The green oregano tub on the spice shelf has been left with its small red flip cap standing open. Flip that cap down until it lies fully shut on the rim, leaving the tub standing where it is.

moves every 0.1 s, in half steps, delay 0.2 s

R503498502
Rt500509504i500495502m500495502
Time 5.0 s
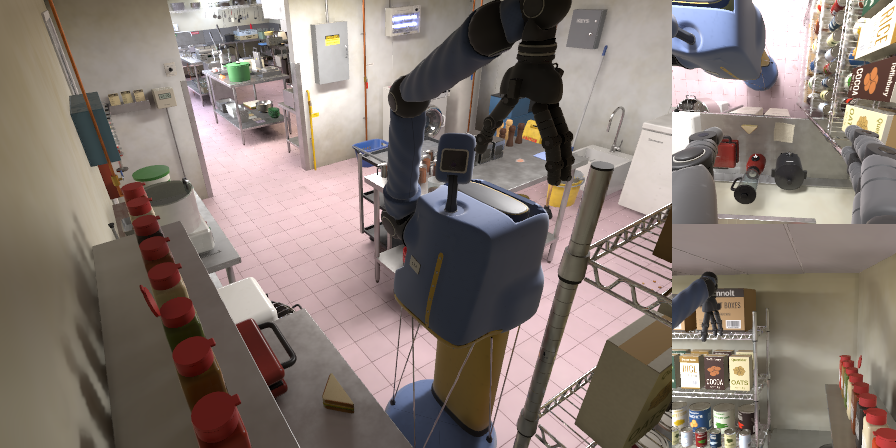C531 R584580434500600500548500412152t500408677i515590678m485590678e551574543

Rt500539512i500476509m500476509
Rt500579510i500449512m500449512
Rt500608490i500436509m500436509
Rt500602469i500443502m500443502
Ri500465499m500465499
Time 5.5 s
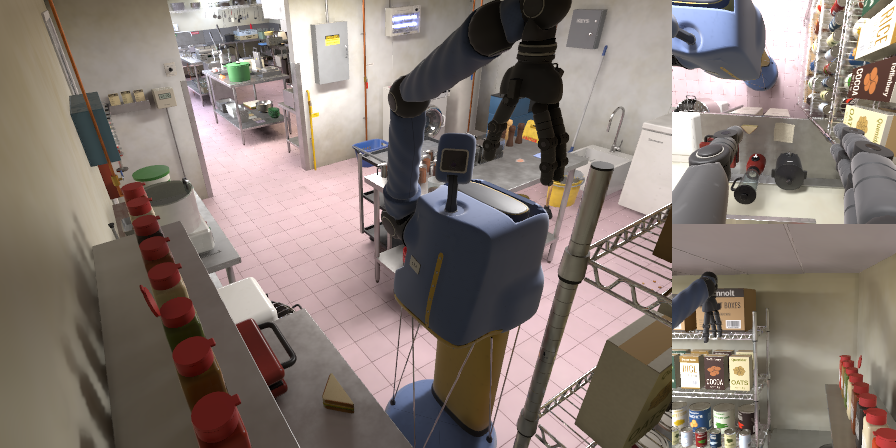C531 R584580434500600500548500412070t500464690i515557689m485557689e551574543

Rt500523486i500494500m500494500
Rt500513492i500486497m500486497
Rt500507495i500473487m500473487
Rt500492500i500478467m500478467
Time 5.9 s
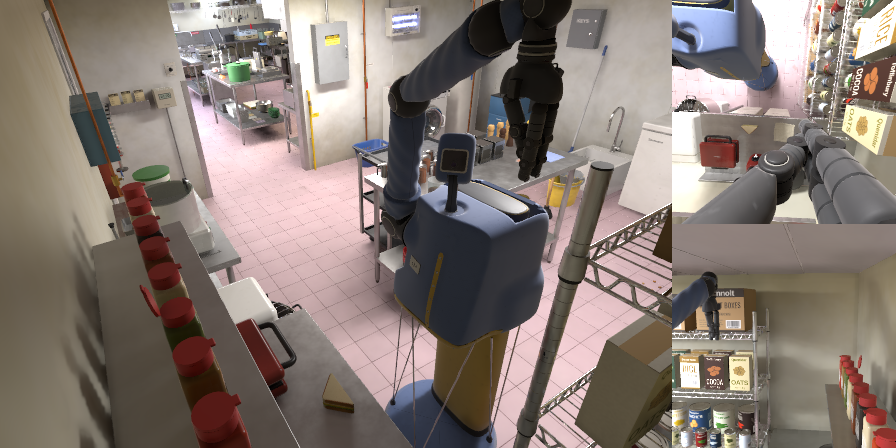C531 R584580434500600500548500412000t500524675i515531692m485531692e551574543

Rt500485500i500487447m500487447
Rt500481502i500491450m500491450
Rt500475509i500492467m500492467
Rt500475514i500491476m500491476
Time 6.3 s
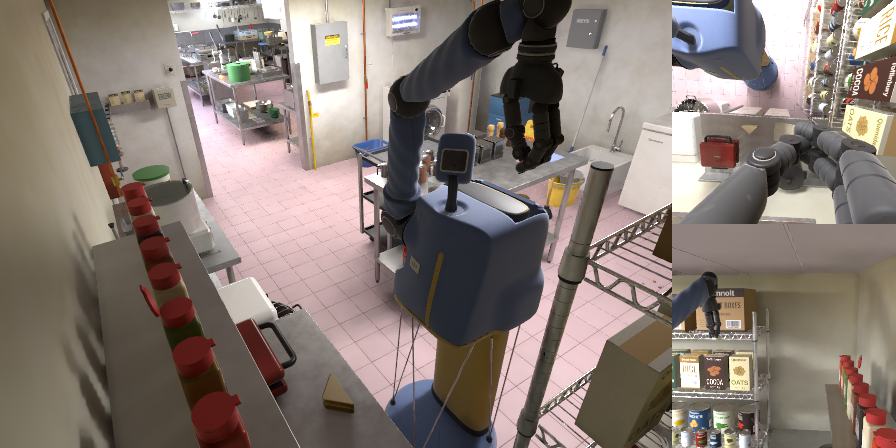C531 R584580434500600500548500412000t500528664i515522662m485522662e551574543

Rt500473518
Rt500474519
R500498500498502499500t500475520i500491482m500491482
R494500498498506499500t500479518
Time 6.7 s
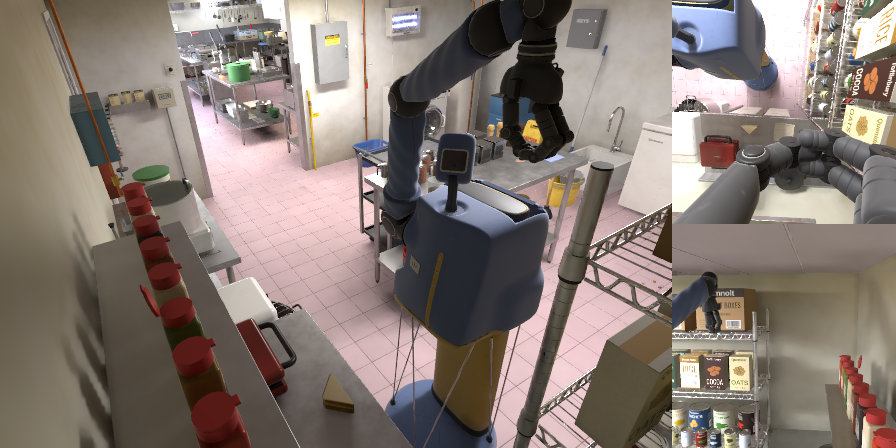C531 R584580434500600500548500412000t500530654i515524650m485524650e551574543

R488500496497510498500i500492483m500492483e482502497
R483500493496512495500t500478519
R475500487495516494500i500492484m500492484
R467500484493522493500e468502500
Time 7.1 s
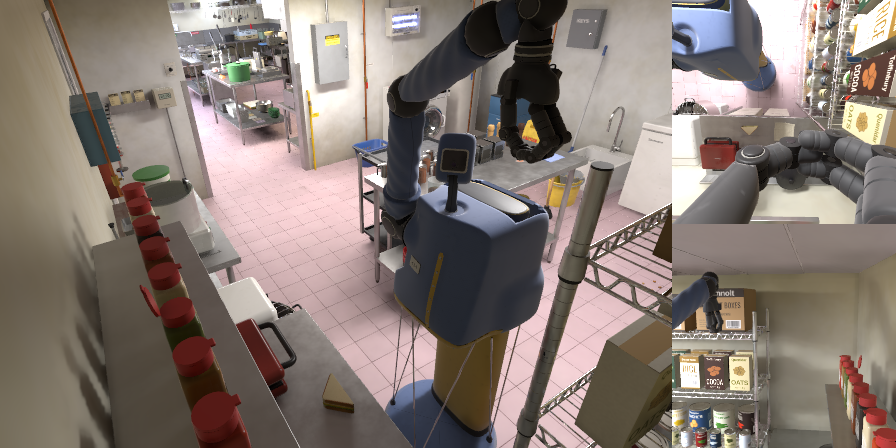C531 R581580433502600498542497409000t500531652i515524649m485524649e548574543

R461500482494526491500t500478519e457506494
R450498477493528490500e457506494
R447498475490530490500
R447498475490532490500e465502507
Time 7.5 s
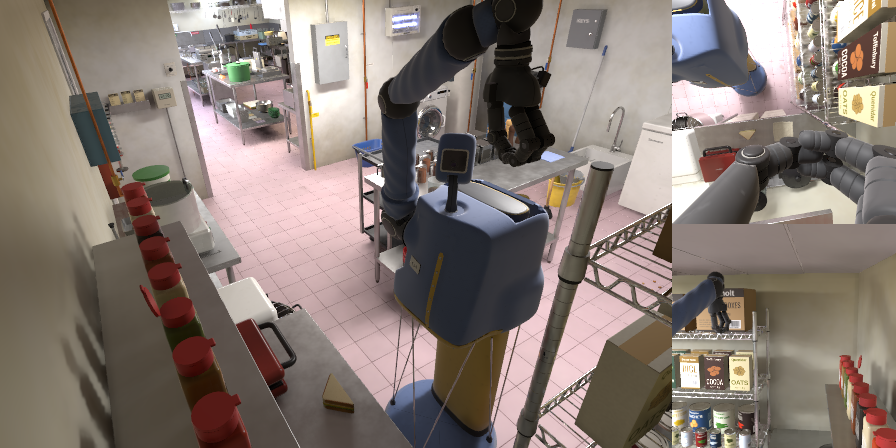C531 R572581428508599492524490403000t500531652i515524649m485524649e541575543

R449498479490532490500
R446498476488530489500
R445496478488530489500
R443494480488532489500
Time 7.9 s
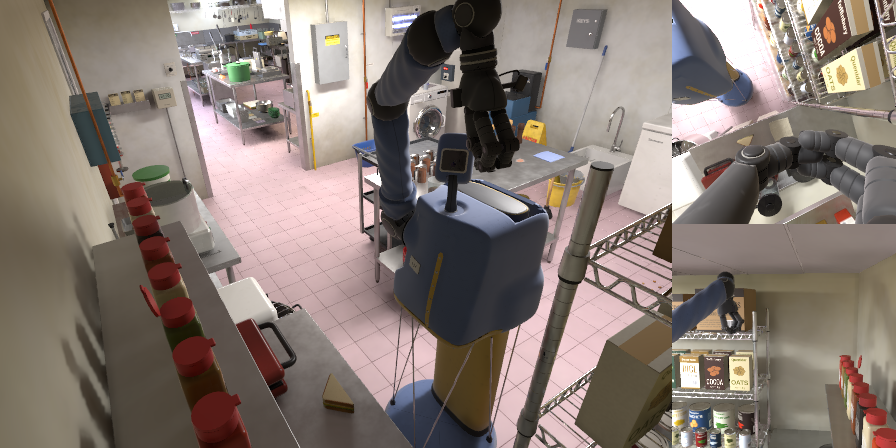C531 R561581423512598483502483401000t500531652i515524649m485524649e535575546

R443494480489532492500
R442494481489532492500
R447494482486532492500
R447494482486532492500
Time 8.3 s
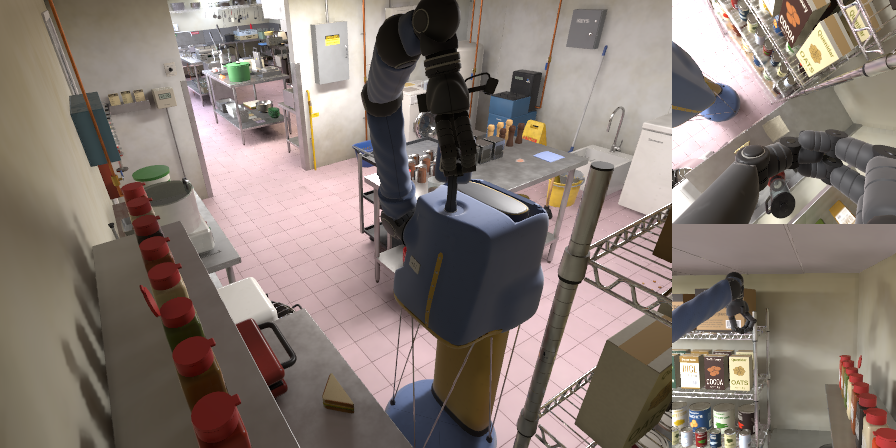C531 R546580417515595471474476407000t500531652i515524649m485524649e532573551

R447496482486532492500
R447498482486532492500t500478520
R447498482487532494500t500478519
R445498481487534494500t500478520
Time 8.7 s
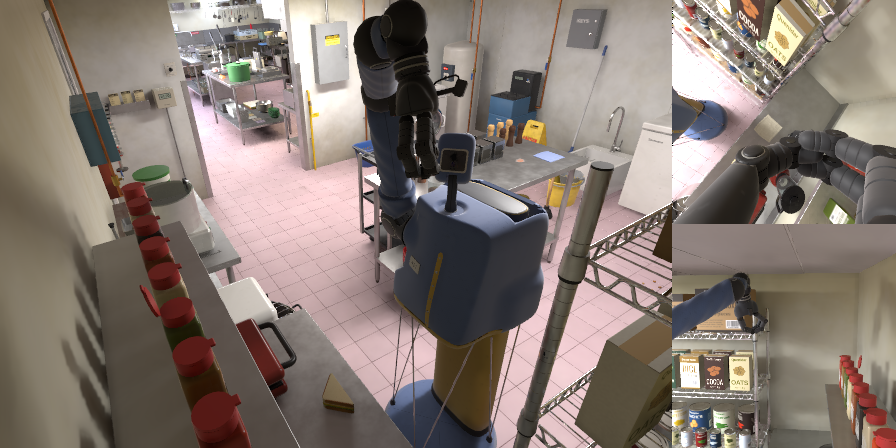C531 R533580413513590459450470419000t500531652i515524649m485524649e534571557

R445500478486534495500t500478519
R446498479486532495500t500478520e519492521
R448500480486532495500t500478519
R447500482486534495500t500478520
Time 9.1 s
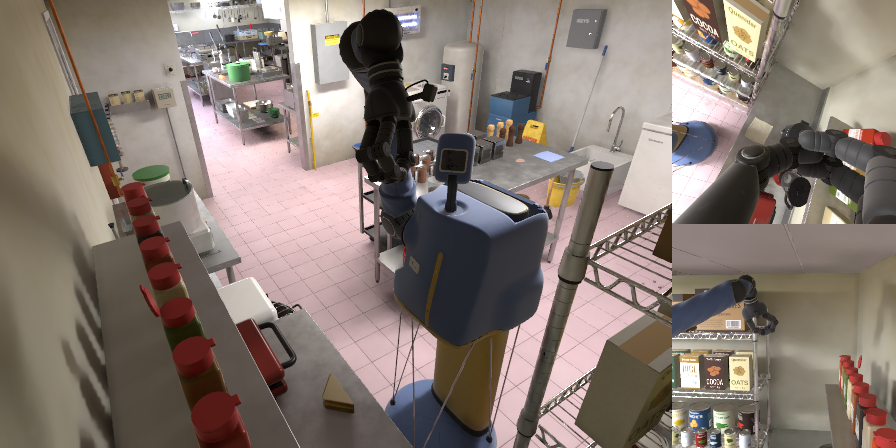C531 R519580408506585448430467437000t500531652i515525649m485525649e537570560

R447500482487534498500t500478519e515496513
R451502483487534498500t500478520
R453502484487534498500t500478519e505498506
R451496483487534498500t500478520
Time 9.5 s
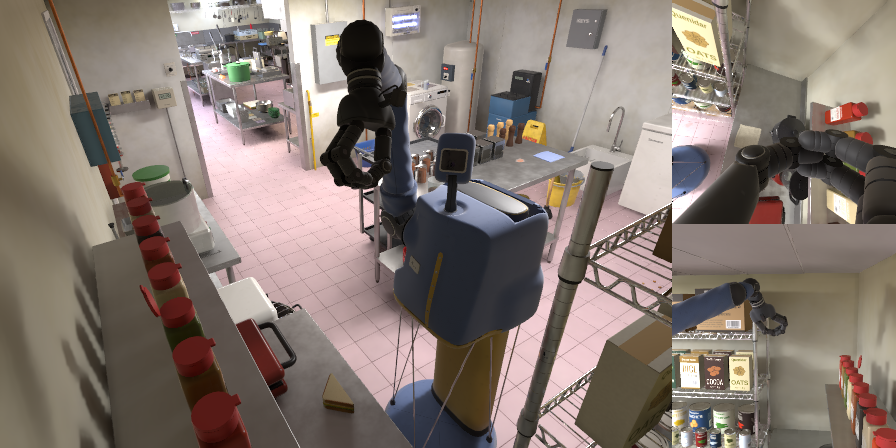C531 R506580404496580440415466459000t500531652i515525649m485525649e539569563

R449496481487532498500t500478519e504500491
R448498480488532499500t500478520e498504486
R447500482488534499500t500478519e491506481
R448500480487534498500t500478520e488508479
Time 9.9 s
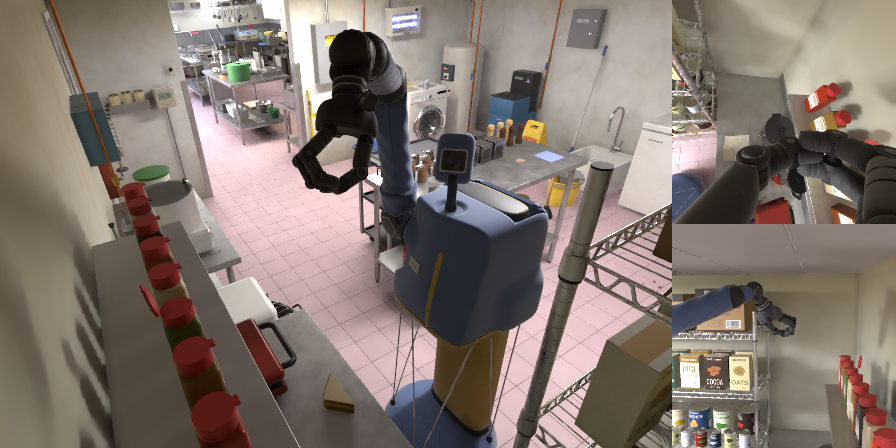C531 R493579400483574435407466484000t500531652i515525649m485525649e538569562

R449498481487532498500t500478519e486508475
R450500484488532499500t500478520e484510471
R451500483487532501500t500478519e479514468
R452502481486532500500t500478520e476518461
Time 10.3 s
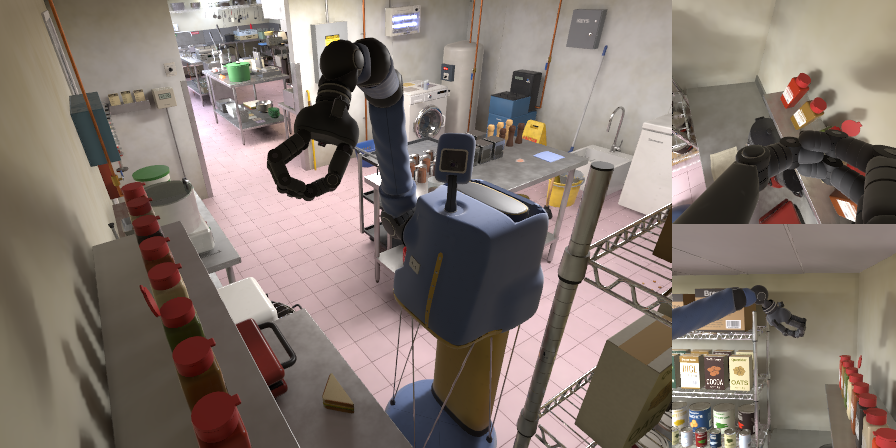C531 R482579397472570434405468507000t500531652i515525649m485525649e534571558

R449502481487532498500t500478519e474520457
R448502480487532498500t500478520e473522452
R447504482486532500500t500478519e477522452
R449506486486532500500t500478520e476524454
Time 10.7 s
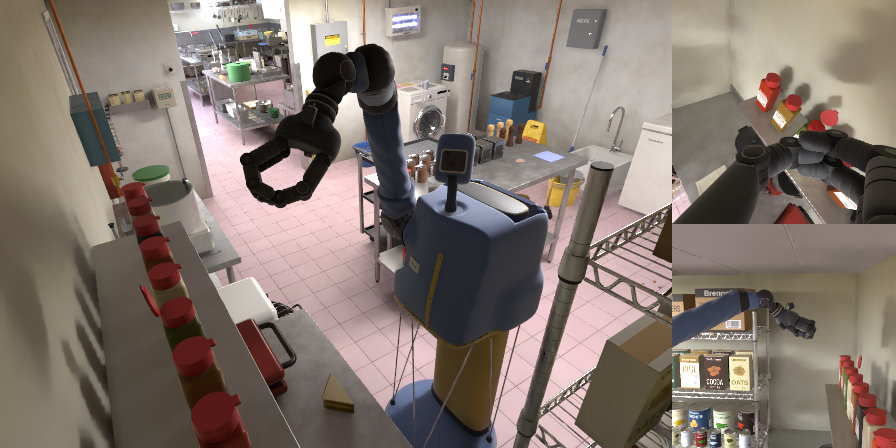C531 R469580393458563435409473532000t500531652i515525649m485525649e528575550

R457504492488530499500t500478519
R463506493488526499500t500478520
R472506495490522500500t500478519
R475504497492518501500t500478520e494514471
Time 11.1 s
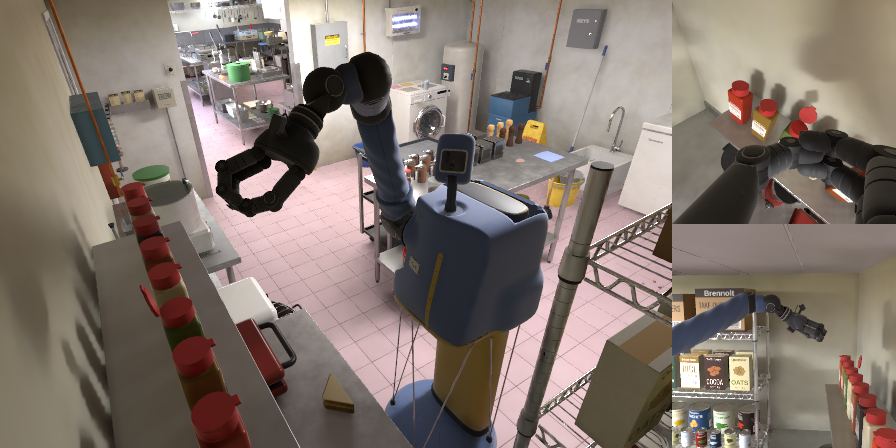C531 R456581391445558440419479554000t500531652i515525649m485525649e525579542

R481502496494514501500t500478519
R485500497496510502500t500478520e489512478
R494500498497506500500t500478519
R500498500t500478520
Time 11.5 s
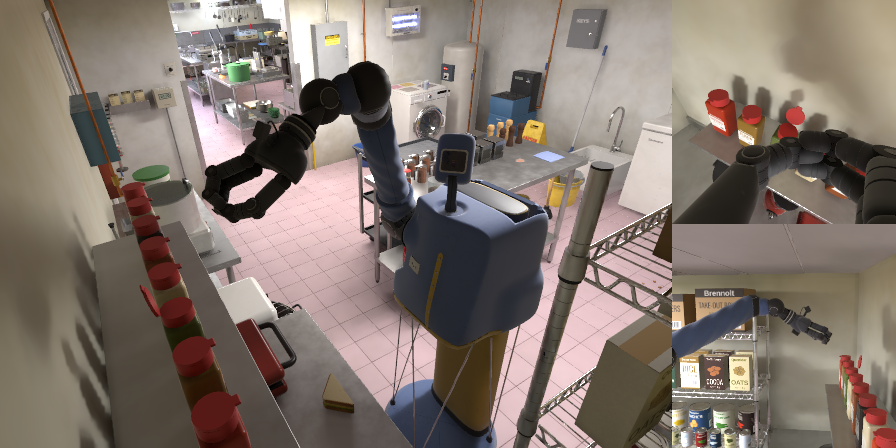C531 R450582390437555444427482566000t500531652i515525649m485525649e523581538

Rt500478519
Rt500478520
Rt500478519
Rt500478520
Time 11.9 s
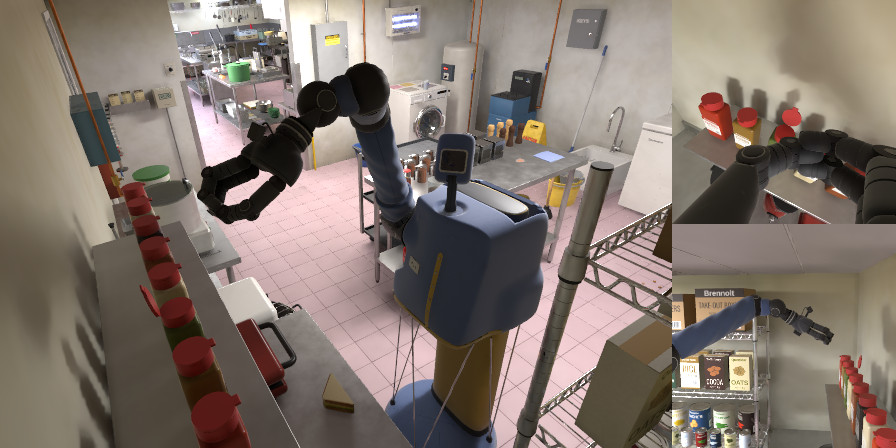C531 R449582390437555445427483566000t500531652i515524649m485525649e523581538

Rt500478519
R507498500t500478520
Rt500478519
Rt500478520
Rt500478519
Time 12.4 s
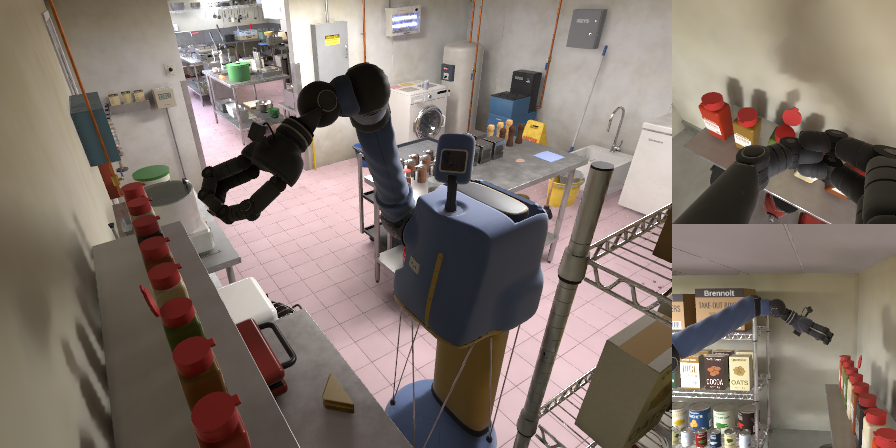C531 R450582390437555445427483566000t500531652i515525649m485525649e523581538

Rt500478520
Rt500478519
Rt500478520
Rt500478519e492496497
Rt500478520
Rt500478519e489486502
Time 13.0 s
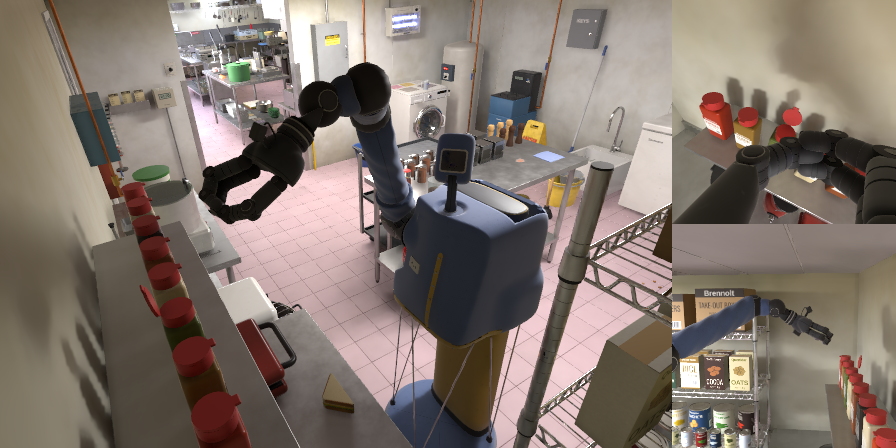C531 R450582390437555445427483566000t500531652i515524649m485524649e523580538

R502500501t500478520e487482505
Rt500478519e485476507
Rt500478520e484476506
R504498501t500478519e483474507
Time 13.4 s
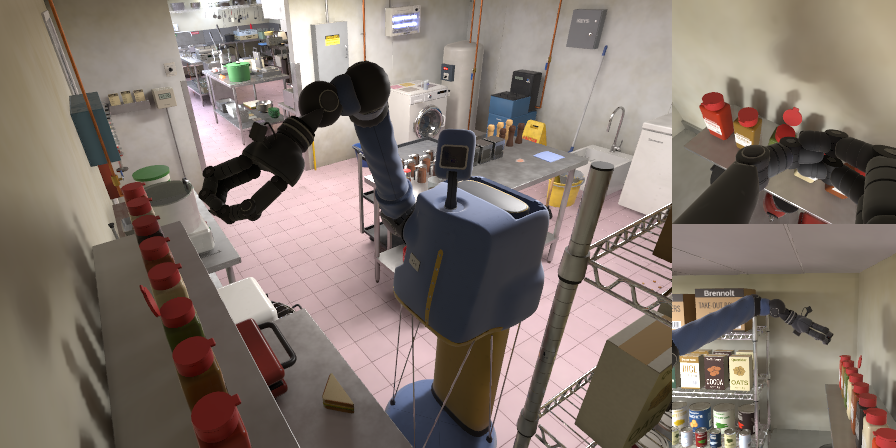C531 R449583390437554445427483566000t500531652i515525649m485525649e521576540

Rt500478520e481470506
Rt500478519e481468506
Rt500478520e480466508
Rt500478519e478466507
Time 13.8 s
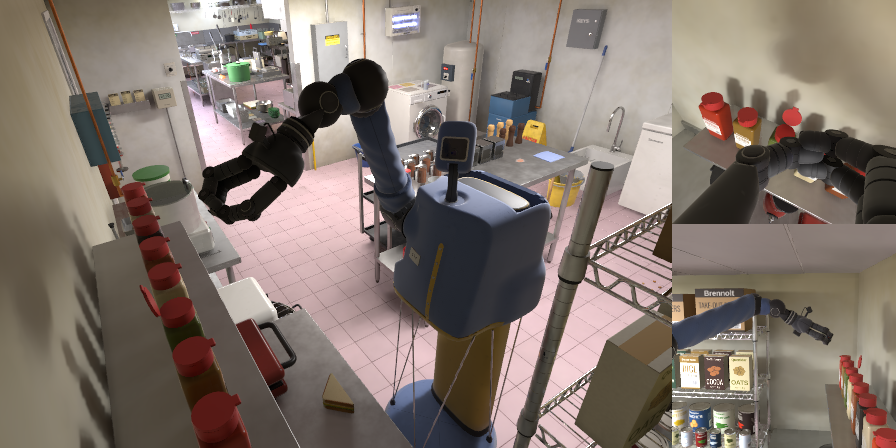C531 R449583390437554445427483566000t500531652i515524649m485524649e518569542

Rt500478520e479466505
Re480466503
Re480466503
Rt500478519e479466502
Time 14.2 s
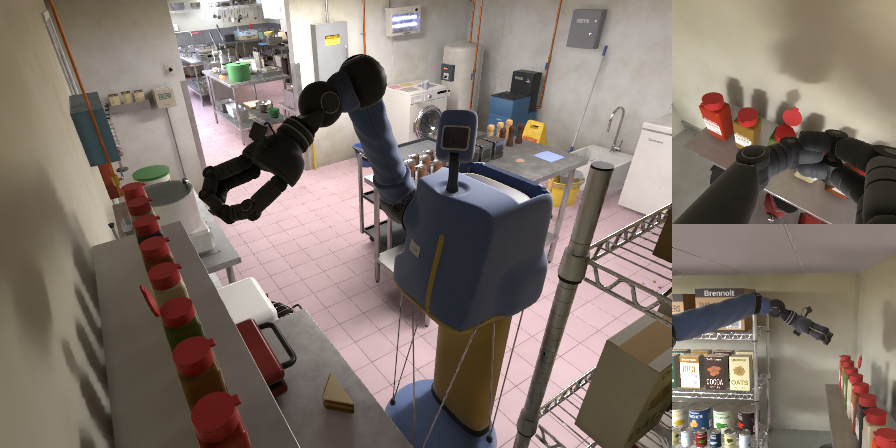C531 R450583390437554445427483566000t500531652i515525649m485525649e514561545

Rt500478520e479466502
Rt500478519e480466501
Rt500478520e481466499
Re481466499
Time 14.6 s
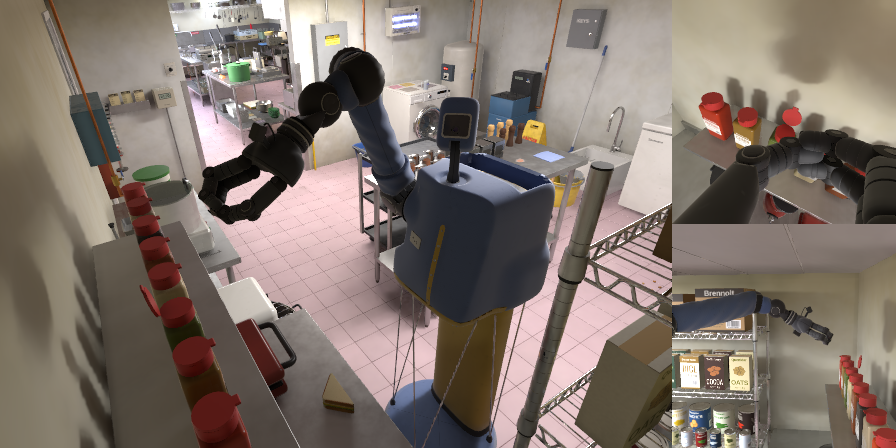C531 R449583390437554445427483566000t500531652i515525649m485525649e511552546

Re481466499
Rt500478519e482468497
Rt500478520e481470496
Rt500478519e482470495
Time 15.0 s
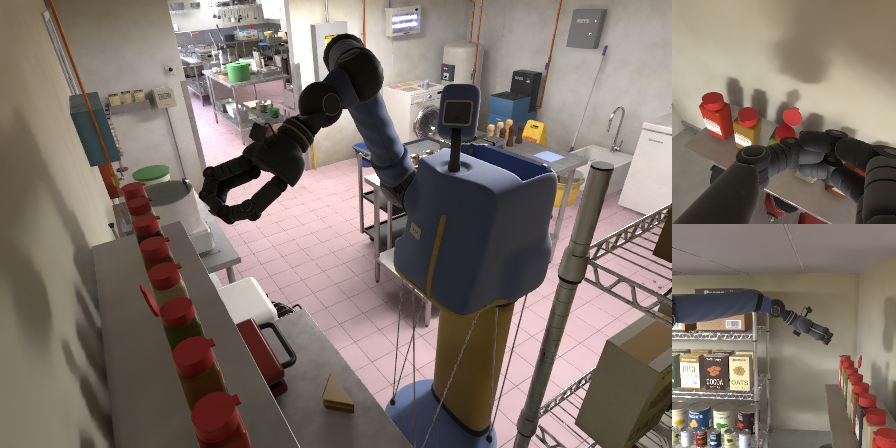C531 R449583390437554445427483566000t500531652i515525649m485525649e508544547

Rt500478520e483468496
Re483468496
Re483470493
Rt500478519e486476492
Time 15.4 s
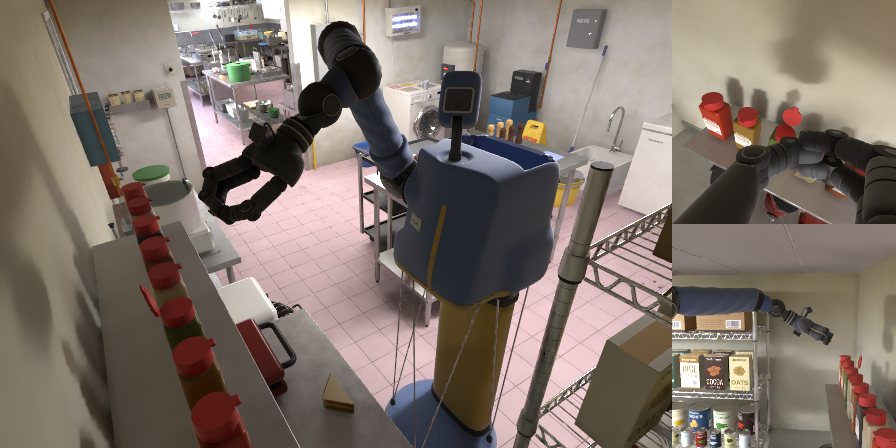C531 R449582390437554445427483566000t500531652i515525649m485525649e505536547

Rt500478520e487484494
Re490488493
Re492490494
R504494501t500478519
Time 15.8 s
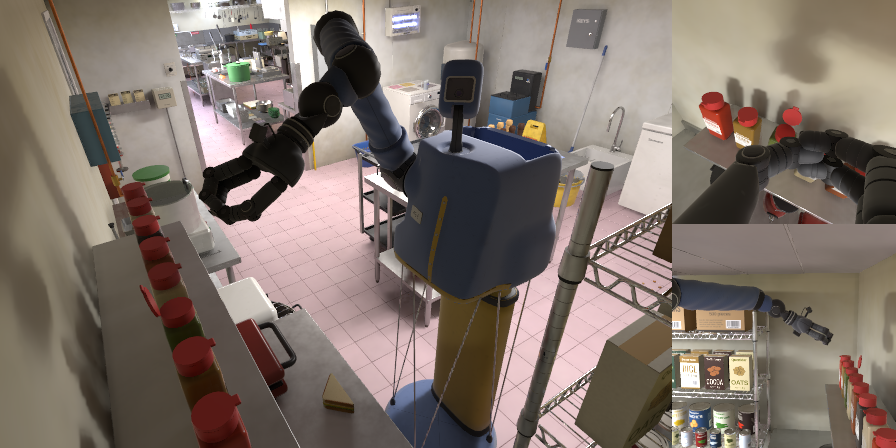C531 R449583390437555445427483566000t500531652i515525649m485525649e503531547

Rt500478520e493498495
hold
hold
Rt500478519
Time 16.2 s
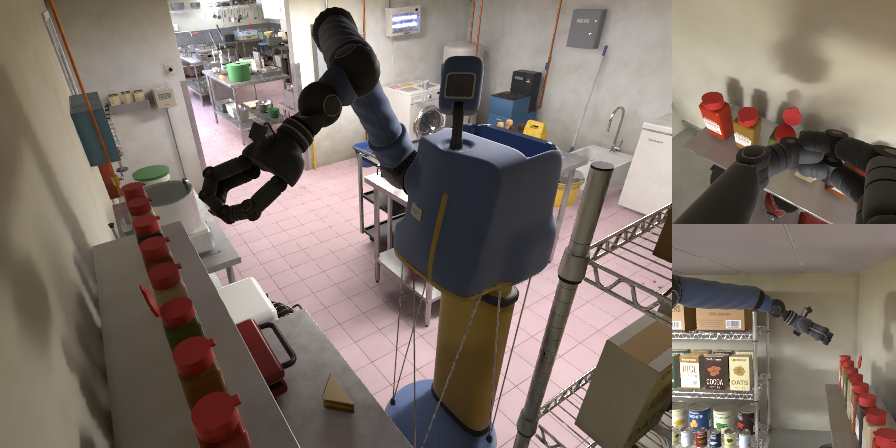C531 R449582390437555445427483566000t500531652i515525649m485525649e502530547

Rt500478520
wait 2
R501498496t500478519
R495498489t500478520
R490498483
R483498478
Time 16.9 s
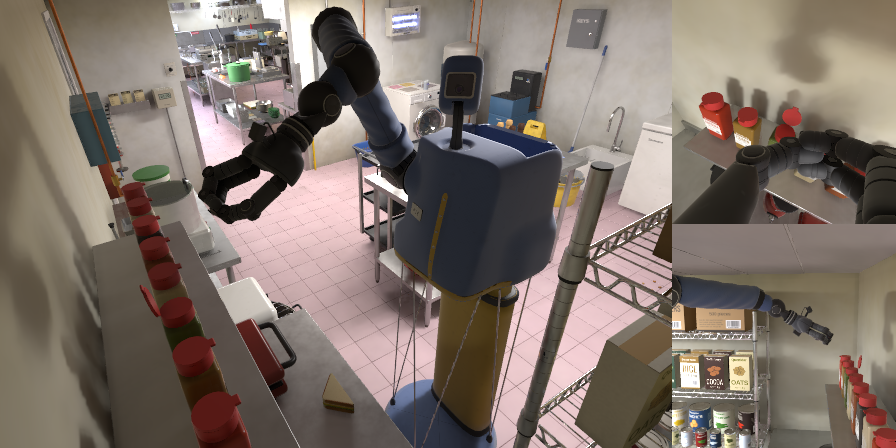C531 R448582389437555445427483566000t500531652i515525649m485525649e502530546

R477500474t500478519
R471502468t500478520
R468504465
R468508463
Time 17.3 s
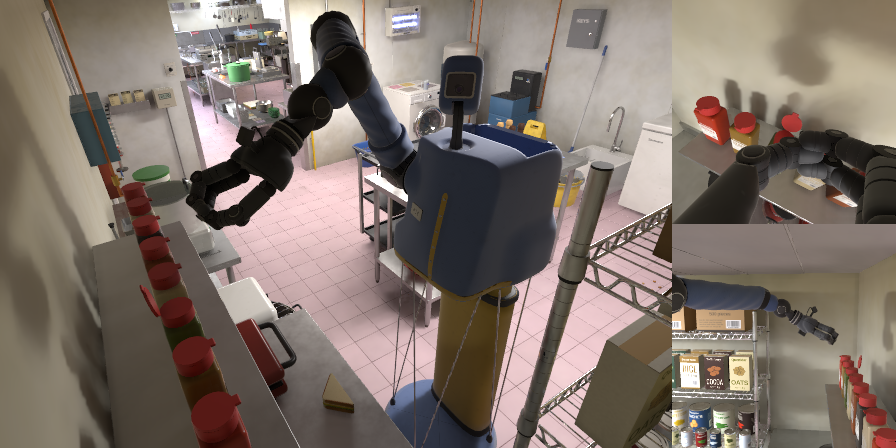C531 R443583384437555445427483566000t500531652i515525649m485525649e500533540

R469512461t500478519
R464512460t500478520
R462510461
R462508463
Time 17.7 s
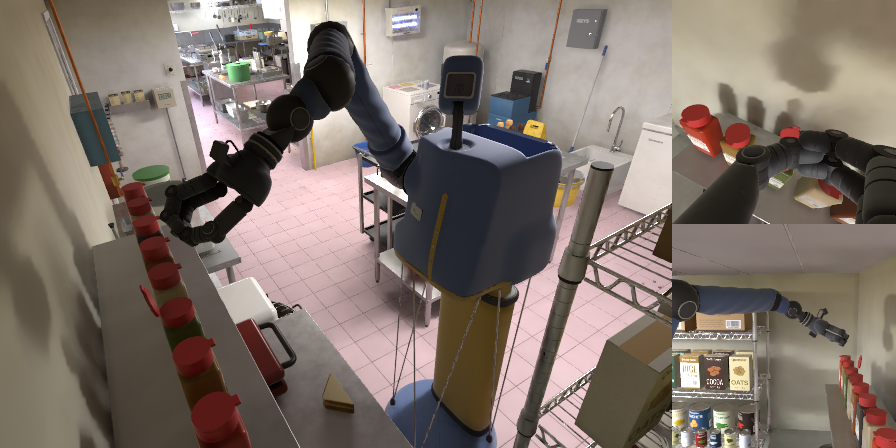C531 R434586375437555445427483566000t500531652i515525649m485525649e498539532

R467508467
R470510469
R471508472
R474506474
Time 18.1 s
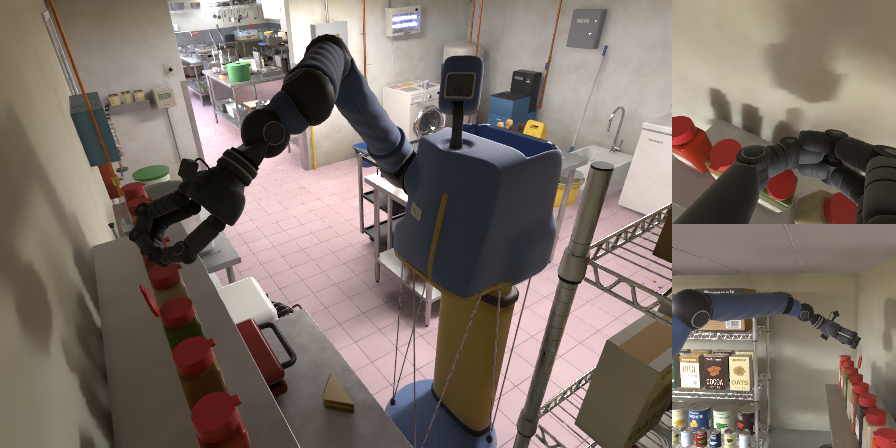C531 R426588368437555445427483566000t500531652i515525649m485525649e496546524

R476508478
R478510487
R480510491
R484510491
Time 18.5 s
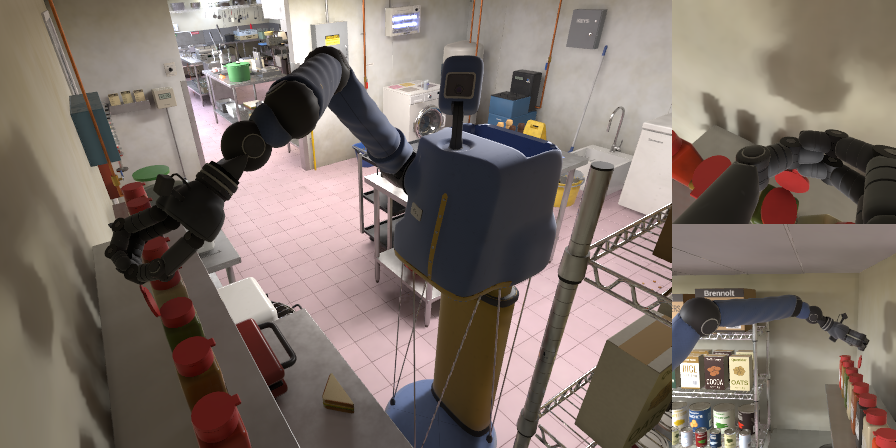C531 R419591362437555445427483566000t500531652i515525649m485525649e494551518

R487514491
R491512491
R496510495
R500512497
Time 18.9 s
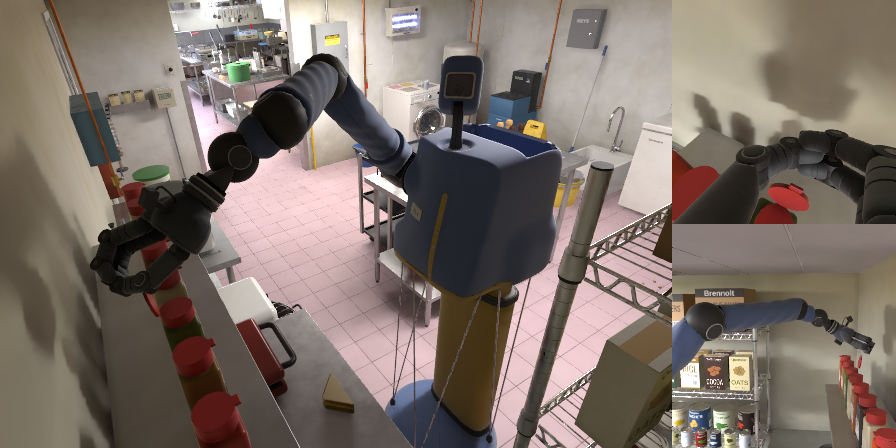C531 R415594360437555445427483566000t500531652i515525649m485525649e493554515

R502516501
R502516504
R503512502
R506512502
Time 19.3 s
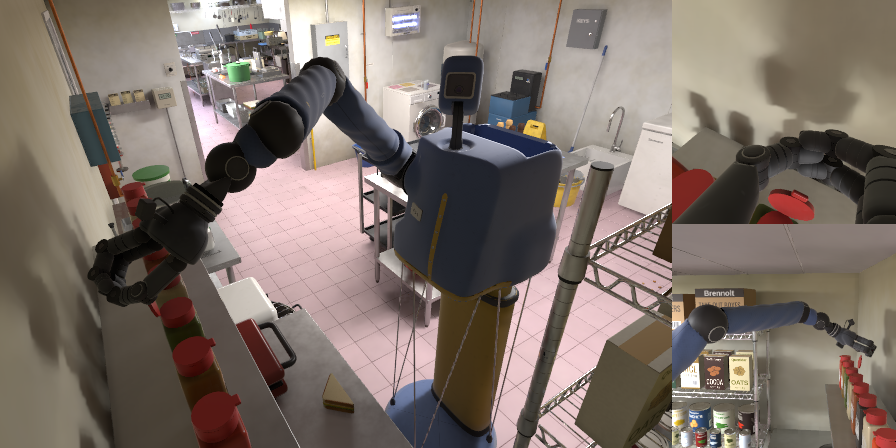C531 R414598360437555445427483566000t500531652i515525649m485525649e491555516

R506510502
R506506502
R506502502
hold
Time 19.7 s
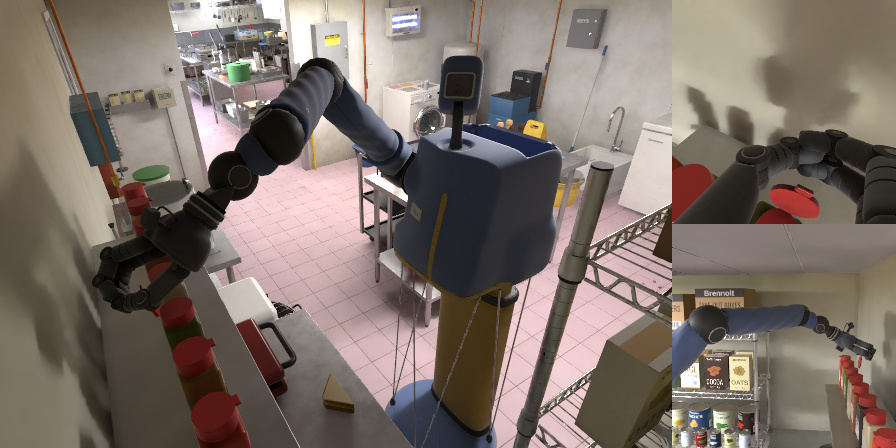C531 R415600360437554445427483566000t500531652i515525649m485525649e491555516

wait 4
R503496502
hold
hold
hold
R506498502
R509500504
R511502505
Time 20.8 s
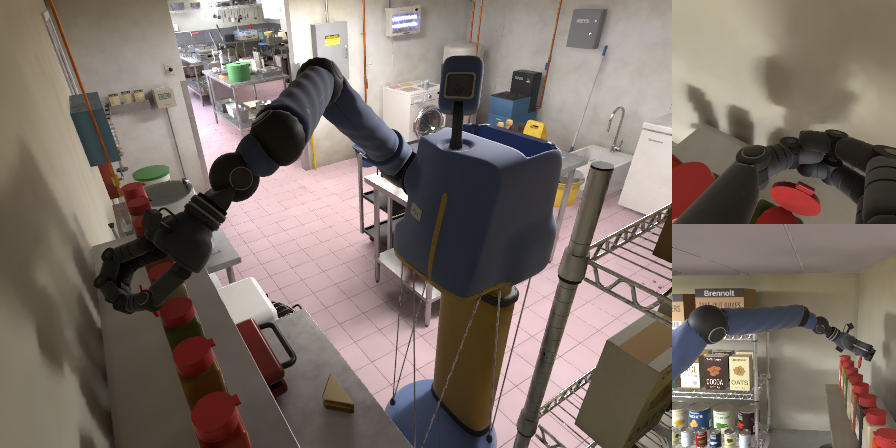C531 R415601360437555445427483566000t500531652i515525649m485525649e490555516

R513502506
R513500506
R513498506
R511498508
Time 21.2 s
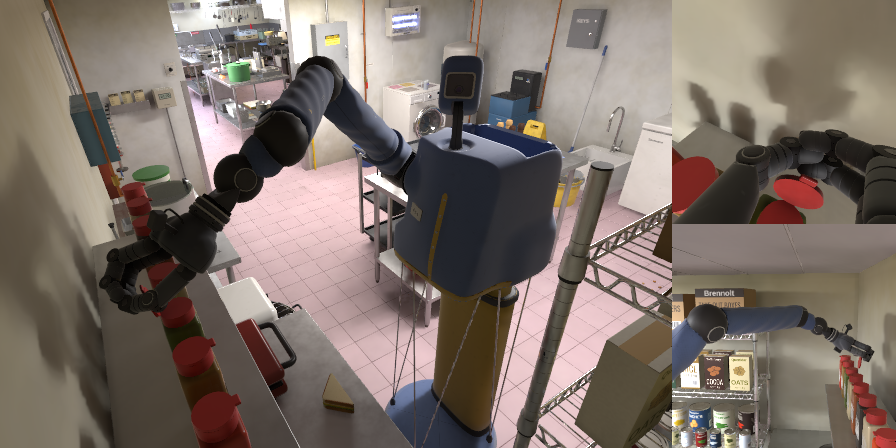C531 R417602361437554445427483566000t500531652i515525649m485525649e490554518

R513496506
R514494505
R513494506t500476521
R511496508t500477520
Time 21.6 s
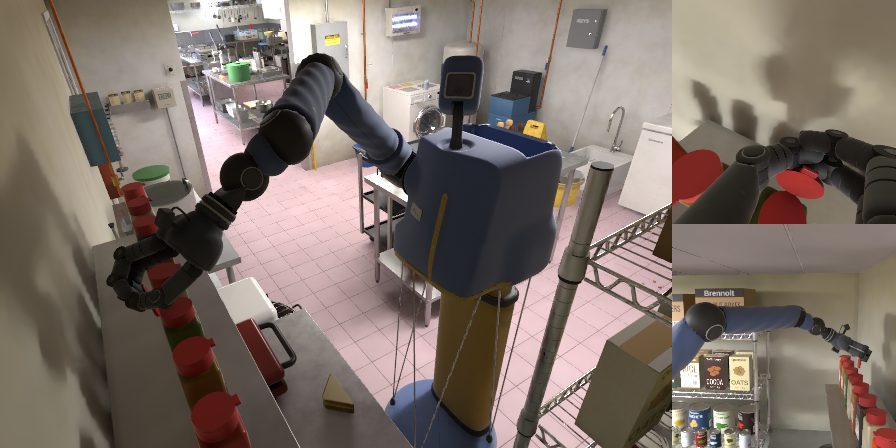C531 R419601362437554445427483566000t500531652i515525649m485525649e491552519

R511496505
R511496505t500478519
R513498506t500478520
R513498506
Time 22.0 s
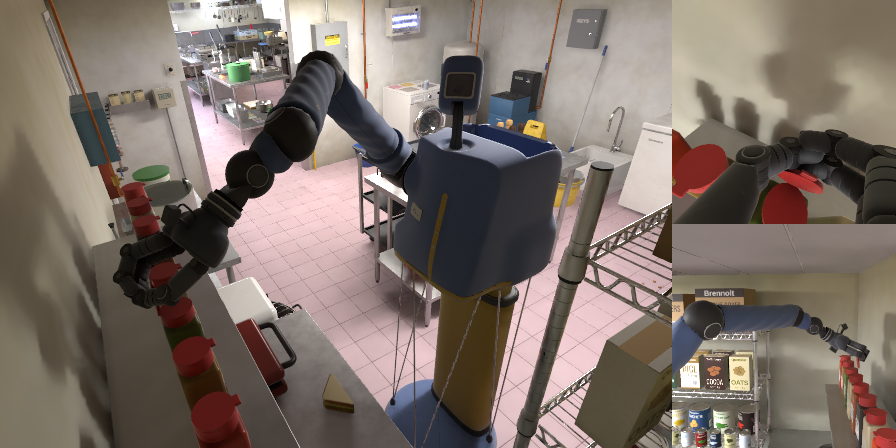C531 R421601364437554445427483566000t500531652i515525649m485525649e491551520

R513498506
R513498506
R513498506
R511500505
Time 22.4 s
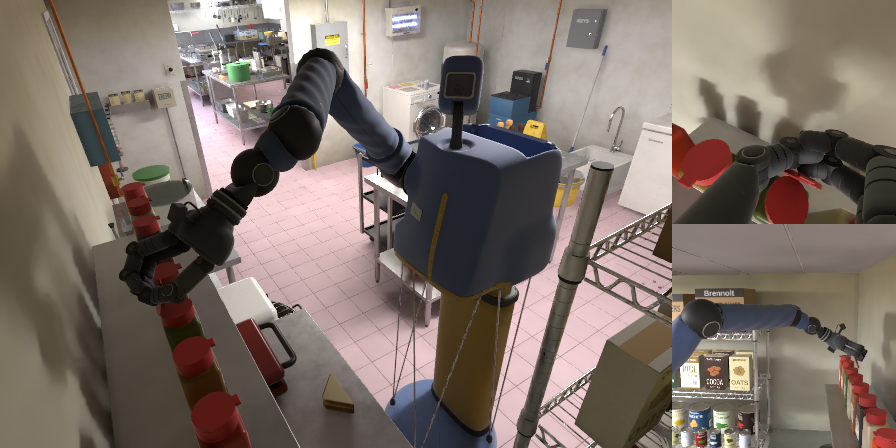C531 R423601365437554445427483566000t500531652i515525649m485525649e491550522

R511500505
R512500504
R511500505
R511500505
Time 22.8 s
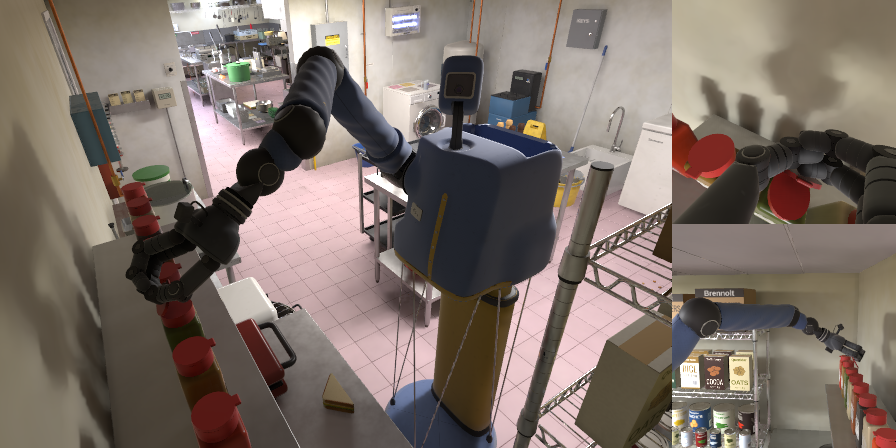C531 R425602366437554445427483566000t500531652i515525649m485525649e492549523

R511500505
R511502505
R511504505
R511504505
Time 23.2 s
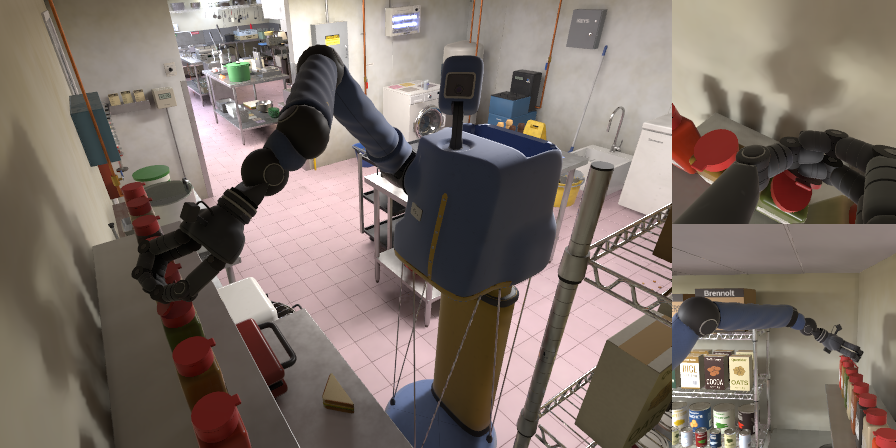C531 R426602367437554445427483566000t500531652i515525649m485525649e492548524

R511504505
R509502504
R509504504
R508504503
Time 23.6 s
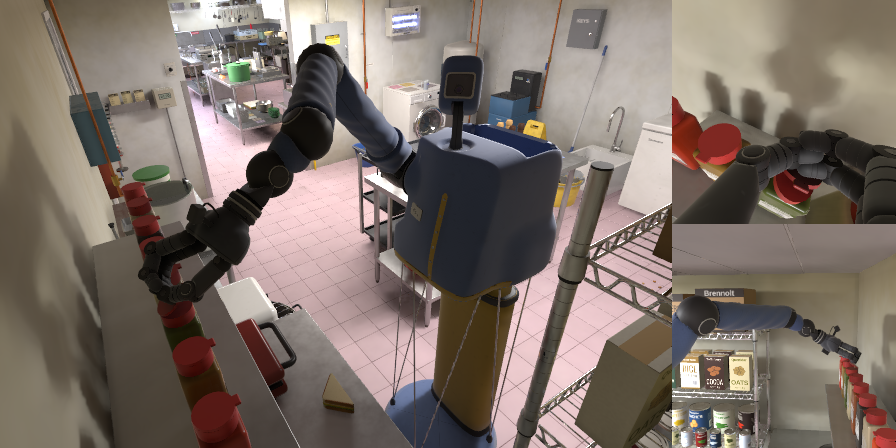C531 R428604368437554445427483566000t500531652i515525649m485525649e491548524

R508504503e502500494
R508504503
R509504504
R509504504
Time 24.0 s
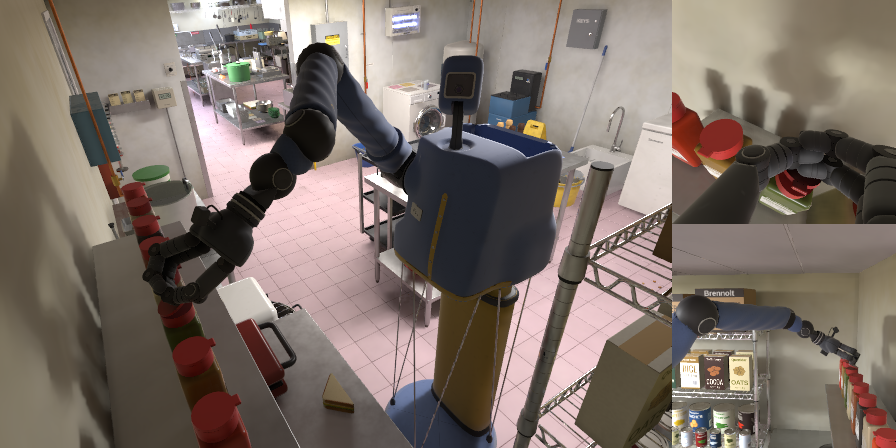C531 R429605368437554445427483566000t500531652i515525649m485525649e492547525

R508504503
R506506502
hold
hold
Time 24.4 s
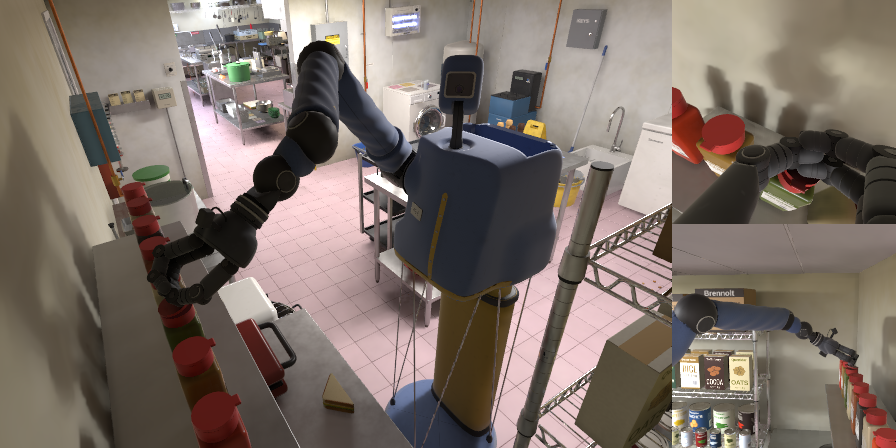C531 R430607369437554445427483566000t500531652i515525649m485525649e492547525

R506498499
hold
hold
hold
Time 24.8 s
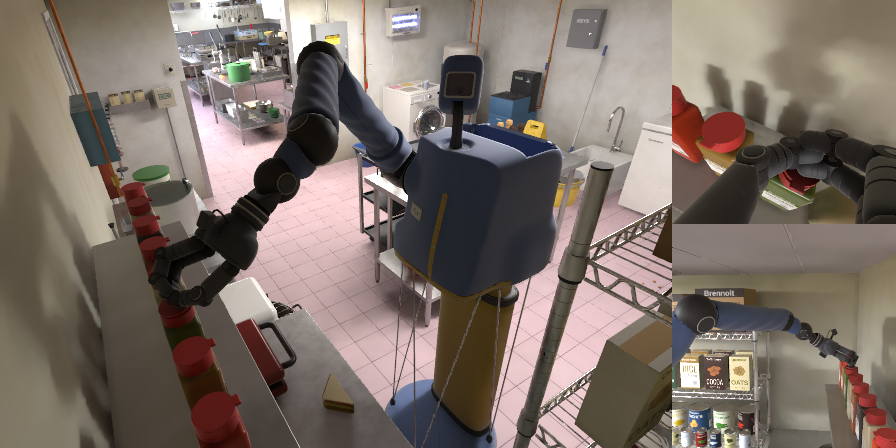C531 R430607369437555445427483566000t500531652i515525649m485525649e492547525

hold
R503500502
R504502501
R504502501
R504502501
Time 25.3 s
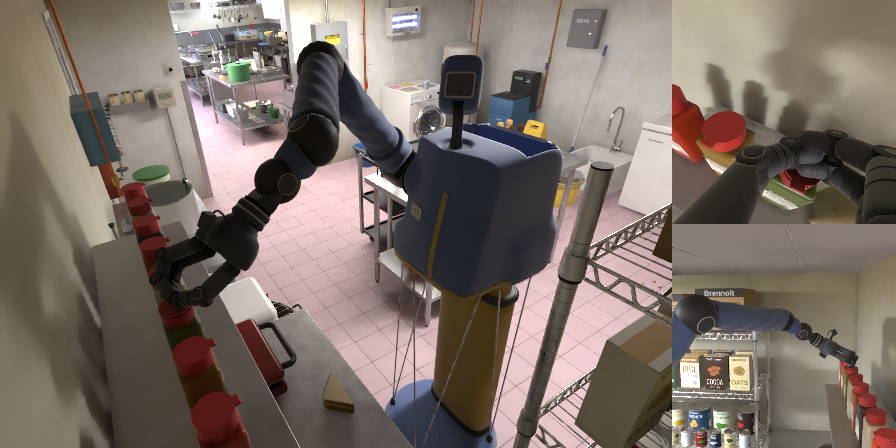C531 R430608369437555445427483566000t500531652i515525649m485525649e492547525

hold
R504502501
hold
R506504499
R503498500
Ri500492485m500492485
hold
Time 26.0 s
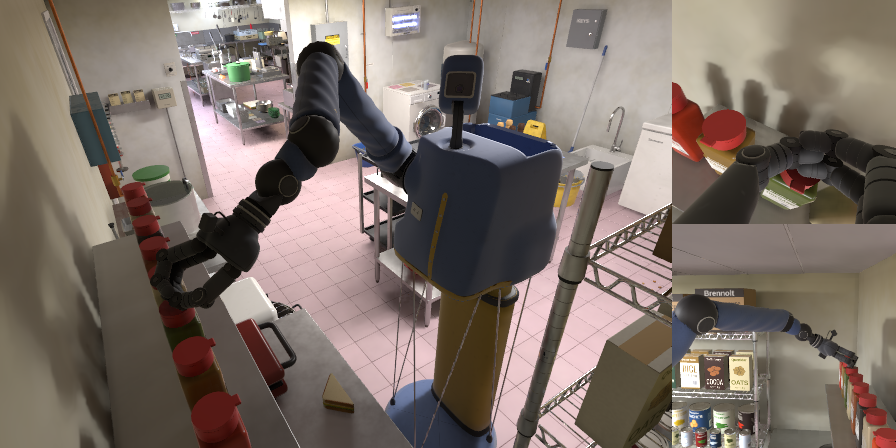C531 R430608369437555445427483566000t500531652i515525649m485525649e492547525

hold
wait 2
R506494499
R506488499
R506484499
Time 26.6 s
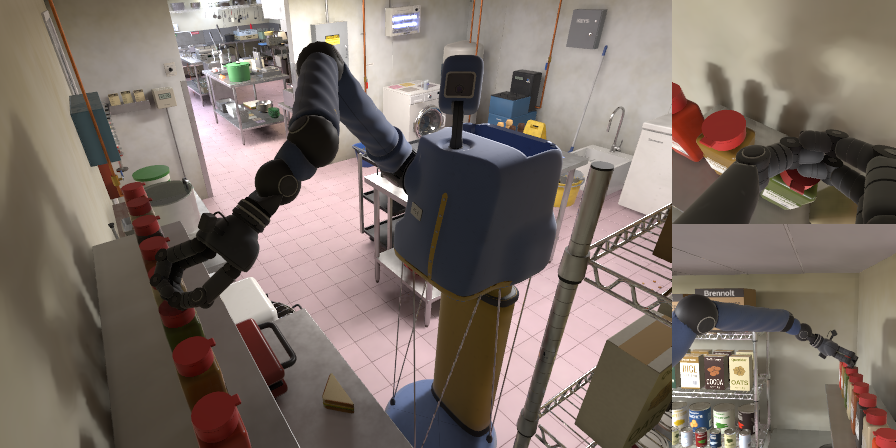C531 R430608369437555445427483566000t500531652i515525649m485525649e492547525

R506480502
R508476506
R509474509
R514474512
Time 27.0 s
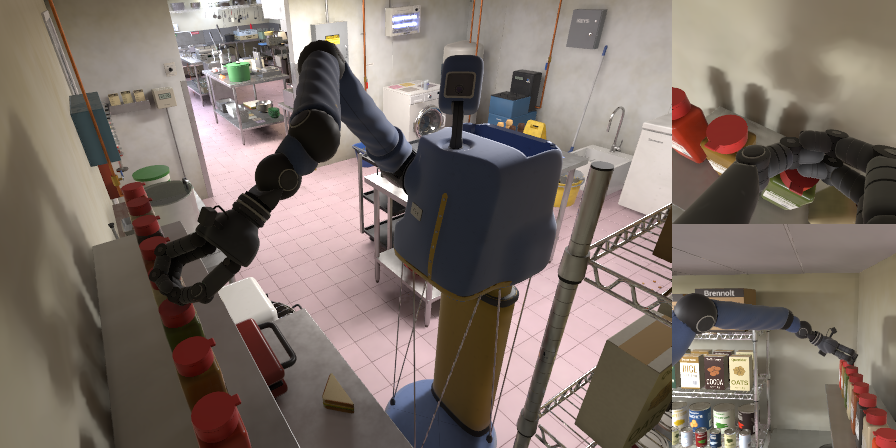C531 R431604369437554445427483566000t500531652i515525649m485525649e493546526

R518474515
R523474519
R527476524
R531480529
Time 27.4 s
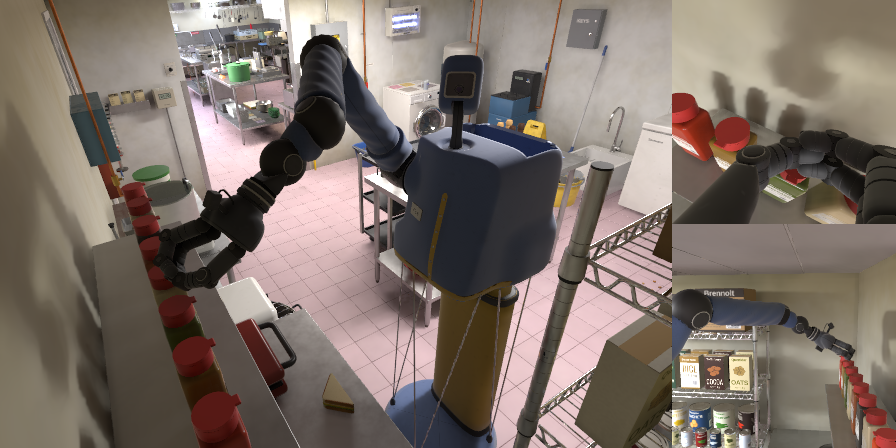C531 R435598373437554445427483566000t500531652i515525649m485525649e495542529

R533482533
R537486538
R540486540
R542488537
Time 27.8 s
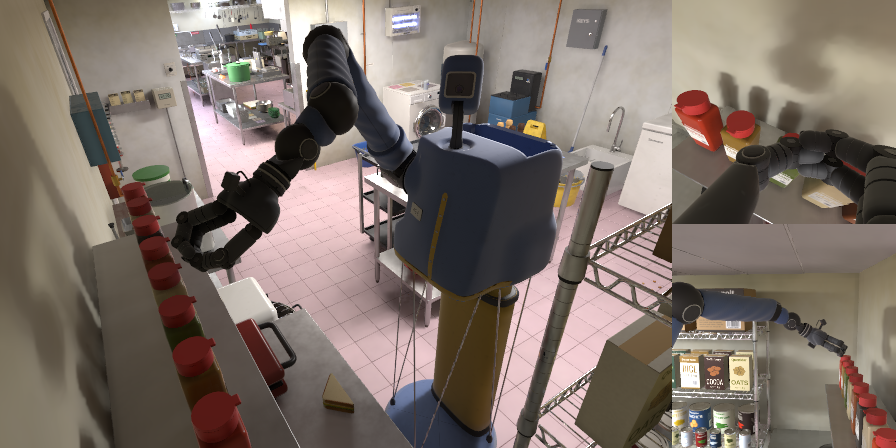C531 R442595381437554444427483566000t500531652i515525649m485525649e496537536

R545492534
R539494532
R535494530
R528496522
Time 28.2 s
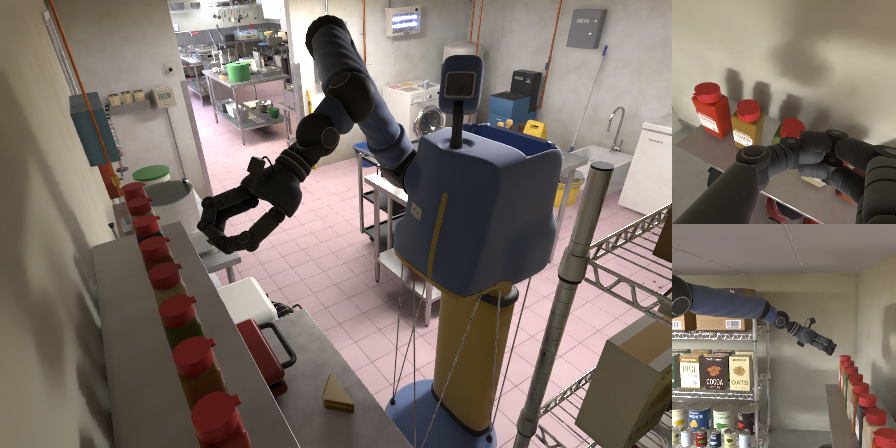C531 R450594388437554444427483566000t500531652i515525649m485525649e498533543

R523494519e510490510
R518494513
R515496506
R509498501
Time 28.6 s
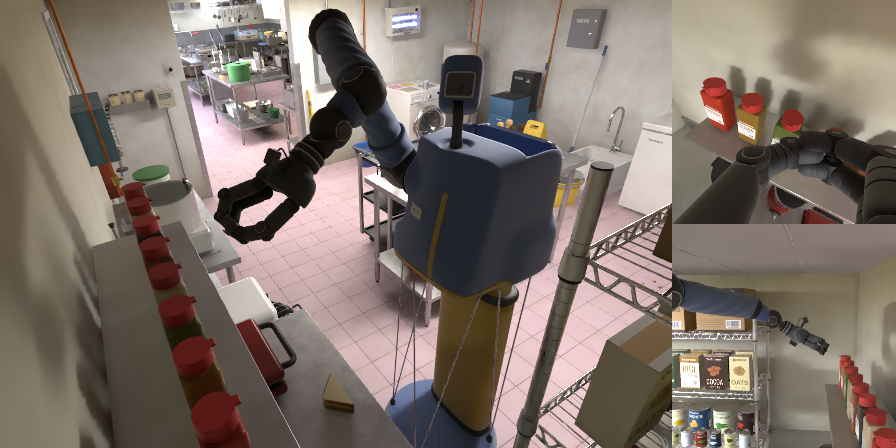C531 R454593392437554445427483566000t500531652i515525649m485525649e500530547

hold
hold
R504498501
hold
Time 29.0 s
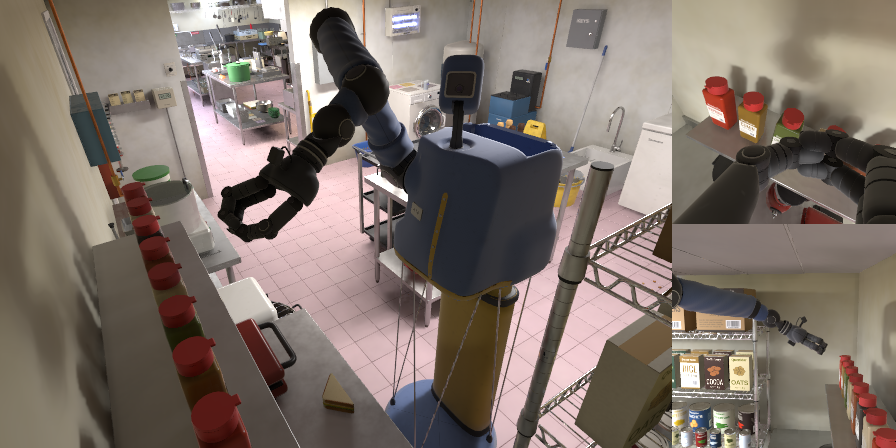C531 R454593392437555445427483566000t500531652i515525649m485525649e500530547

R507498500
hold
hold
hold
Rt500477519i500495494m500495494
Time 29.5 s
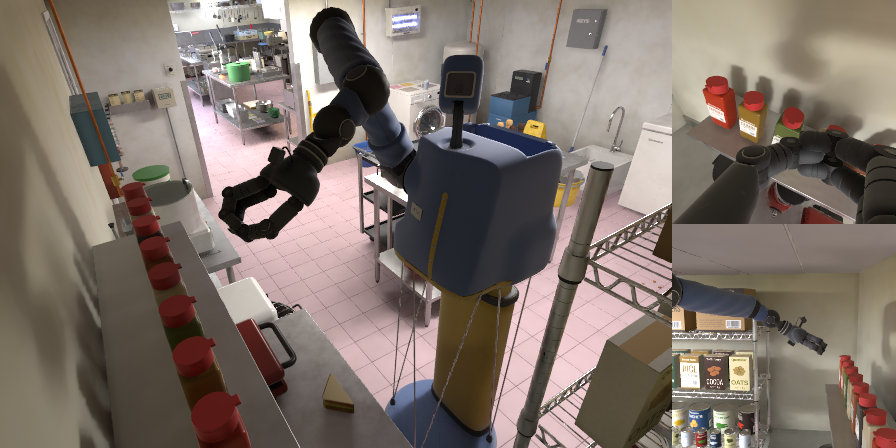C531 R455593392437555445427483566000t500531652i515525649m485525649e501530547

Rt500457528i500504510m500504510
Rt500420534i500532528m500532528
Rt500397528i500554528m500554528
Rt500394519i500570519m500570519
Rt500427501
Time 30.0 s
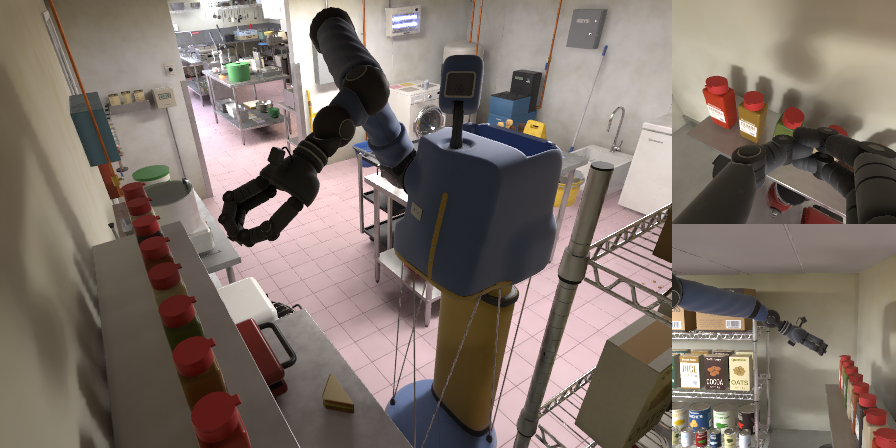C531 R455593392437555445427483566019t500492680i515533674m485533674e501530547

Rt500466491
Rt500484494i500507498m500507498
hold
hold
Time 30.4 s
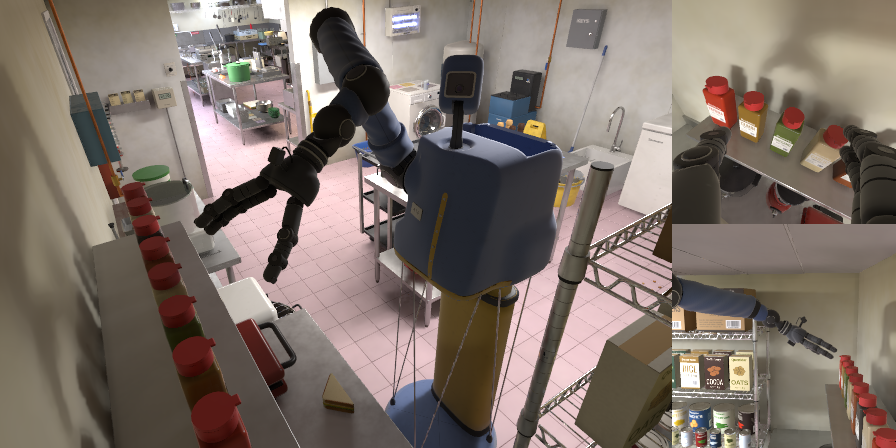C531 R455593392437555445427483566152t500411678i515589679m485589679e501530547

hold
hold
hold
hold
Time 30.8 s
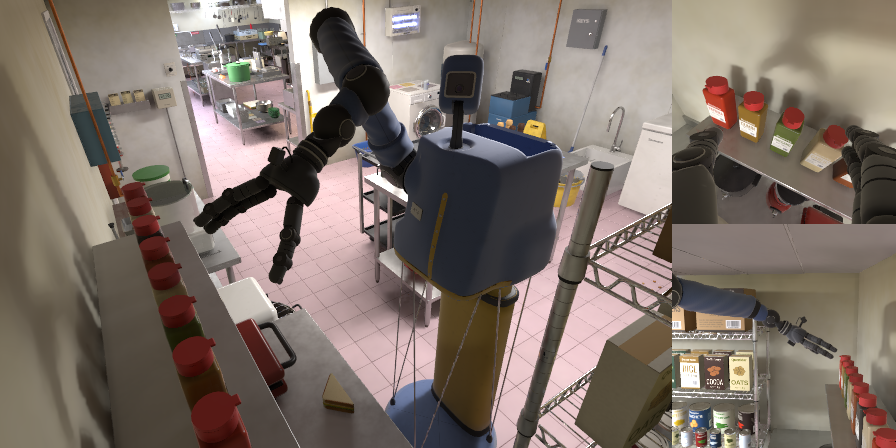C531 R455593392437555445427483566152t500408677i515590678m485590678e501530547

hold
hold
hold
hold
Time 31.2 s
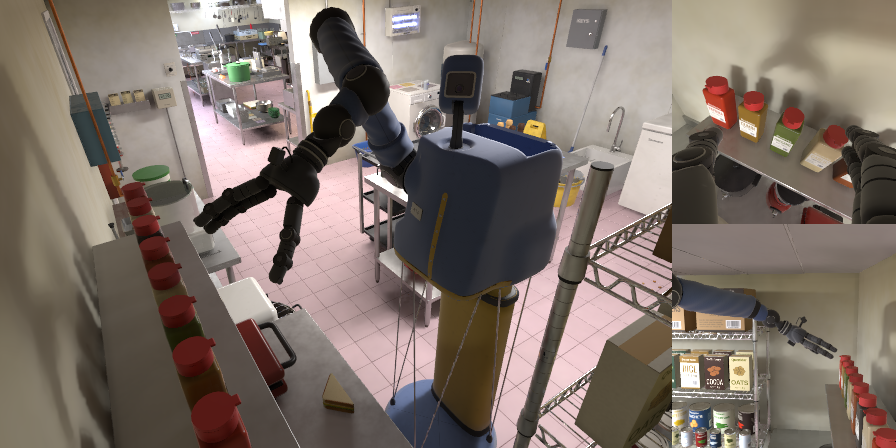C531 R455593392437555445427483566152t500408677i515590678m485590678e501530547

hold
hold
hold
hold
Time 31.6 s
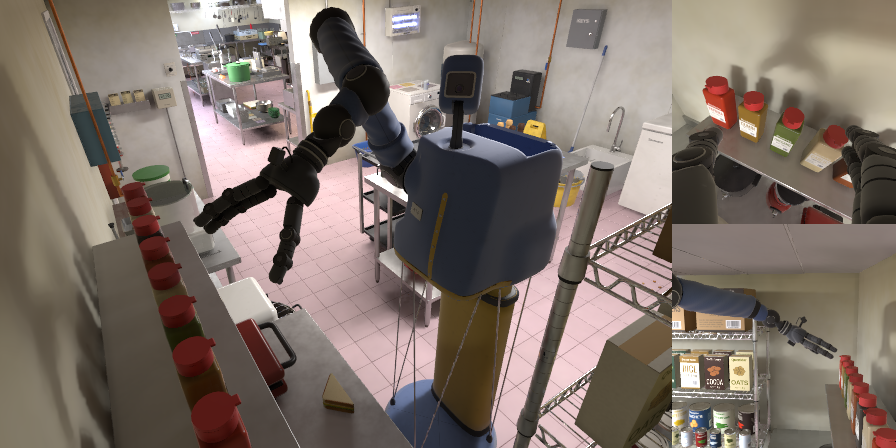C531 R455593392437555445427483566152t500408677i515590678m485590678e501530547

done
